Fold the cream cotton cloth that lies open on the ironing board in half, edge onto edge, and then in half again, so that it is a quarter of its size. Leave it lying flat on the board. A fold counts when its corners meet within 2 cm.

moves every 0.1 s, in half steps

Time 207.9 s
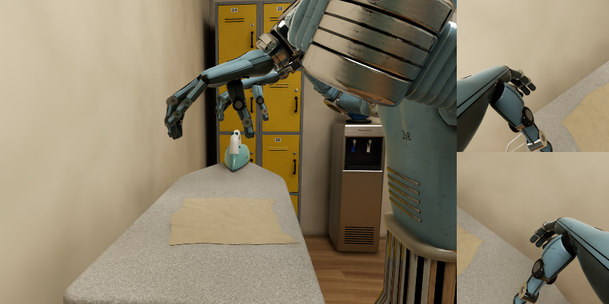C509 R513515498500600500400500509108t516523626i525655627m507655627r489656622l472656603e602502542 L495517401500600500600500491108t516477626i525345627m506345627r489344622l472344603e533491323

Rt500501500i500499500m500499500r500499500l500499501 Lt500499500i500501500m500501500r500501500l500501501
R499506490500496496500t500508502i500488500m500488500r500488500l501493503 L506506500500500496500t500492502i500512500m500512500r500512500l500507503
R497518474501490490500t500510502i500488500l500491503 L514516501499502490500t500490502l500509503
R492530456503484484500t500510500i500488500m500488500r500488500l500488501 L524528503497506484500t500490500i500512500m500512500r500512500l500512501
R489540444501480480500t500512500i500488500m500488500r500488500l500489499e468450492 L530538504497506480500t500488500i500512500m500512500r500512500l500511499
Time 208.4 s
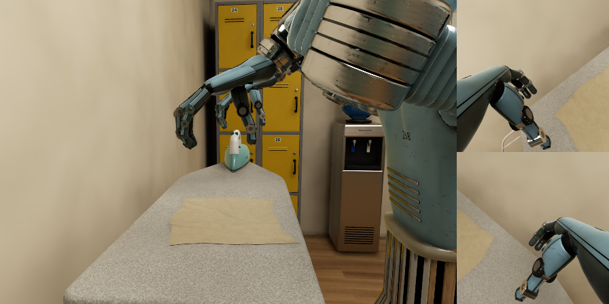C509 R513520492510599502400510500090t516534628i525641627m506641627r489641622l473642607e600495541 L499521401509600498599491488090t516466628i525359627m506359627r489358622l472358607e533492323

R489546441501478478500t500510500i500488500m500488500r500488500l500489499e437494491 L534544506497506476500t500490499i500512500m500512500r500512500l500511499
R489550437501476476500t500508499i500488500m500488500r500488500l500489500 L536546506497508474500t500492499i500512500m500512500r500512500l500511499
R488550433501474476500t500506499i500488500m500488500r500488500l500488500 L536546506497508474500t500494499i500512500m500512500r500512500l500512500
R488548431501476476500t500505500i500488500m500488500r500488500l500488500 L536544506497508476500t500490500i500512500m500512500r500512500l500512500
R491540442503480480500t500510500i500495500m500495500r500495500l500495500 L532536504497506478500t500489500i500505500m500505500r500505500l500505500
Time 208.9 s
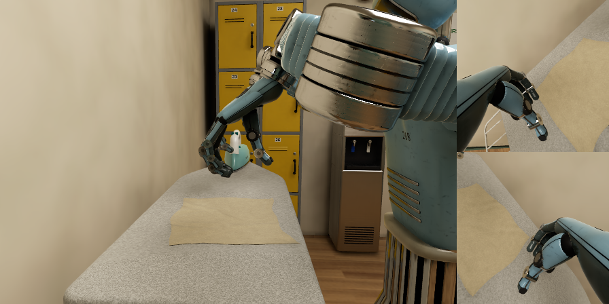C509 R511534474532594508408533479059t516545628i525621627m506621627r489621622l473623606e577502536 L510534403531595494593468482057t516453628i525379627m506379627r489379622l472377606e531496325

R494530458501484486500t500510500i500495500m500495500r500495500l500496500 L524528503497504484500t500488500i500505500m500505500r500505500l500504500
R499518476500490492500t500511499 L514516501500502492500t500489499
Ri500499500m500499500 L506504502500502496500t500496500i500505500m500503500
Rt500504500i500495500m500497500 Lt500496500i500501500
Rt500504500i500499500m500499500 Lt500494500i500504500m500503500
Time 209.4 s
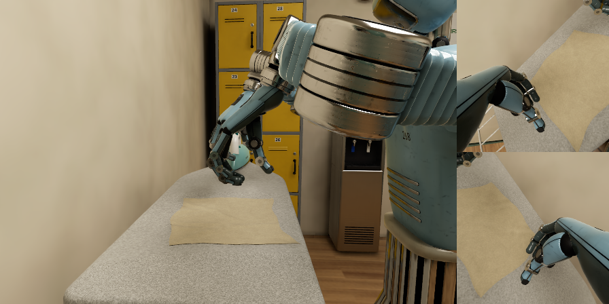C509 R510537470536593511411538474042t516558628i525616627m506617627r489618622l473621606e569505533 L513537403537593492591462481041t516441628i525384627m506383627r489382622l472379606e531498325

Rt500506500i500496500m500497500 Lt500499500i500499500m500501500
R498504498500504504500t500499500i500502500m500501500 L498506500500496504500t500498500i500501500m500501500
R494512496499508510500t500500499m500501500 L492514502501492510500t500501500i500498500m500499500
R492522494497514514500 L488522505501488516500
R490530495497518518500 L486530507503484520500
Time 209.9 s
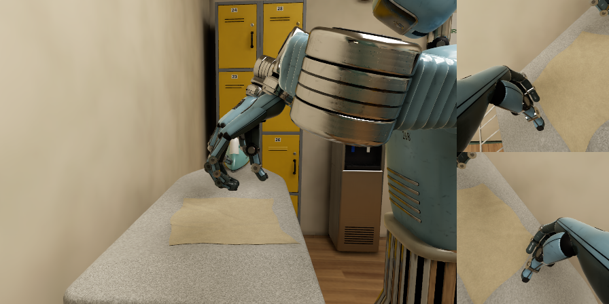C509 R509540469531595507407532479039t516561627i525617627m506617627r489618622l473621606e571507534 L511540404531595494594469486039t516439628i525384627m506383627r489382622l472379606e530500326

R490536493497520522500 L484538509503484522500i500499500
R487540491497520524500t500499500 L482542509501484524500
R488548493497518524500 L482550507501484524500
R490556493497516524500 L484558507501486524500
R490566495497512524500 L488566505501492524500
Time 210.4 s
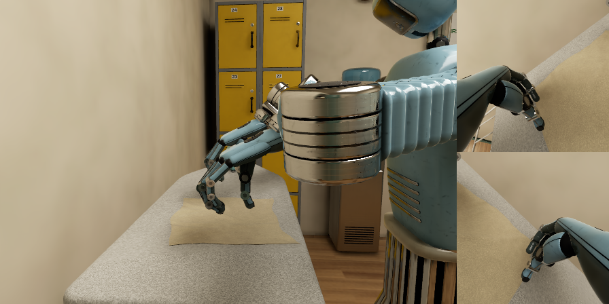C509 R504554467507600501400507497039t517562627i525617627m506617627r489618622l473621606e574517534 L505554406507600500600493501040t516439628i525383627m506383627r489382622l472379606e528511332

R492574496497506522500 L492574502501496522500e506552506
R496566498499502516500 L496564500501498516500
R498546500499500510500 L498542500501500510500
R500526500 L500524500
hold
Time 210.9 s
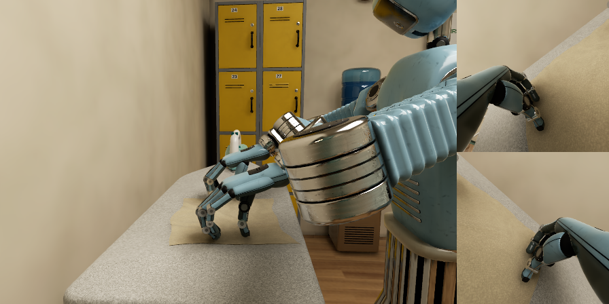C509 R502567466497600499400497499039t516562627i525617627m506617627r489618622l473621606e581529533 L503567406497600500600503502040t516439628i525383627m506383627r489382622l472379606e529521333

hold
hold
R500502500 L500502500
R500506500 L500508500t500500499
R500508500 L500512500
R500510500 L502514498
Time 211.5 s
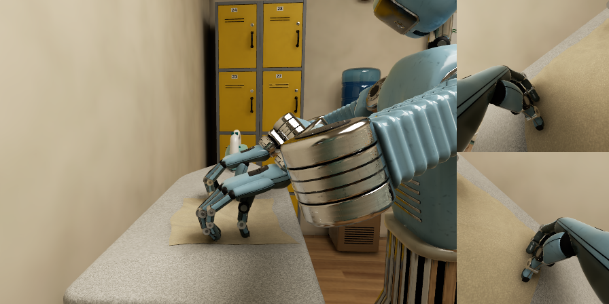C509 R502567466496600499400496499039t516562627i525617627m506617627r489618622l473621606e581530533 L503567407497600500600503502039t516438627i525383627m506383627r489382622l472379606e529521333

R500514500 L500514498
Rt500501500i500499500m500499500r500499500l500499500 Lt500499500i500501500m500501500r500501500l500501500
R498514500t500505499i500495500m500495500r500495500l500495500 L496512498t500495499i500505500m500505500r500505500l500505500
R494514502 L494512498
R492512502t501500500i500495500m500495500r500495500l500495500 L490512499t501500500i500505500m500505500r500505500l500505500
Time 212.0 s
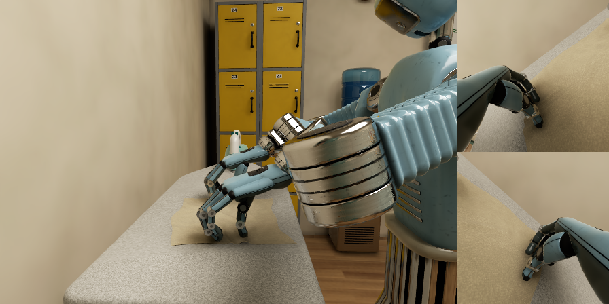C509 R502568466497600499400497498032t516565627i525613627m506613627r489613622l473616606e581530533 L503567407497600501600503502031t516434626i525386627m506387627r489386622l472384606e530521332

R490510501t500498500i500495500m500495500r500495500l500495500 L490510499i500505500m500505500r500505500l500505500
R490510501i500495500m500495500r500495500l500495500 L490512499i500505500m500505500r500505500l500505500
R490512503i500495500m500495500r500495500l500495500 L490512499t500501500i500505500m500505500r500505500l500505500
R490512503i500495500m500495500r500495500l500495500 L490512499i500505500m500505500r500505500l500505500
R488512501i500495500m500495500r500495500l500495500 L488512499i500505500m500505500r500505500l500505500
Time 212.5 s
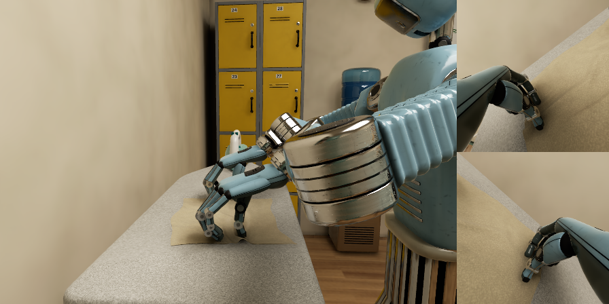C509 R500567466497600499400497498027t516562627i525605627m506605627r489606623l473608606e580530532 L502567407498600501600502502027t516438627i525394627m506395627r489394622l472392606e530521332

R488512501i500495500m500495500r500495500l500495500 L488510499i500505500m500505500r500505500l500505500
R490512501i500495500m500495500r500495500l500495500 L488510499t501500500i500505500m500505500r500505500l500505500
R490512501i500495500m500495500r500495500l500495500 L488512497i500505500m500505500r500505500l500505500
R490516503t501498499i500495500m500495500r500495500l500495500 L488514497t501502499i500505500m500505500r500505500l500505500
R486518503i500495500m500495500r500495500l500495500 L484516497i500505500m500505500r500505500l500505500
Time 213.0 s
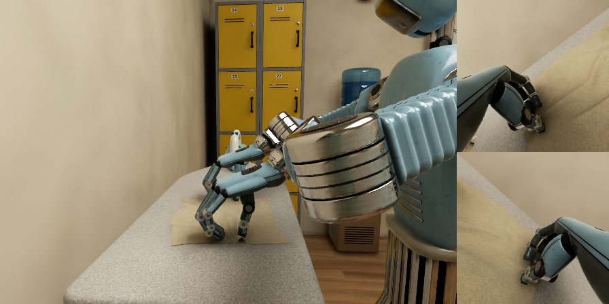C509 R499567466498600499400498498024t515556628i525597627m506597627r489598623l472600606e578530532 L500567407498600501600502502026t515445628i525402627m506403627r489402622l472400606e530520332

R486514503i500495500m500495500r500495500l500495500 L484514497i500505500m500505500r500505500l500505500
Ri500495500m500495500r500495500l500495500 Li500505500m500505500r500505500l500505500
R492512500i500495500m500495500r500495500l500495500 L492512498i500505500m500505500r500505500l500505500
Rt501514500i499498499m500499499 Li500505500
Rt502531493i498494497m500497498 Lt501477499i499504499m500501499
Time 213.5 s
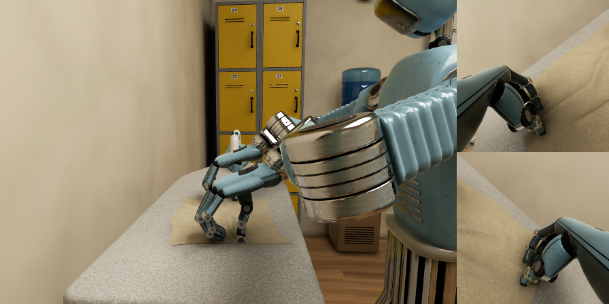C509 R498567466498600499400498498016t515558629i524591627m506591627r489590622l472593606e577530531 L499567407498600501600502502020t515447628i525410627m506411627r489409622l472407606e530520331

Rt503539488i497488495m499494497 Lt502464492i498508497m500503498
Rt503531488i497488496m499493498 Lt503459487i497512495m499507497
Rt502519492i497490497
Lt502479490i496509497
Li495507498
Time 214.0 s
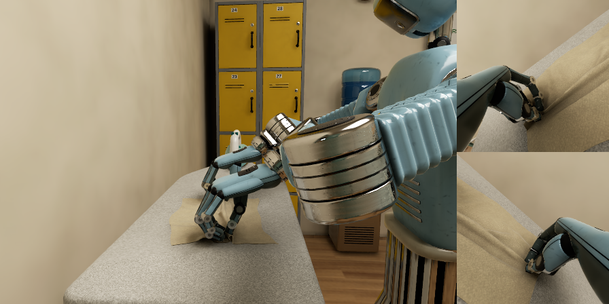C509 R497567466497600499400497498000t514577625i521589626m505589626r489590622l472593606e577531531 L499567407497600501600503502000t515424626i525412626m505412626r489410622l472407606e530520332

L498510496i495508497
Lt503481491i497510497
R498508502502500500500 Li498511496
hold
hold
R500508502
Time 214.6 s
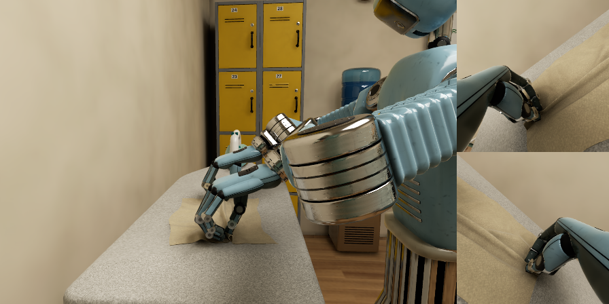C509 R497567466496600500400496498000t514578625i521590626m505589626r489590622l472593606e577531531 L499567407497600501600503502000t515423626i523411626m505412626r489410622l472407606e530520332

L498510496
hold
hold
hold
hold
hold
hold
hold
hold
hold
hold
R500508502
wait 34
Ri501487495
hold
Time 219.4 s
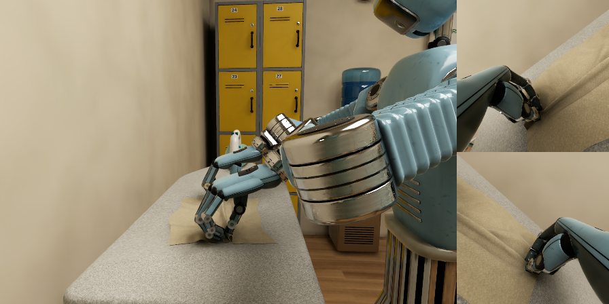C509 R497568466496600500400496498000t515579625i523591627m505590627r489590622l472593606e578531531 L499567407497600501600503502000t515423626i523411626m505412626r489410622l472407606e530520332

hold
Ri495490495
Ri494490496
R500502498 L498504496
R502486498i497488495 L500490492498500502500
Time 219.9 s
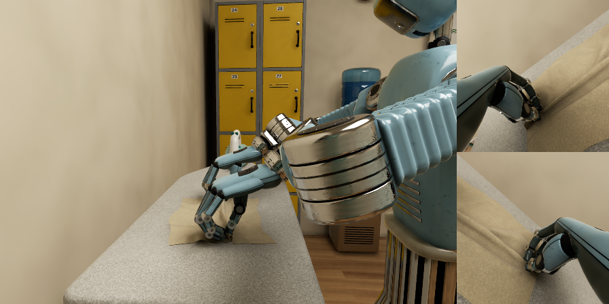C509 R497568466497600500400497498000t515580624i524590627m505590626r489590622l472593606e578531531 L499567407497600501600503502000t515423626i523411626m505412626r489410622l472407606e530520332

R506466492502502500500 L501470488498502502500
R511446479502504498500 L505448478498504498500
R518440467500504494500i494490496 L508440468498504494500
R522444457499506488500 L510442457499506490500e527440444
R525448451501508484500 L511448451499508486500e539450440
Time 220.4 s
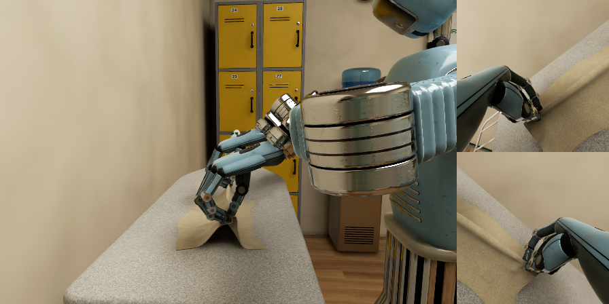C509 R501555460501600500400501502000t516580624i525590627m505590627r489590622l472593606e567528527 L500555400501600499600499499000t515423625i523411626m505412626r489410622l472407606e533510323

R527450446501508484500i497488495e413476447 L511450447499508484500e549482439
R525448449501506484500e419454452 L509448449499508484500e549480445
R524442457499506486500e432428464 L508442458499506486500
R518444467499506488500i494490496e446422469 L508444470499504490500
R511456481e469440482 L505458482500504494500
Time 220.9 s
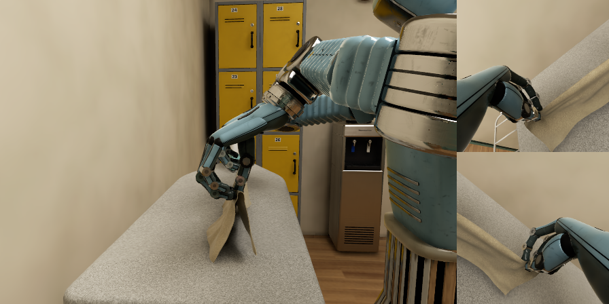C509 R508540447514599499401514509000t516580624i526589627m505590627r489590622l472593606e548514516 L503540387513599498599487493000t515423625i523411626m505412626r489410622l472407606e544500310

R505472490e485464491 L502474492
R504488498500500498500i498488495 L500488496
hold
L500500500
hold
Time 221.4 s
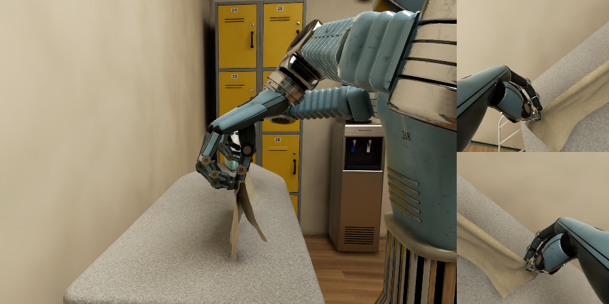C509 R509536446515599499402515509000t515580624i523590627m505590627r489590622l472593606e546509515 L504536386514599498599485491000t515423625i523411626m505412626r489410622l472407606e546498309

hold
hold
hold
hold
hold
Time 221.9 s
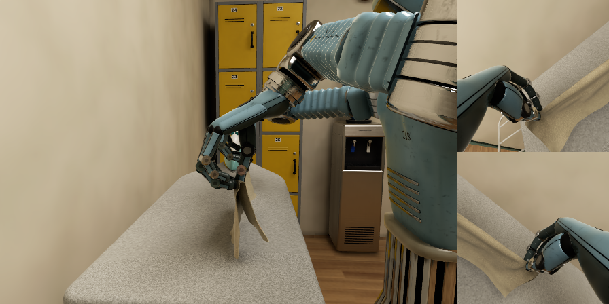C509 R509536446515599499402515509000t515580624i523590627m505590627r489590622l472593606e546509515 L504536386514599498599486491000t515423625i523411626m505412626r489410622l472407606e545498309

hold
hold
R490504501500500498500e502494504 L492504500500500496500
R480510501500500496500e502490506 L482510501500500494500
R470518502e504490508 L472518503
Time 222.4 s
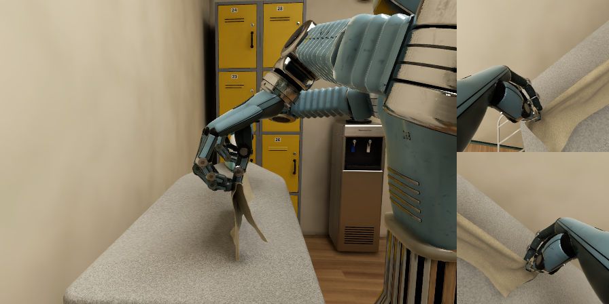C509 R507537446517599499402517509000t515580624i523590627m505590627r489590622l472593606e546508515 L502538387517599498598483492000t515423625i523411626m505412626r489410622l472407606e545499310

R464526502498500498500e506500508 L466526504500500498500
R458532504498500498500 L458532504502500498500
R452536507500500498500 L452536505502500498500
R448538505500500498500 L448538505500500498500
R444540505 L446540505m501506498
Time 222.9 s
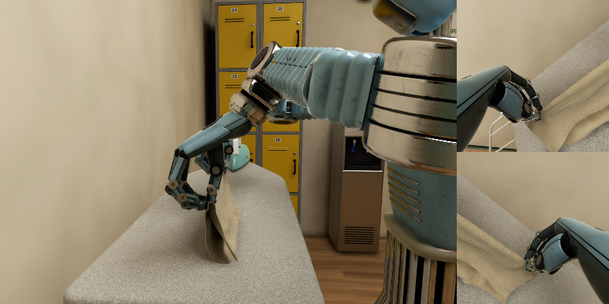C509 R495546447519598499402519509000t515580624i523590627m505590627r489590622l472593606e546511515 L490546388520598498598480492000t515423625i523411626m505412626r489410622l472407606e541505313

R442544505500500498500 L444542505500500500500
R442544505 L442542505500500498500
R444542505498500500500 L444542503
R448540505498500500500e495528484 L448540505500500500500
R454536504500500500500e493526482 L454536504500500500500
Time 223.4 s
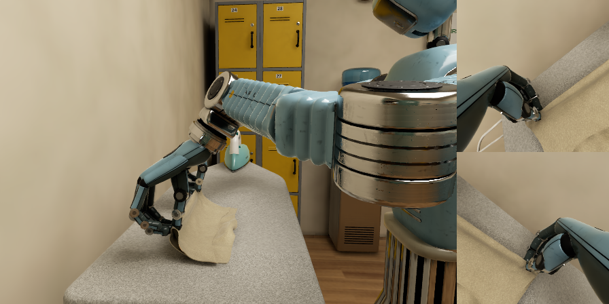C509 R479558448522598498403522509000t515580624i523590627m505590627r489590622l472593606e544517511 L475558389523597498597477492000t516423626i523411626m507411626r489410622l472407606e536512319

R458532504500500500500 L458532504500500500500
R464528504500500498500 L464526504500500500500
R472522503 L472520503500500500500
R480516501498500500500t502509497i500495497m501500499r500504500l500504500 L480514501500500500500t502487495i500504498m499501499r500496500l500495501
R488510501498500498500t501498502i502508500m501510500r500511500l499511501 L486508501500500500500t501498501i501491501m499491501r500489500l499489501
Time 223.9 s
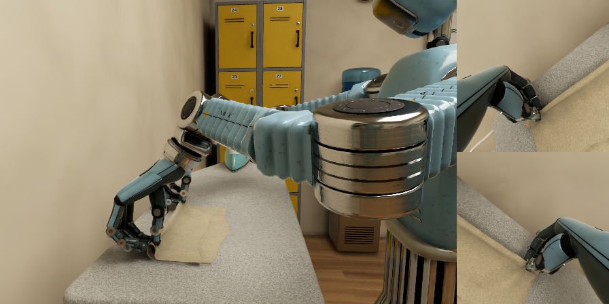C509 R470565449524597498403524509000t515581624i523591627m506591627r489591623l472594606e542520507 L466565390524597498597476492000t516423626i524411626m507411626r489409622l472406606e533516324

R494504500t501492504i502516500m501515500r500515500l500516500 L494504500t501506503i501482502m500485501r500489500l500486501
Rt501488504i501516500m500515500r500514500l500514500 L500502500500500500500t500509503i500483501m500484501r500488500l500489500
Rl501508499 Lm500488500r500491500l501491499
Rt500497501i500504500m500504500 Li500497500m500495500
hold
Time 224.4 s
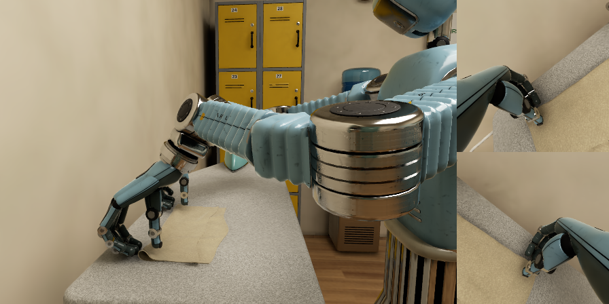C509 R469565449525597498404525509022t516570629i525609627m506609627r489609623l473611606e542521507 L465566390525597498597475492022t516430629i525391627m507391627r489392622l472389607e533516324

Ri500499500 L500498500
hold
hold
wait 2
R500480500 L502478500
R502456500 L502454500
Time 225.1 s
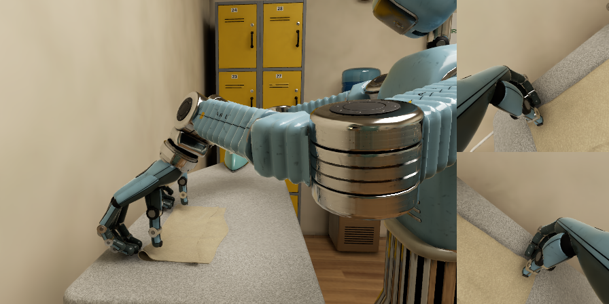C509 R469564449525597497404525509021t516570629i525608627m506609627r489609623l473611606e542520507 L465564390524597498597475492022t516431629i525392628m507391628r489391622l472388606e533515324

R504432500500496502500 L502430500500506500500
R506420500500490502500 L504420498500512500500e499454490
R512430499500480500500t500499500 L508428496502522502500
R518448497500470500500 L512448493502532502500
R520464497500466502500 L514464491502536502500
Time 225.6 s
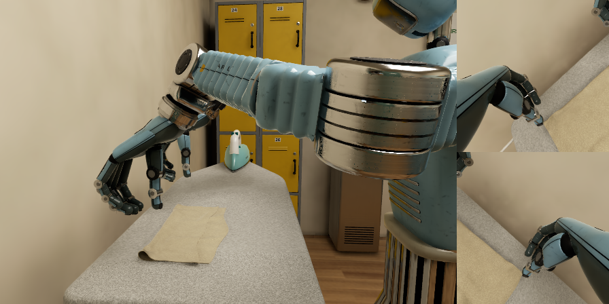C509 R472546449524597501403524494022t516570629i525608627m506609627r489609623l473611606e542512510 L466546389523597494594477476022t516431629i525392628m507391628r489391622l472388606e534506320

R520472499500466502500 L514472493502536502500
R520480499498466502500 L512478493502534500500
R518482499498466502500e519488523 L512482491500534500500
R518486499500466502500 L512486491502534502500
R520486499500466502500 L514488491502534502500
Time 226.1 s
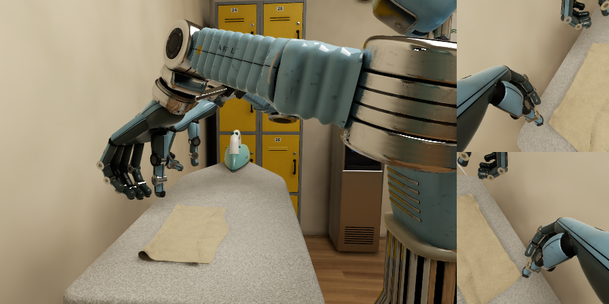C509 R477540449519598508410521463022t516570629i525608627m506609627r489609623l473611606e547509516 L469540387518598489581479445022t516431629i525392628m507391628r489391622l472388606e539504315

R520490499498466500500 L514490491502536502500
R520492499498468500500 L514492493500536502500
R520494499498468502500 L512492493500534502500
R520496499500468502500 L512494491502534502500
R516496499500472500500 L512498493502528500500
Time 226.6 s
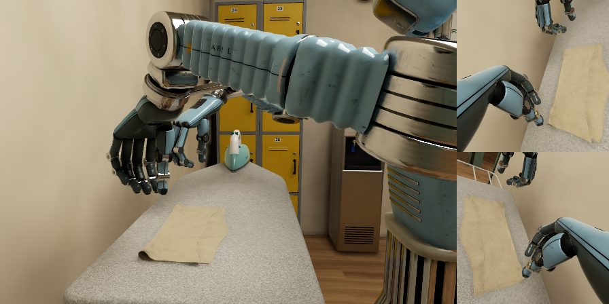C509 R482538449514598513426519436022t516570629i525608627m506609627r489609623l473611606e551510520 L472538384511598485558481421022t516431629i525392628m507391628r489391622l472388606e541505313

R512498499500480500500 L508500494500520500500
R506500502500490500500 L504498498500510500500
hold
hold
hold
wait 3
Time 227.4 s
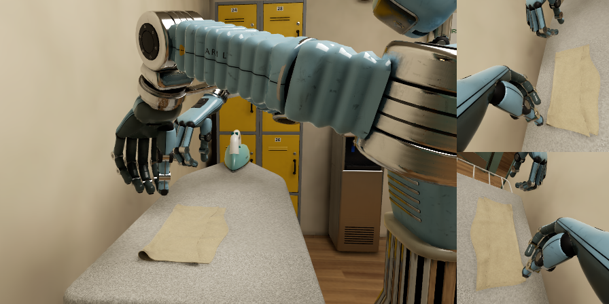C509 R484538449513598514432519429022t516570629i525608627m506609627r489609623l473611606e551510520 L473538384510598484551481416022t516431629i525392628m507391628r489391622l472388606e541505313

hold
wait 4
R506514492492500506500 L512518507506502506500
R509534485485500513500 L525536515515502511500
R513556481481498517500 L535558518523500513500
R513574479479498519500 L535576520525500513500e554548465
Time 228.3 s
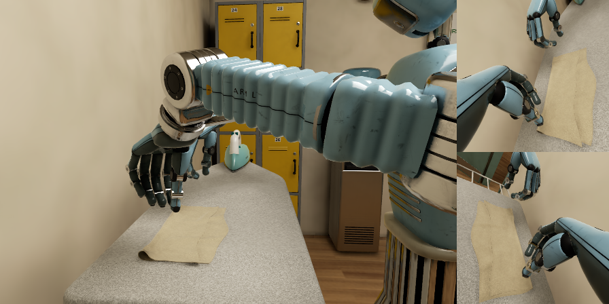C509 R485547445503600503432504427022t516570629i525608627m506609627r489609623l473612606e557517523 L478547387502600496551496414022t516431629i525392628m507392628r489391622l472388606e548511308

R509588485485500515500 L525592515517500509500e541546478
R506590494492500506500 L512592507508500504500
R504570498496500502500 L504570504
R502544498 L502544500
R502520500 L502518500
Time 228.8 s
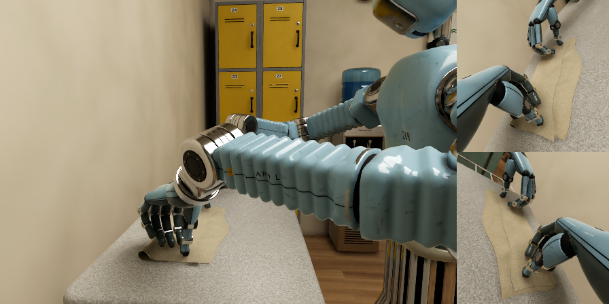C509 R486566443498600497432496427022t516570629i525608627m506609627r489609623l473611606e565531524 L481566389499600502551502414022t516431629i525392628m507392628r489391622l472388606e554521306

L502506500
hold
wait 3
R500500500
R500502500 L500500500
R500504500 L500502500
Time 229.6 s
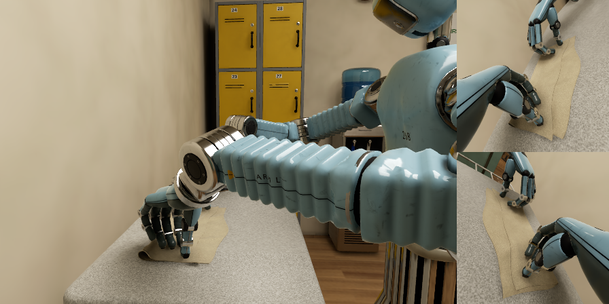C509 R486566443498600497431496427022t516570629i525608627m506609627r489609623l473611606e565531524 L481566389499600502551502414022t516431629i525392628m507392628r489391622l472388606e554522306

R500504500 L500504500
R502504500 L502504500
R502506500 L502504500t500499500
R502506500
R506506500 L504504502
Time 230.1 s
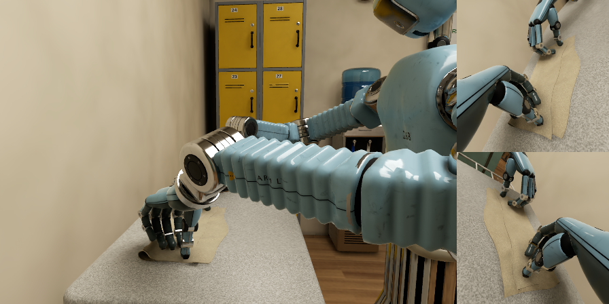C509 R486567443497600497431496427022t516570628i525608627m506609627r489609623l473611606e565531524 L481566389499600502551502414022t515430629i525392628m507392628r489391622l472388606e554522306

R510506501 L508506502t501499499
R512506501 L512504501
R514506501 L512504503
R514506501 L510502503
R514506501 L510502501
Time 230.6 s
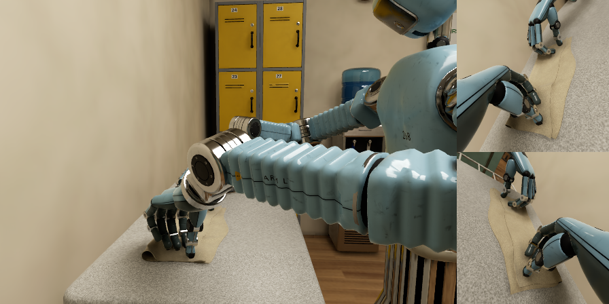C509 R489567443497600497431496427020t516571628i525608627m506609627r489609623l473612606e567531525 L483567390499600502551502414021t516429628i525392628m507392628r489391622l472388606e555522305

R514504501 L510502501
R514504501t501498500 L510504501t501501501
R514506501 L510504501t501502501
R512506501t501497500 L510504501500500500500
R508504502 L508506502
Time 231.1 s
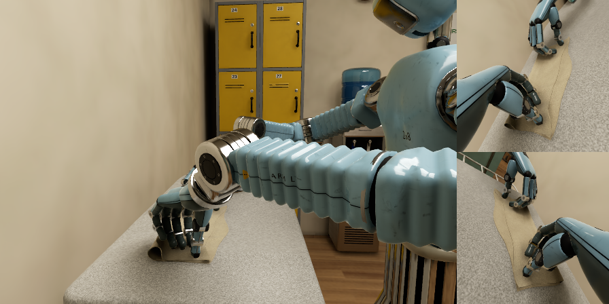C509 R492567443497600497431496427021t516571628i525608627m506609627r489609623l473612606e569531527 L485567390498600502551503414021t516429628i525392628m507392628r489391622l472388606e556521304

Rt500497501
hold
Lt502503501
hold
hold
R500488502 L502488500
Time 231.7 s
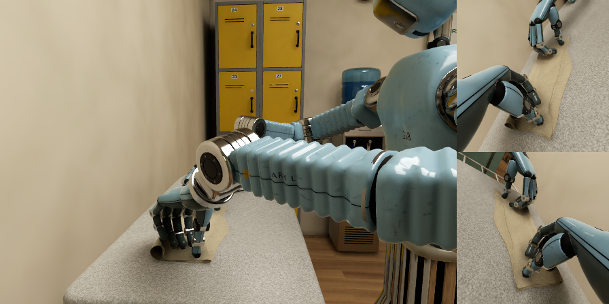C509 R492567443498600497431496427022t516570628i525608627m506609627r489609623l473611606e569531527 L486567390498600502551503414022t516430629i525392628m507392628r489391622l472388606e557521304

R500468502 L502468500
R500444500500500500500t500501500 L500442500t500500499
R500430500502500498500 L498428498t499499500
R492426504508500494500 L488424493496500496500
R485430511513500489500 L475430487489500491500t499499500
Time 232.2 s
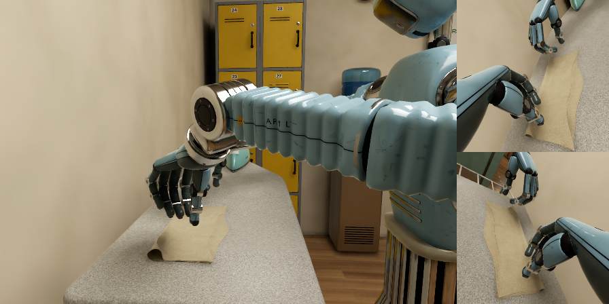C509 R491550445501600501431502427022t516570629i525608627m506609627r489609623l473612606e564523527 L484550389501600500551499414022t517430629i525392628m507392628r489391622l472388606e555514304

R475438515517500485500 L463438480483500489500
R473446517517500483500 L459446478479500487500
R479460513515500487500 L465460482481500489500
R484474509512500491500 L477472487488500495500
R494488504 L490486493494500498500
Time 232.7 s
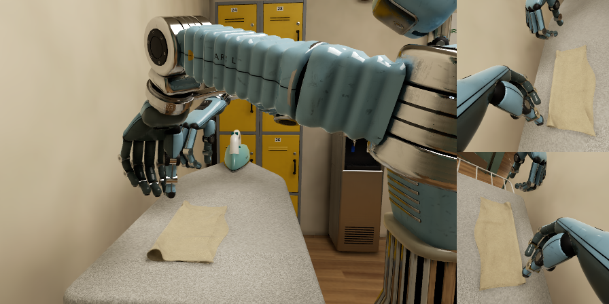C509 R485539449513598514433519429022t516570629i525608627m506609627r489609623l473612606e553511521 L476538383510598485550482415022t516430629i525392628m507392628r489391622l472388606e543506311

R500496502
hold
hold
L500500500
hold
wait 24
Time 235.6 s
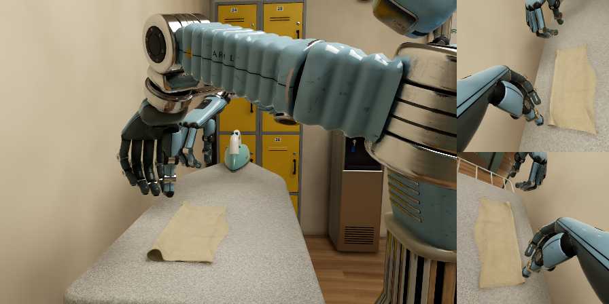C509 R486539449513598514433519429022t516570629i525608627m506609627r489609623l473611606e552511521 L476538383510598485550482415022t516430629i525392628m507392628r489391622l472388606e543506312

R511502481498492500500t500499499i500504500m500503500r500504500l500504500 L497502520500506500500t500499499i500501500m500501500r500501500l500501500
R522504459496484502500t500493499i500509500m500508500r500509500l500509500 L494506542502512502500t500508499i500491500m500491500r500491500l500491500
R529512444494478504500m500508500 L491512561506518504500t500506499
R535518434494472504500t500494499 L492518571508524504500t500507499r500492500
R535524434492470504500 L492524573508526504500
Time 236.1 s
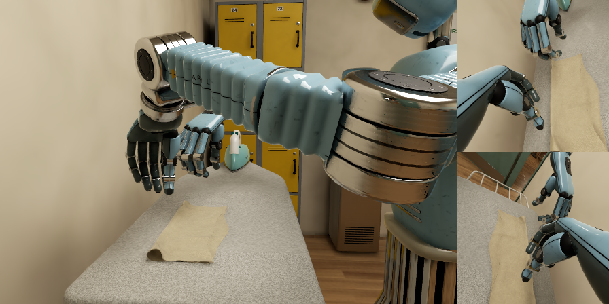C509 R492542435507599512447514416039t516562627i525617627m506617627r489618622l473620606e550515518 L473542398506599488536487408039t516438628i525383628m507383627r489382623l472379606e536510319

R533528438490470505500 L492530569508528506500
R529534442490470505500 L493538562508528506500e474528545
R523540449490470503500 L495542554508528504500
R518546455490472503500 L496546546510526501500
R512552463490472503500 L498552538510526501500
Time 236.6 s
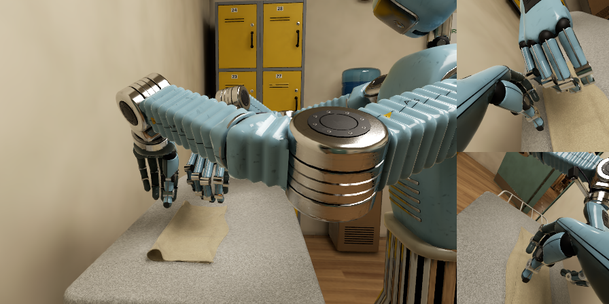C509 R498553421501600505473505404039t516561627i525617627m506617627r489618622l473620606e548525513 L471553414501600496510496401040t516439627i525383628m507383627r489382623l472379606e529519333

R505558472488472503500 L502556530510528501500
R501562478488472503500 L501560522510526501500
R501552486492480500500 L501550514508518502500
R502536494496488500500 L502532506506510500500
R502516498 L502514502502506500500
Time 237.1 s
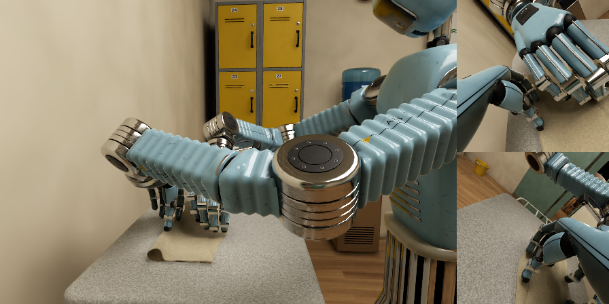C509 R499566416500600497492497400039t516561627i525617627m506617627r489618622l473620606e549536507 L472566418501600503492503400040t516439627i525383628m507383627r489382623l472379606e527528342

R500504500
hold
R500500500
hold
R502504500 L500504500
R500510500 L500508500
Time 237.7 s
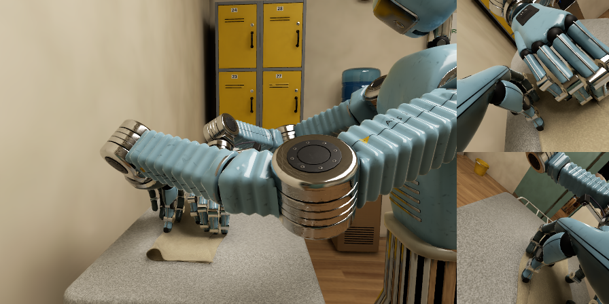C509 R498567416500600497491498400039t516561627i525617627m506617627r489618622l473620606e549536507 L471566419500600503492503400040t516439627i525383628m507383627r489382623l472379606e527528343

R500512500 L502508500m499500500
R500512500 L502510500
R500514500 L500510498
Rt500505499i500495500m500495500r500495500l500495500 L500510500t500495499i500505500m500505500r500505500l500505500
R500514498 L500510502
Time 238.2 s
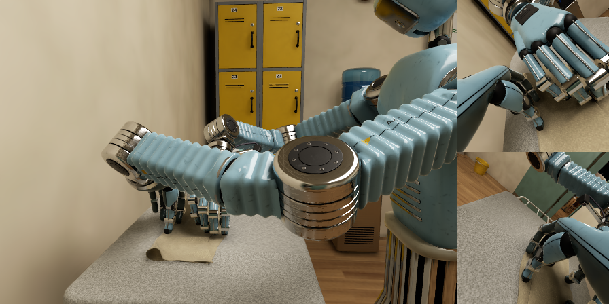C509 R498568416500600498491498400036t516563627i525615627m506615627r489615623l473618606e549536506 L472567419500600503492503400036t516438627i525385628m506385627r489385623l472382606e527528343

R498512496t501500500m500495500r500495500l500495500 L500512504t501500500i500505500m501505500r500505500l500505500
R498512494t500498500i500495500m500495500r500495500l500495500 L500512508t500502500i500505500m501505500r500505500l500505500
R498512494i499495500m500495500r500495500l500495500 L502512508i500505500m500505500r500505500l500505500
R498512494t500499500i499495501m500495500r500495500l500495500 L502514506i500505500m500505500r500505500l500505500
R498512492i500495501m500495500r500495500l500495500 L502514508i500505500m500505500r500505500l500505500
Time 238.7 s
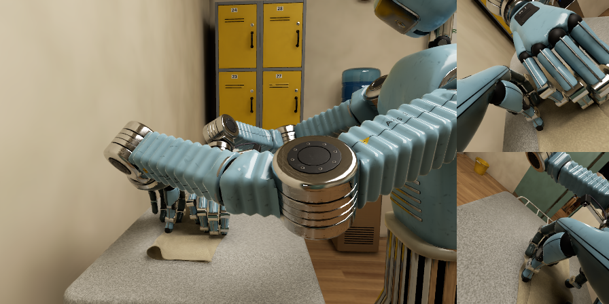C509 R498567414500600498491498400030t516561627i525609627m506607627r489607623l472610606e548536505 L472567420500600502492502400030t515439627i525392627m507393627r489392623l472390606e527528343

R498512492i500495500m500495500r500495500l500495500 L502514508i500505500m500505500r500505500l500505500
R498512492i500495500m500495500r500495500l500495500 L502514508i500505500m500505500r500505500l501505500
R498512492i500495500m500495500r500495500l500495500 L502514508i500505500m500505500r500505500l501505500
R498512492498500500500i500495500m500495500r500495500l500495500 L502514508i500505500m500505500r500505500l500505500
R498514492t500496499i500495500m500495500r500495500l500495500 L502514508i500505500m500505500r500505500l500505500
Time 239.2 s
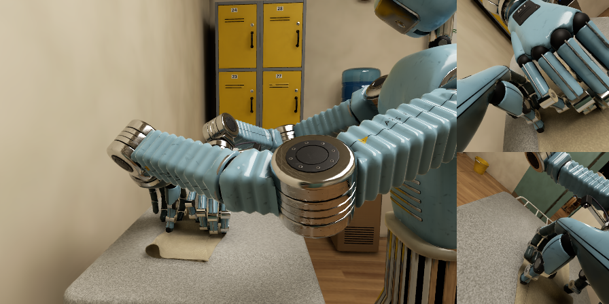C509 R498567413499600498491498400026t516557629i525601627m506599627r489599623l472601606e547536504 L472567422499600502492502400024t515441630i525400627m507401627r489400623l472398606e527528344

R497516490i500495500m500495500r500495500l500495500 L500518508t501504499i500505500m500505500r500505500l500505500
R495514490i500495500m500495500r500495500l500495500 L503518510i500505500m500505500r500505500l500505500
R498512492i500495500m500495500r500495500l500495500 L503516510i500505500m500505500r500505500l500505500
Ri500495500m500495500r500495500l500495500 L502514506i500505500m500505500r500505500l500505500
Ri500495500m500496500 Li500505500r500504500
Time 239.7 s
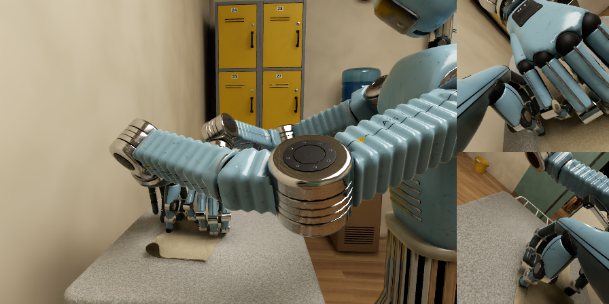C509 R498567411500600499491499400024t516551628i525593627m506591627r489591623l472594606e546536503 L473567423499600501492501400023t514448628i525408627m507409627r489408623l472406606e526528345

Rt500513501i499498500m500499500 Lt502488501i500501499m500501500
R498512498t501533494i498494498m500498499 Lt503468494i498505498m500503499
Rt502540489i497490496m499495498 Lt504461489i497509496m499505498
Rt502535487i497488496m499493498 Lt503465487i497512495m499507497
Rm500494498 Lt502478490i498510496
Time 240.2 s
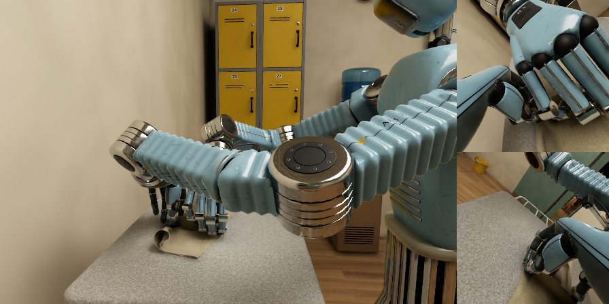C509 R497567411499600498491498400000t515576625i522590626m506589626r489590623l472593606e547536503 L473567424500600502492502400000t516426626i522411625m506410626r489410623l472407606e526529345

Rt502519491i499489496 Li499511497
Rt503519491
hold
Rt502520491 Li496509497
hold
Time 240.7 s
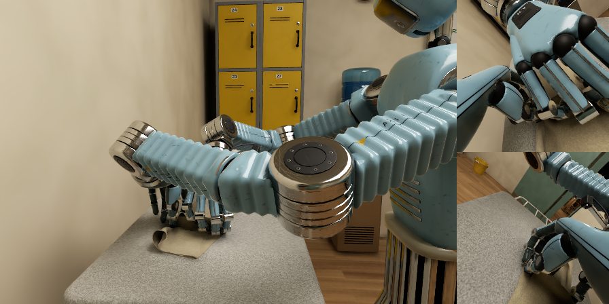C509 R497567411499600498491498400000t516576626i526588626m508589627r489590623l472593606e547536503 L473567424500600503492503400000t516426626i524411626m506409626r489410623l472407606e527529345

hold
Li498510496
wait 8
R502496498498500498500 L498498498502500500500
R502480498496500498500 L498482496504500498500
R502456498494500498500 L498456492
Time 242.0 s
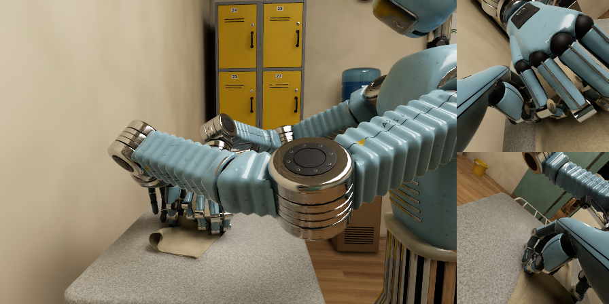C509 R497566411500600496491496400000t516576626i526588626m508590627r489590623l472593606e547536503 L473566423501600504492504400000t515426626i523411626m506409626r489410623l472407606e527529344

R504436500 L497436488500498500500
R504430498 L497430480496500500500
R502432494 L497432476492500500500
R502432492 L495432474490500501500
R502432492 L497432476490500503500
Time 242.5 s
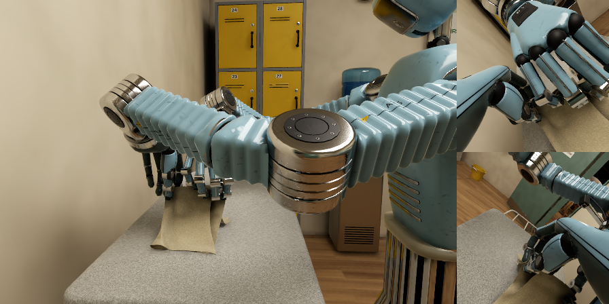C509 R497547410500600495491495401000t516576626i526588626m508590627r489590623l472593606e542528503 L472548418501600499492499400000t515426626i523411626m506409626r489410623l472407606e525519342

R502430494 L497430480492500500500
R502434494 L497430486494500500500
R500448494 L497444490
R500464496 L500462494498500500500
R502482498 L500480496
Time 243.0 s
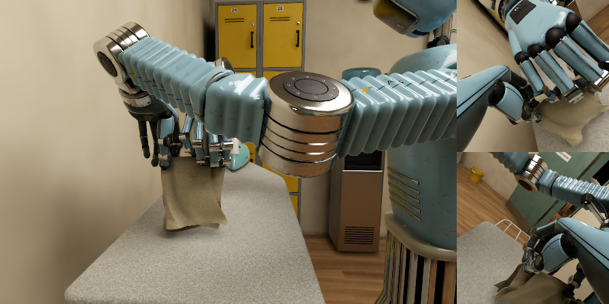C509 R497532409500600495491495401000t516576626i526588626m508590627r489590623l472593606e538519501 L472533414500600494492494400000t515426626i523411626m506409626r489410623l472407606e523509342

hold
hold
hold
hold
hold
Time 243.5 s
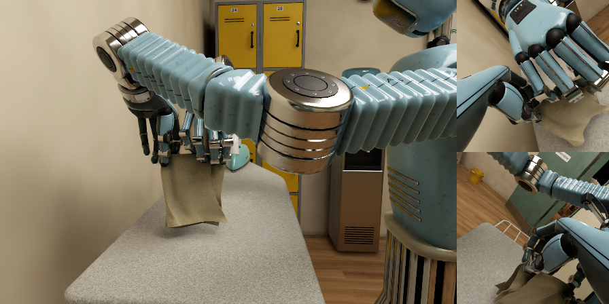C509 R497531409500600495491495401000t516576626i526588626m508590627r489590623l472593606e538519501 L472532414500600494492494401000t515426626i523411626m506409626r489410623l472407606e523509342

hold
hold
hold
hold
R503508510498500502500 L501500512496500502500e496488504
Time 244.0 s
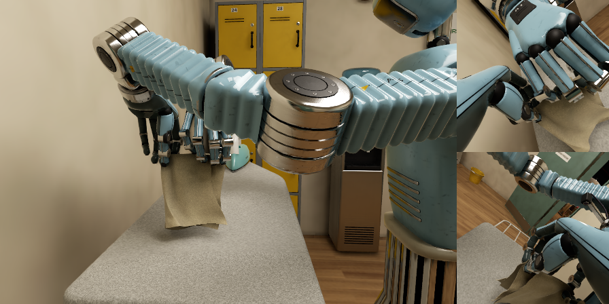C509 R497531409500600495491495401000t516576626i526588626m508590627r489590623l472593606e538519501 L472532414500600494492494401000t515426626i523411626m506409626r489410623l472407606e523509342

R505514520 L501504524492500502500
R506522534 L502514534
R504530540498500500500 L502526540496500502500
R504538546496500500500 L502534546496500502500
R507540554e538522540 L505538554494500500500
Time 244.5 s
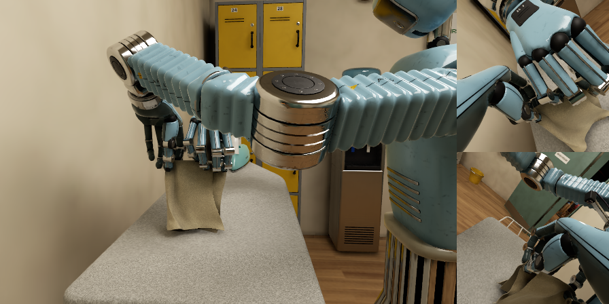C509 R498537417499600492491492401000t516576626i526588626m508590627r489590623l472593606e544525508 L472537423499599489492489401000t515426626i523411626m506409626r489410623l472407606e521509347

R507542562498500500500 L505540560
R507544564498500500500 L505540562496500502500
R507544564 L505542562496500502500
R507544564498500498500 L505542564496500502500
R507546562 L505544562496500500500
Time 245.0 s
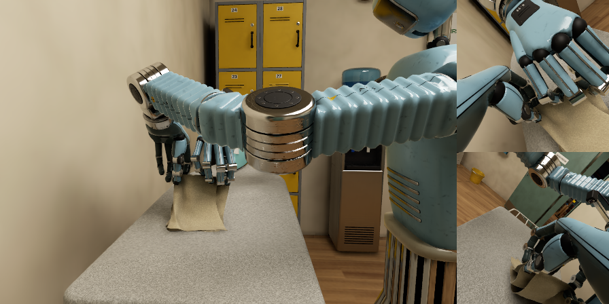C509 R499549434499599490491490401000t516576626i526588626m508590627r489590623l472593606e556531518 L474549440499599484492484402000t515426626i523411625m506409626r489410623l472407606e519513360

R505544560498500500500 L503542560496500500500
R507540554498500500500 L503538556496500502500
R507538552 L505536550496500502500
R506536546500500500500 L504534544496500502500
R504532540498500500500i496491496 L502530540496500502500t503480491
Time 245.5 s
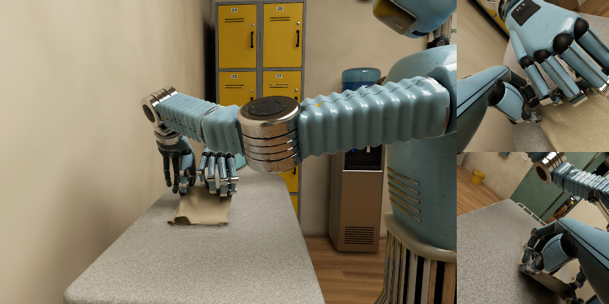C509 R501560449498599487491487401000t516576626i526588626m508590627r489590623l472593606e566535523 L475560455499598480492480402000t515426626i523411625m506409626r489410623l472407606e519516374

R504528534t501514496i497497499m498499499r500505500l500505501 L502524534496500502500t502485496i500504499m500501499r500495500l500495500
R503520528498500498500t501505500i499509501m500510501r500511500l498514501 L501518526496500502500t501495500i502490501m500489501r500486500l499487501
R503510516t500492501i500519501m499515500r500517500l500516501 L501510514t500506502i502481502m500485501l500484501
R502504504t500491500i501519500m499516500r500515500 L500502504500500500500t500508500i501481501m500484500r500485500l500488500
Rt500490500i499513500m499512500l501509499 Lm500489500l501491499
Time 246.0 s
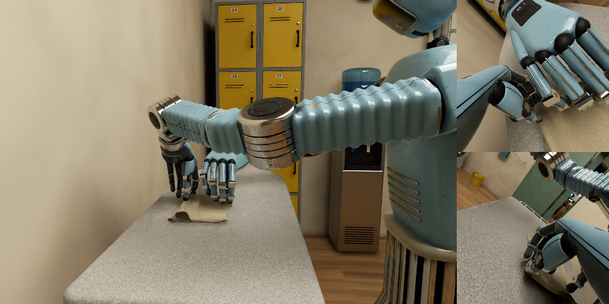C509 R501564455499599485491485401016t516573626i526606627m507605627r489607623l472609608e569537524 L475564461498597477492477403018t516428627i525393628m506394627r489395623l472391607e519516381

Rt500495500i499504500m500506500 Lt500504500i500497500m500495500
Rt500499501 L502500500m500499500
Rt500500501 Lt500500501m500501500
Rt500501500 Lt501499499
Rt499496499 Lt501499498
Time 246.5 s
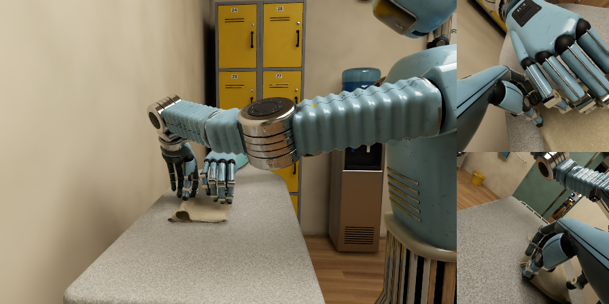C509 R501564455499599486491486401027t516567628i525610627m507611627r489610623l472614606e569537524 L475564460498597477492477403026t516432628i525390628m506390627r489389623l473386607e519516381

R500498500t500501498 L500498498
R500486500 L500484500
R500468498t500498500i500504500m500504500r500505500l501504500 L500464500t500504500i500496500m500496500r500496500l500496500e494474496
R502446498t500492501i500509500m500509500r500510500l501509500e493470510 L502436498t500509501i500491500m500491500r500491500l500491500
R502430500 L502416494500498500500
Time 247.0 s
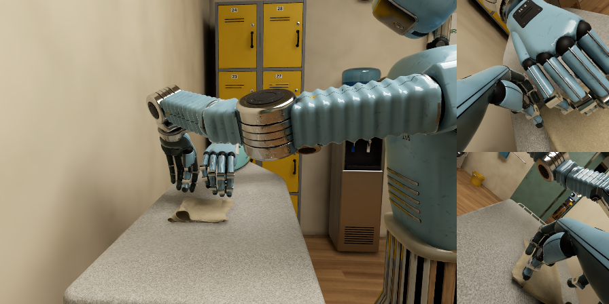C509 R501558455499599486491486401034t516564627i525614627m507615627r489615623l473618607e568534525 L475557460498597477492477403034t516436627i525386628m506386627r489385623l472382607e518511380

R502424508506508500500 L505416476500494500500
R503430516510516497500m500501500 L505428452500488500500
R501444522514520495500 L506442430502482500500
R501458526516522493500 L508454419502480498500
R501468528516524495500 L507466413500478498500
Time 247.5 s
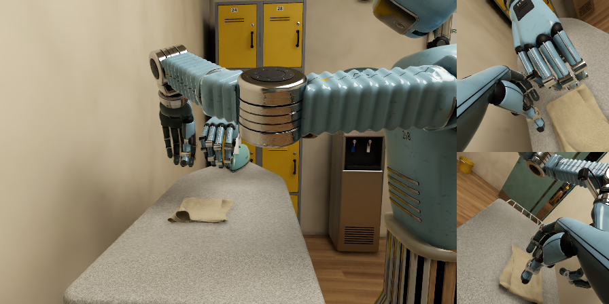C509 R502541460501600496477497403043t516559628i525619627m507619627r489620623l473623607e569521530 L477538446500598478505478403044t516441628i525381628m506381627r489380623l472377607e517505363

R501472528516524495500 L507474411500476498500
R501474528516524495500 L509480407502476498500
R501478528516524495500 L507486405502476498500e527494408
R501480528516522493500 L507490407500476498500
R502482530516522493500 L509492409500478498500
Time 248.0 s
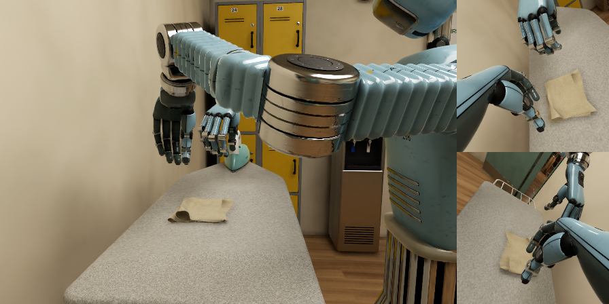C509 R502534469507599511455513411043t516559628i525619627m507619627r489620623l473623607e572510534 L479533421505598480527479406044t516441628i525381628m506381627r489380623l472377607e524504337

R501486524514520495500 L508496423500480498500
R501490518512514497500 L505500442500484498500
R499494510506508500500 L502500468
R500498504502502500500
hold
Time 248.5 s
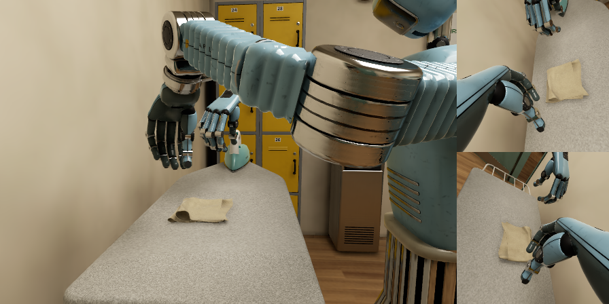C509 R502532474511598518446521419043t516559628i525619627m507619627r489620623l473623607e573506535 L480532408508598481538480410044t516441628i525381628m506381627r489380623l472377607e530504326

hold
L499506516504506502500t500496499i500505500m500505500r500505500l500504500
L498512534510514503500t500489501i500511500m500511500r500511500l500511500
L497522552514522503500t500498500i500502500m500501500r500506500l500506500
L497530562516528503500t500489498i499509499m500506499r500505500l500506500
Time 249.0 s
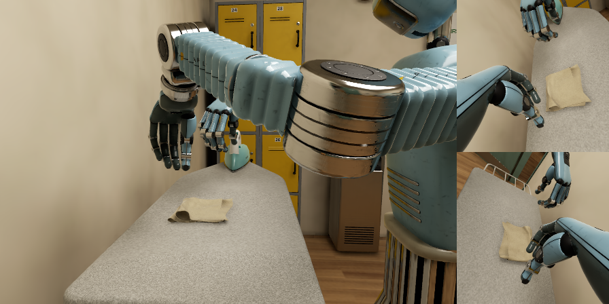C509 R502532474511598518446521418043t516559628i525619627m507619627r489620623l473623607e573506535 L479535416505599487529486405029t516434628i525388628m506388627r489389623l472386607e528508330

L497540566516528503500t500496500i500501500m500501500
L495548566518528505500t500489498i499505499m500504499
L497560558516524503500t500501501i501500500m500502500
L497572548514520503500t500498499i500503500m500501500
L498582530510512503500t500504502i500500501m500501501
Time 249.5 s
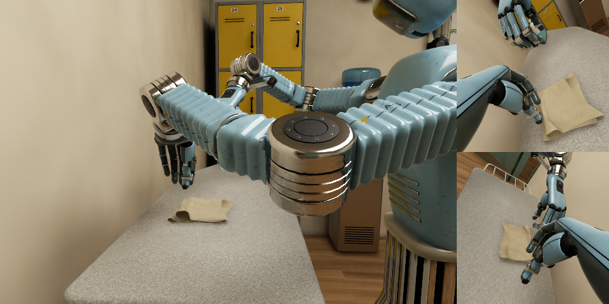C509 R502532474511598518446521418043t516559628i525619627m507619627r489620623l473623607e573506535 L478550433501600501504501400019t516427627i525392627m506391627r489390623l472388607e525522343

L501584514504506502500e511542511
L500564504i500499500
L500540500
L502520498
hold
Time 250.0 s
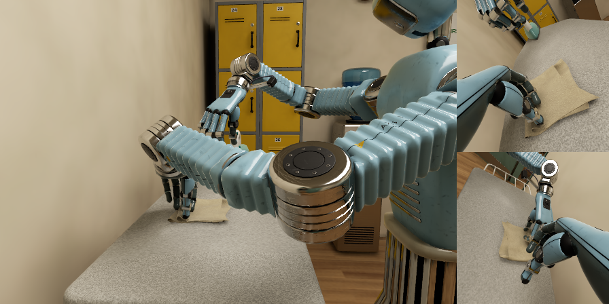C509 R502532474511598518446521418043t516559628i525619627m507619627r489620623l473623607e573506535 L478565435500600503501503400022t516430629i525392627m506392628r489390623l472388607e527530344

hold
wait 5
L500502500
L500504500
L500506500
L500506500
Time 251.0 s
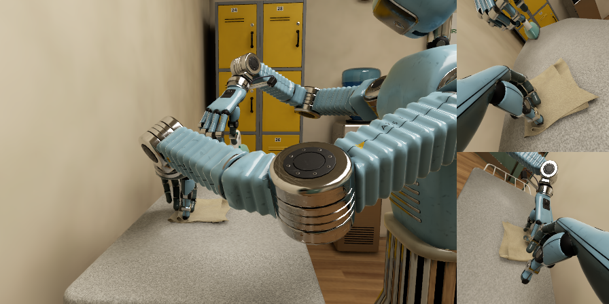C509 R502532474511598518446521418043t516559628i525619627m507619627r489620623l473623607e573506535 L478566435500600503501503400022t516430629i525392627m506392628r489390623l472388607e527530345

L502506500
L500506500t499500499
L494506498
L490506497
L488504495
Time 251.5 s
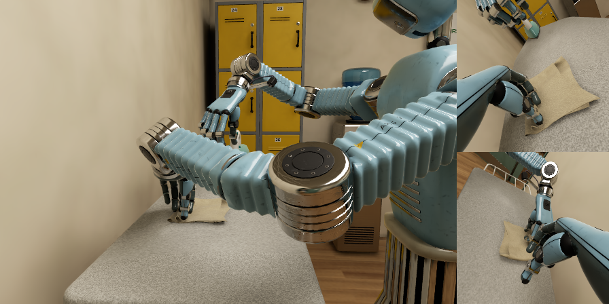C509 R502532474511598518446521418043t516559628i525619627m507619627r489620623l473623607e573506535 L477566435500600503501503400021t516429628i525392627m506392628r489390623l472388607e527530345

L488502497
L488504497
L490504497
L490506497t499502501
L488506497
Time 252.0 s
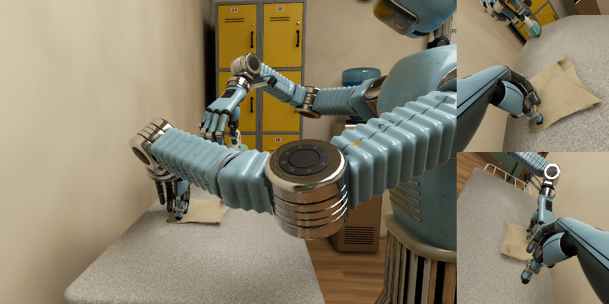C509 R502532474511598518446521418043t516559628i525619627m507619627r489620623l473623607e573506535 L474566434500600503501503400020t516429628i525392627m506392628r489390623l472388607e526530347

L488506495
L490508495
Lt499503500
L496508498
Lt498503500
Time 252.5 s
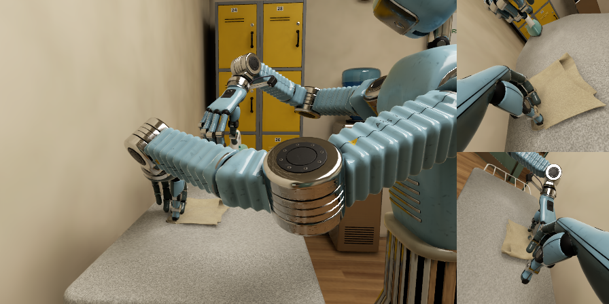C509 R502532474511598518446521418043t516559628i525619627m507619627r489620623l473623607e573506535 L472566434500600503502503400021t516430628i525392627m506392628r489390623l472388607e525529348

hold
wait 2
L500482498
L500458496t499503501
L502432496t500501501
L503416490498496500500t501499500
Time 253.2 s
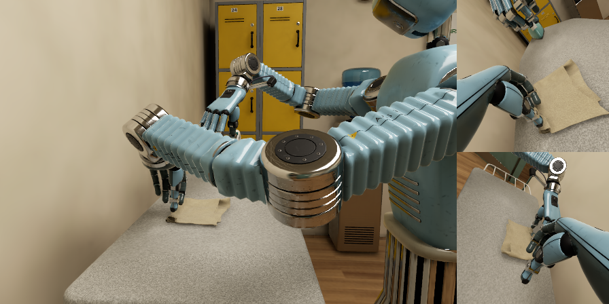C509 R502532474511598518446521418043t516559628i525619627m507619627r489620623l473623607e573506535 L472558433500600503502503400024t515432629i525392627m506392628r489390623l472388607e524526347

L509414474492488498500t501498500
L516422455488480497500
R500498498 L519436443486476495500
L521450437484472495500e517446441
L521460435482472495500e521450443
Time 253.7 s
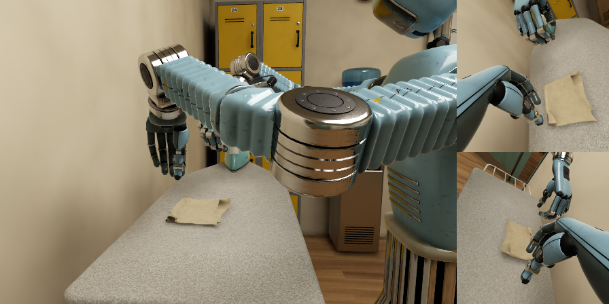C509 R502532474511598518446521418043t516559628i525619627m507619627r489620623l473623607e573506535 L476538420503600491521491403022t516430629i525392627m506392628r489390623l472388607e526512334

L523468437482474495500
L517478451486478497500
L510488465490484497500
L505494482
hold
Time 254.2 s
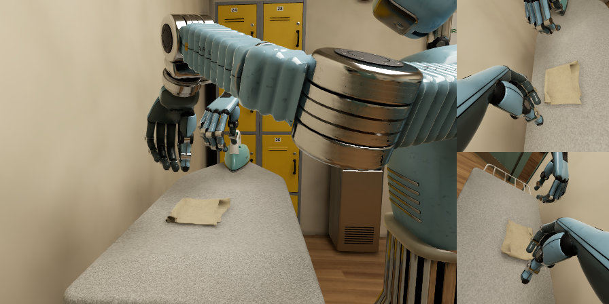C509 R502532474511598518446521418043t516559628i525619627m507619627r489620623l473623607e573506535 L480533408508598481538480410022t516430629i525392627m506392628r489390623l472388607e530505326

hold
hold
L500500500
hold
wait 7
L505502520504504502500
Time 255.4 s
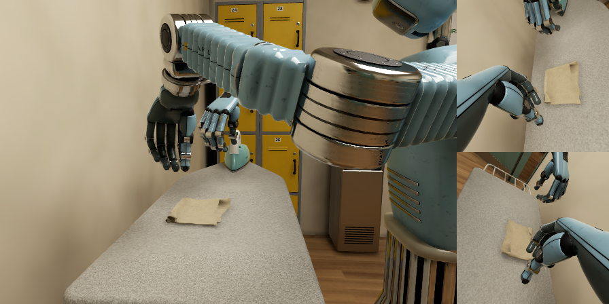C509 R502532474511598518446521418043t516559628i525619627m507619627r489620623l473623607e573506535 L480533408508598481537480409022t516430629i525392627m506392628r489390623l472388607e530505326

L510506542508508504500
L515512559510512503500
L520518571514514503500
L520526575516516505500
L518530571514514505500
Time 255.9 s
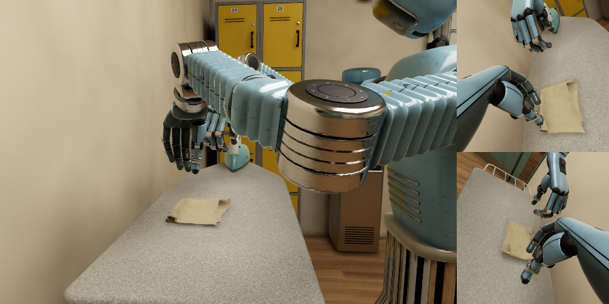C509 R502532474511598518446521418043t516559628i525619627m507619627r489620623l473623607e573506535 L484538427502600492526492404022t516430629i525392627m506392628r489390623l472388607e527512333

L518538567514514503500
L515548563514514503500
L513558553512510503500
L510566542508508504500
L507574526506506502500e511542509
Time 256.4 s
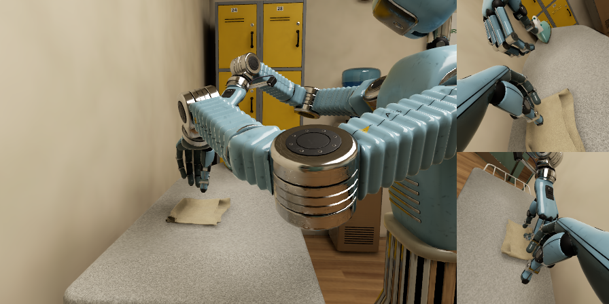C509 R502532474511598518446521418043t516559628i525619627m507619627r489620623l473623607e573506535 L487554442500600502515502401022t516430629i525392627m506392628r489390623l472388607e526524341

L505576510
L500558500
L500536500
L500516500
hold
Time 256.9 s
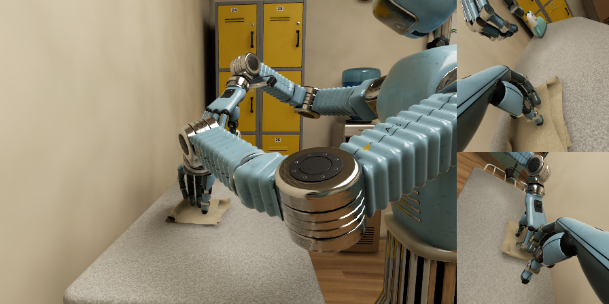C509 R502532474511598518446521418043t516559628i525619627m507619627r489620623l473623607e573506535 L487565443500600503515503401022t516430629i525392627m506392628r489390623l472388607e529531341

L502500498
hold
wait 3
L500500500
L500502500
L500504500
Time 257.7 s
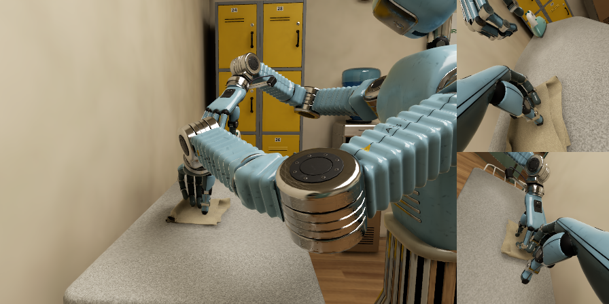C509 R502532474511598518446521418043t516559628i525619627m507619627r489620623l473623607e573506535 L488566443500600503515503401022t516430629i525392627m506392628r489390623l472388607e529531341

L500504500
L500504500
L502504500
L504504504
L505504510
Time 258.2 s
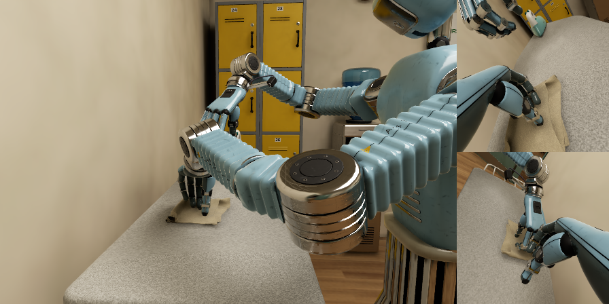C509 R502532473511598518446521418043t516559628i525619627m507619627r489620623l473623607e573506535 L488566443499600503515503401022t515431629i525392627m506392628r489390623l472388607e529532341

L505504512
L505504514t501499499
L507504514
L507504512
L504502508t501498500
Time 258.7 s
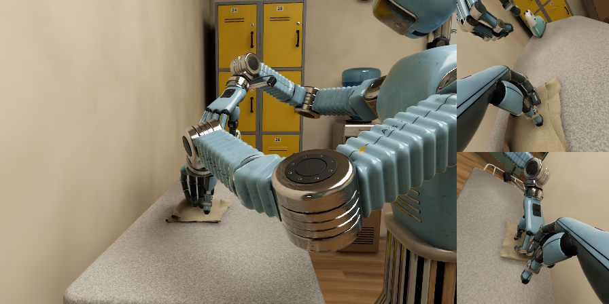C509 R502532474511598518446521418043t516559628i525619627m507619627r489620623l473623607e573506535 L489567446500600503515503401022t516431628i525392627m506392628r489390623l472388607e528532343

Lt501498500
hold
hold
L502480500
L502456500
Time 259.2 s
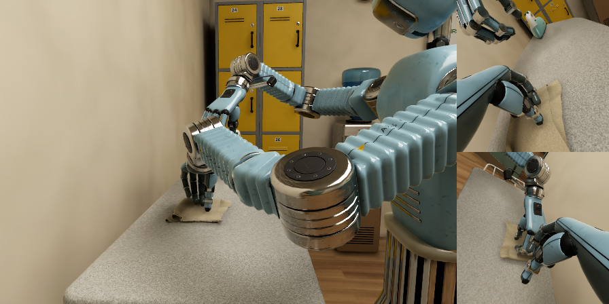C509 R502532474511598518446521418043t516559628i525619627m507619627r489620623l473623607e573506535 L489564446500600503515503401021t516429628i525392627m506392628r489390623l472388607e528531344

L500432498
L499418490500498500500t500501501
L495416474496494498500
R502500500 L490428454492490496500
L487440439490488497500
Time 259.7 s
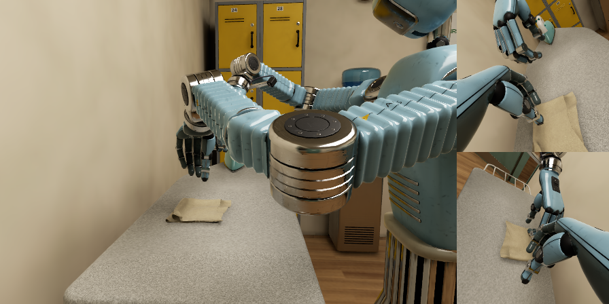C509 R502532474511598518446521418043t516559628i525619627m507619627r489620623l473623607e573506535 L487544439501600499521499402021t516430629i525392627m506392628r489390623l472388607e525520340

L484450429488488497500
L482460423486488497500
L480470419486486495500
L480478417486484495500
L480484419484486495500e516464465
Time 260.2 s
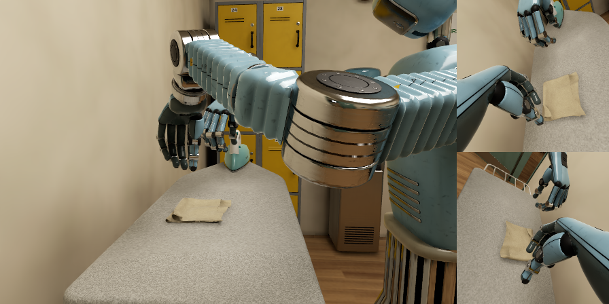C509 R502532474511598518446521418043t516559628i525619627m507619627r489620623l473623607e573506535 L482535416505599487533486407021t516430629i525392627m506392628r489390623l472388607e528510330

L485490435488488497500
L490494454492492498500
L497498478494496498500
L498500494
R500500500
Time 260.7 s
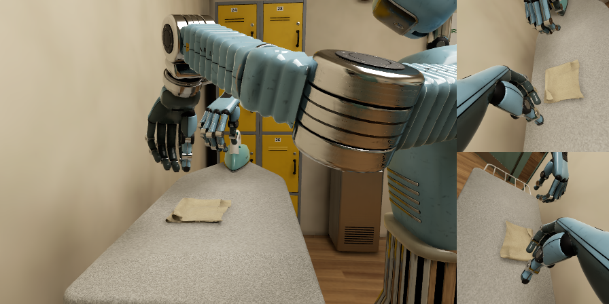C509 R502532474511598518446521418043t516559628i525619627m507619627r489620623l473623607e573506535 L480533408508598481538480410021t516430629i525392627m506392628r489390623l472388607e531505326

hold
hold
hold
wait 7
L503492490r500501500
L505482480t500511499i500488500m500488500r500489500l500489499
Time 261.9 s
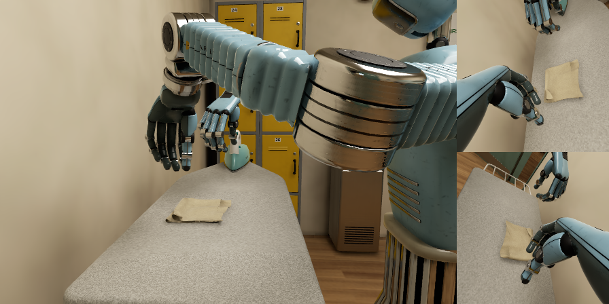C509 R502532474511598518446521418043t516559628i525619627m507619627r489620623l473623607e573506535 L480532407508598481538480410022t516430629i525392627m506391628r489391623l472388607e531505325

L506474470t500513499i500486500m500486500r500486500l500486500
L508470464t500508500l500490499
L506474468t500505500l500496500
L505482478t500503499
L501490490t500502498
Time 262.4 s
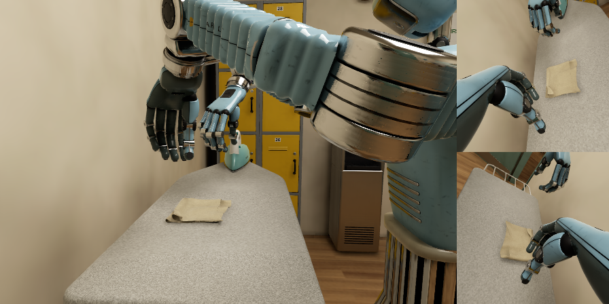C509 R502532473511598518446521418043t516559628i525619627m507619627r489620623l473623607e573506535 L482526399508598481538480410049t516444628i525378627m506378628r489377623l472375606e534502321

hold
hold
hold
hold
hold
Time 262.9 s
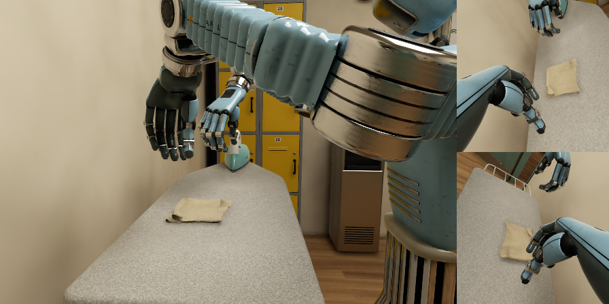C509 R502532474511598518446521418043t516559628i525619627m507619627r489620623l473623607e573506535 L482526399508598481538480410049t516444628i525378627m506378628r489377623l472375606e534502321

hold
hold
hold
hold
hold
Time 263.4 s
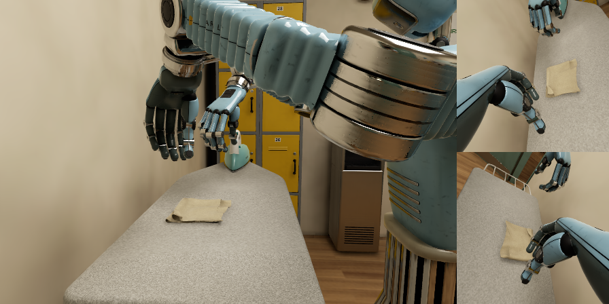C509 R502532474511598518446521418043t516559628i525619627m507619627r489620623l473623607e573506535 L482526399508598481538480410049t516444628i525378627m506378628r489377623l472375606e534502321

done
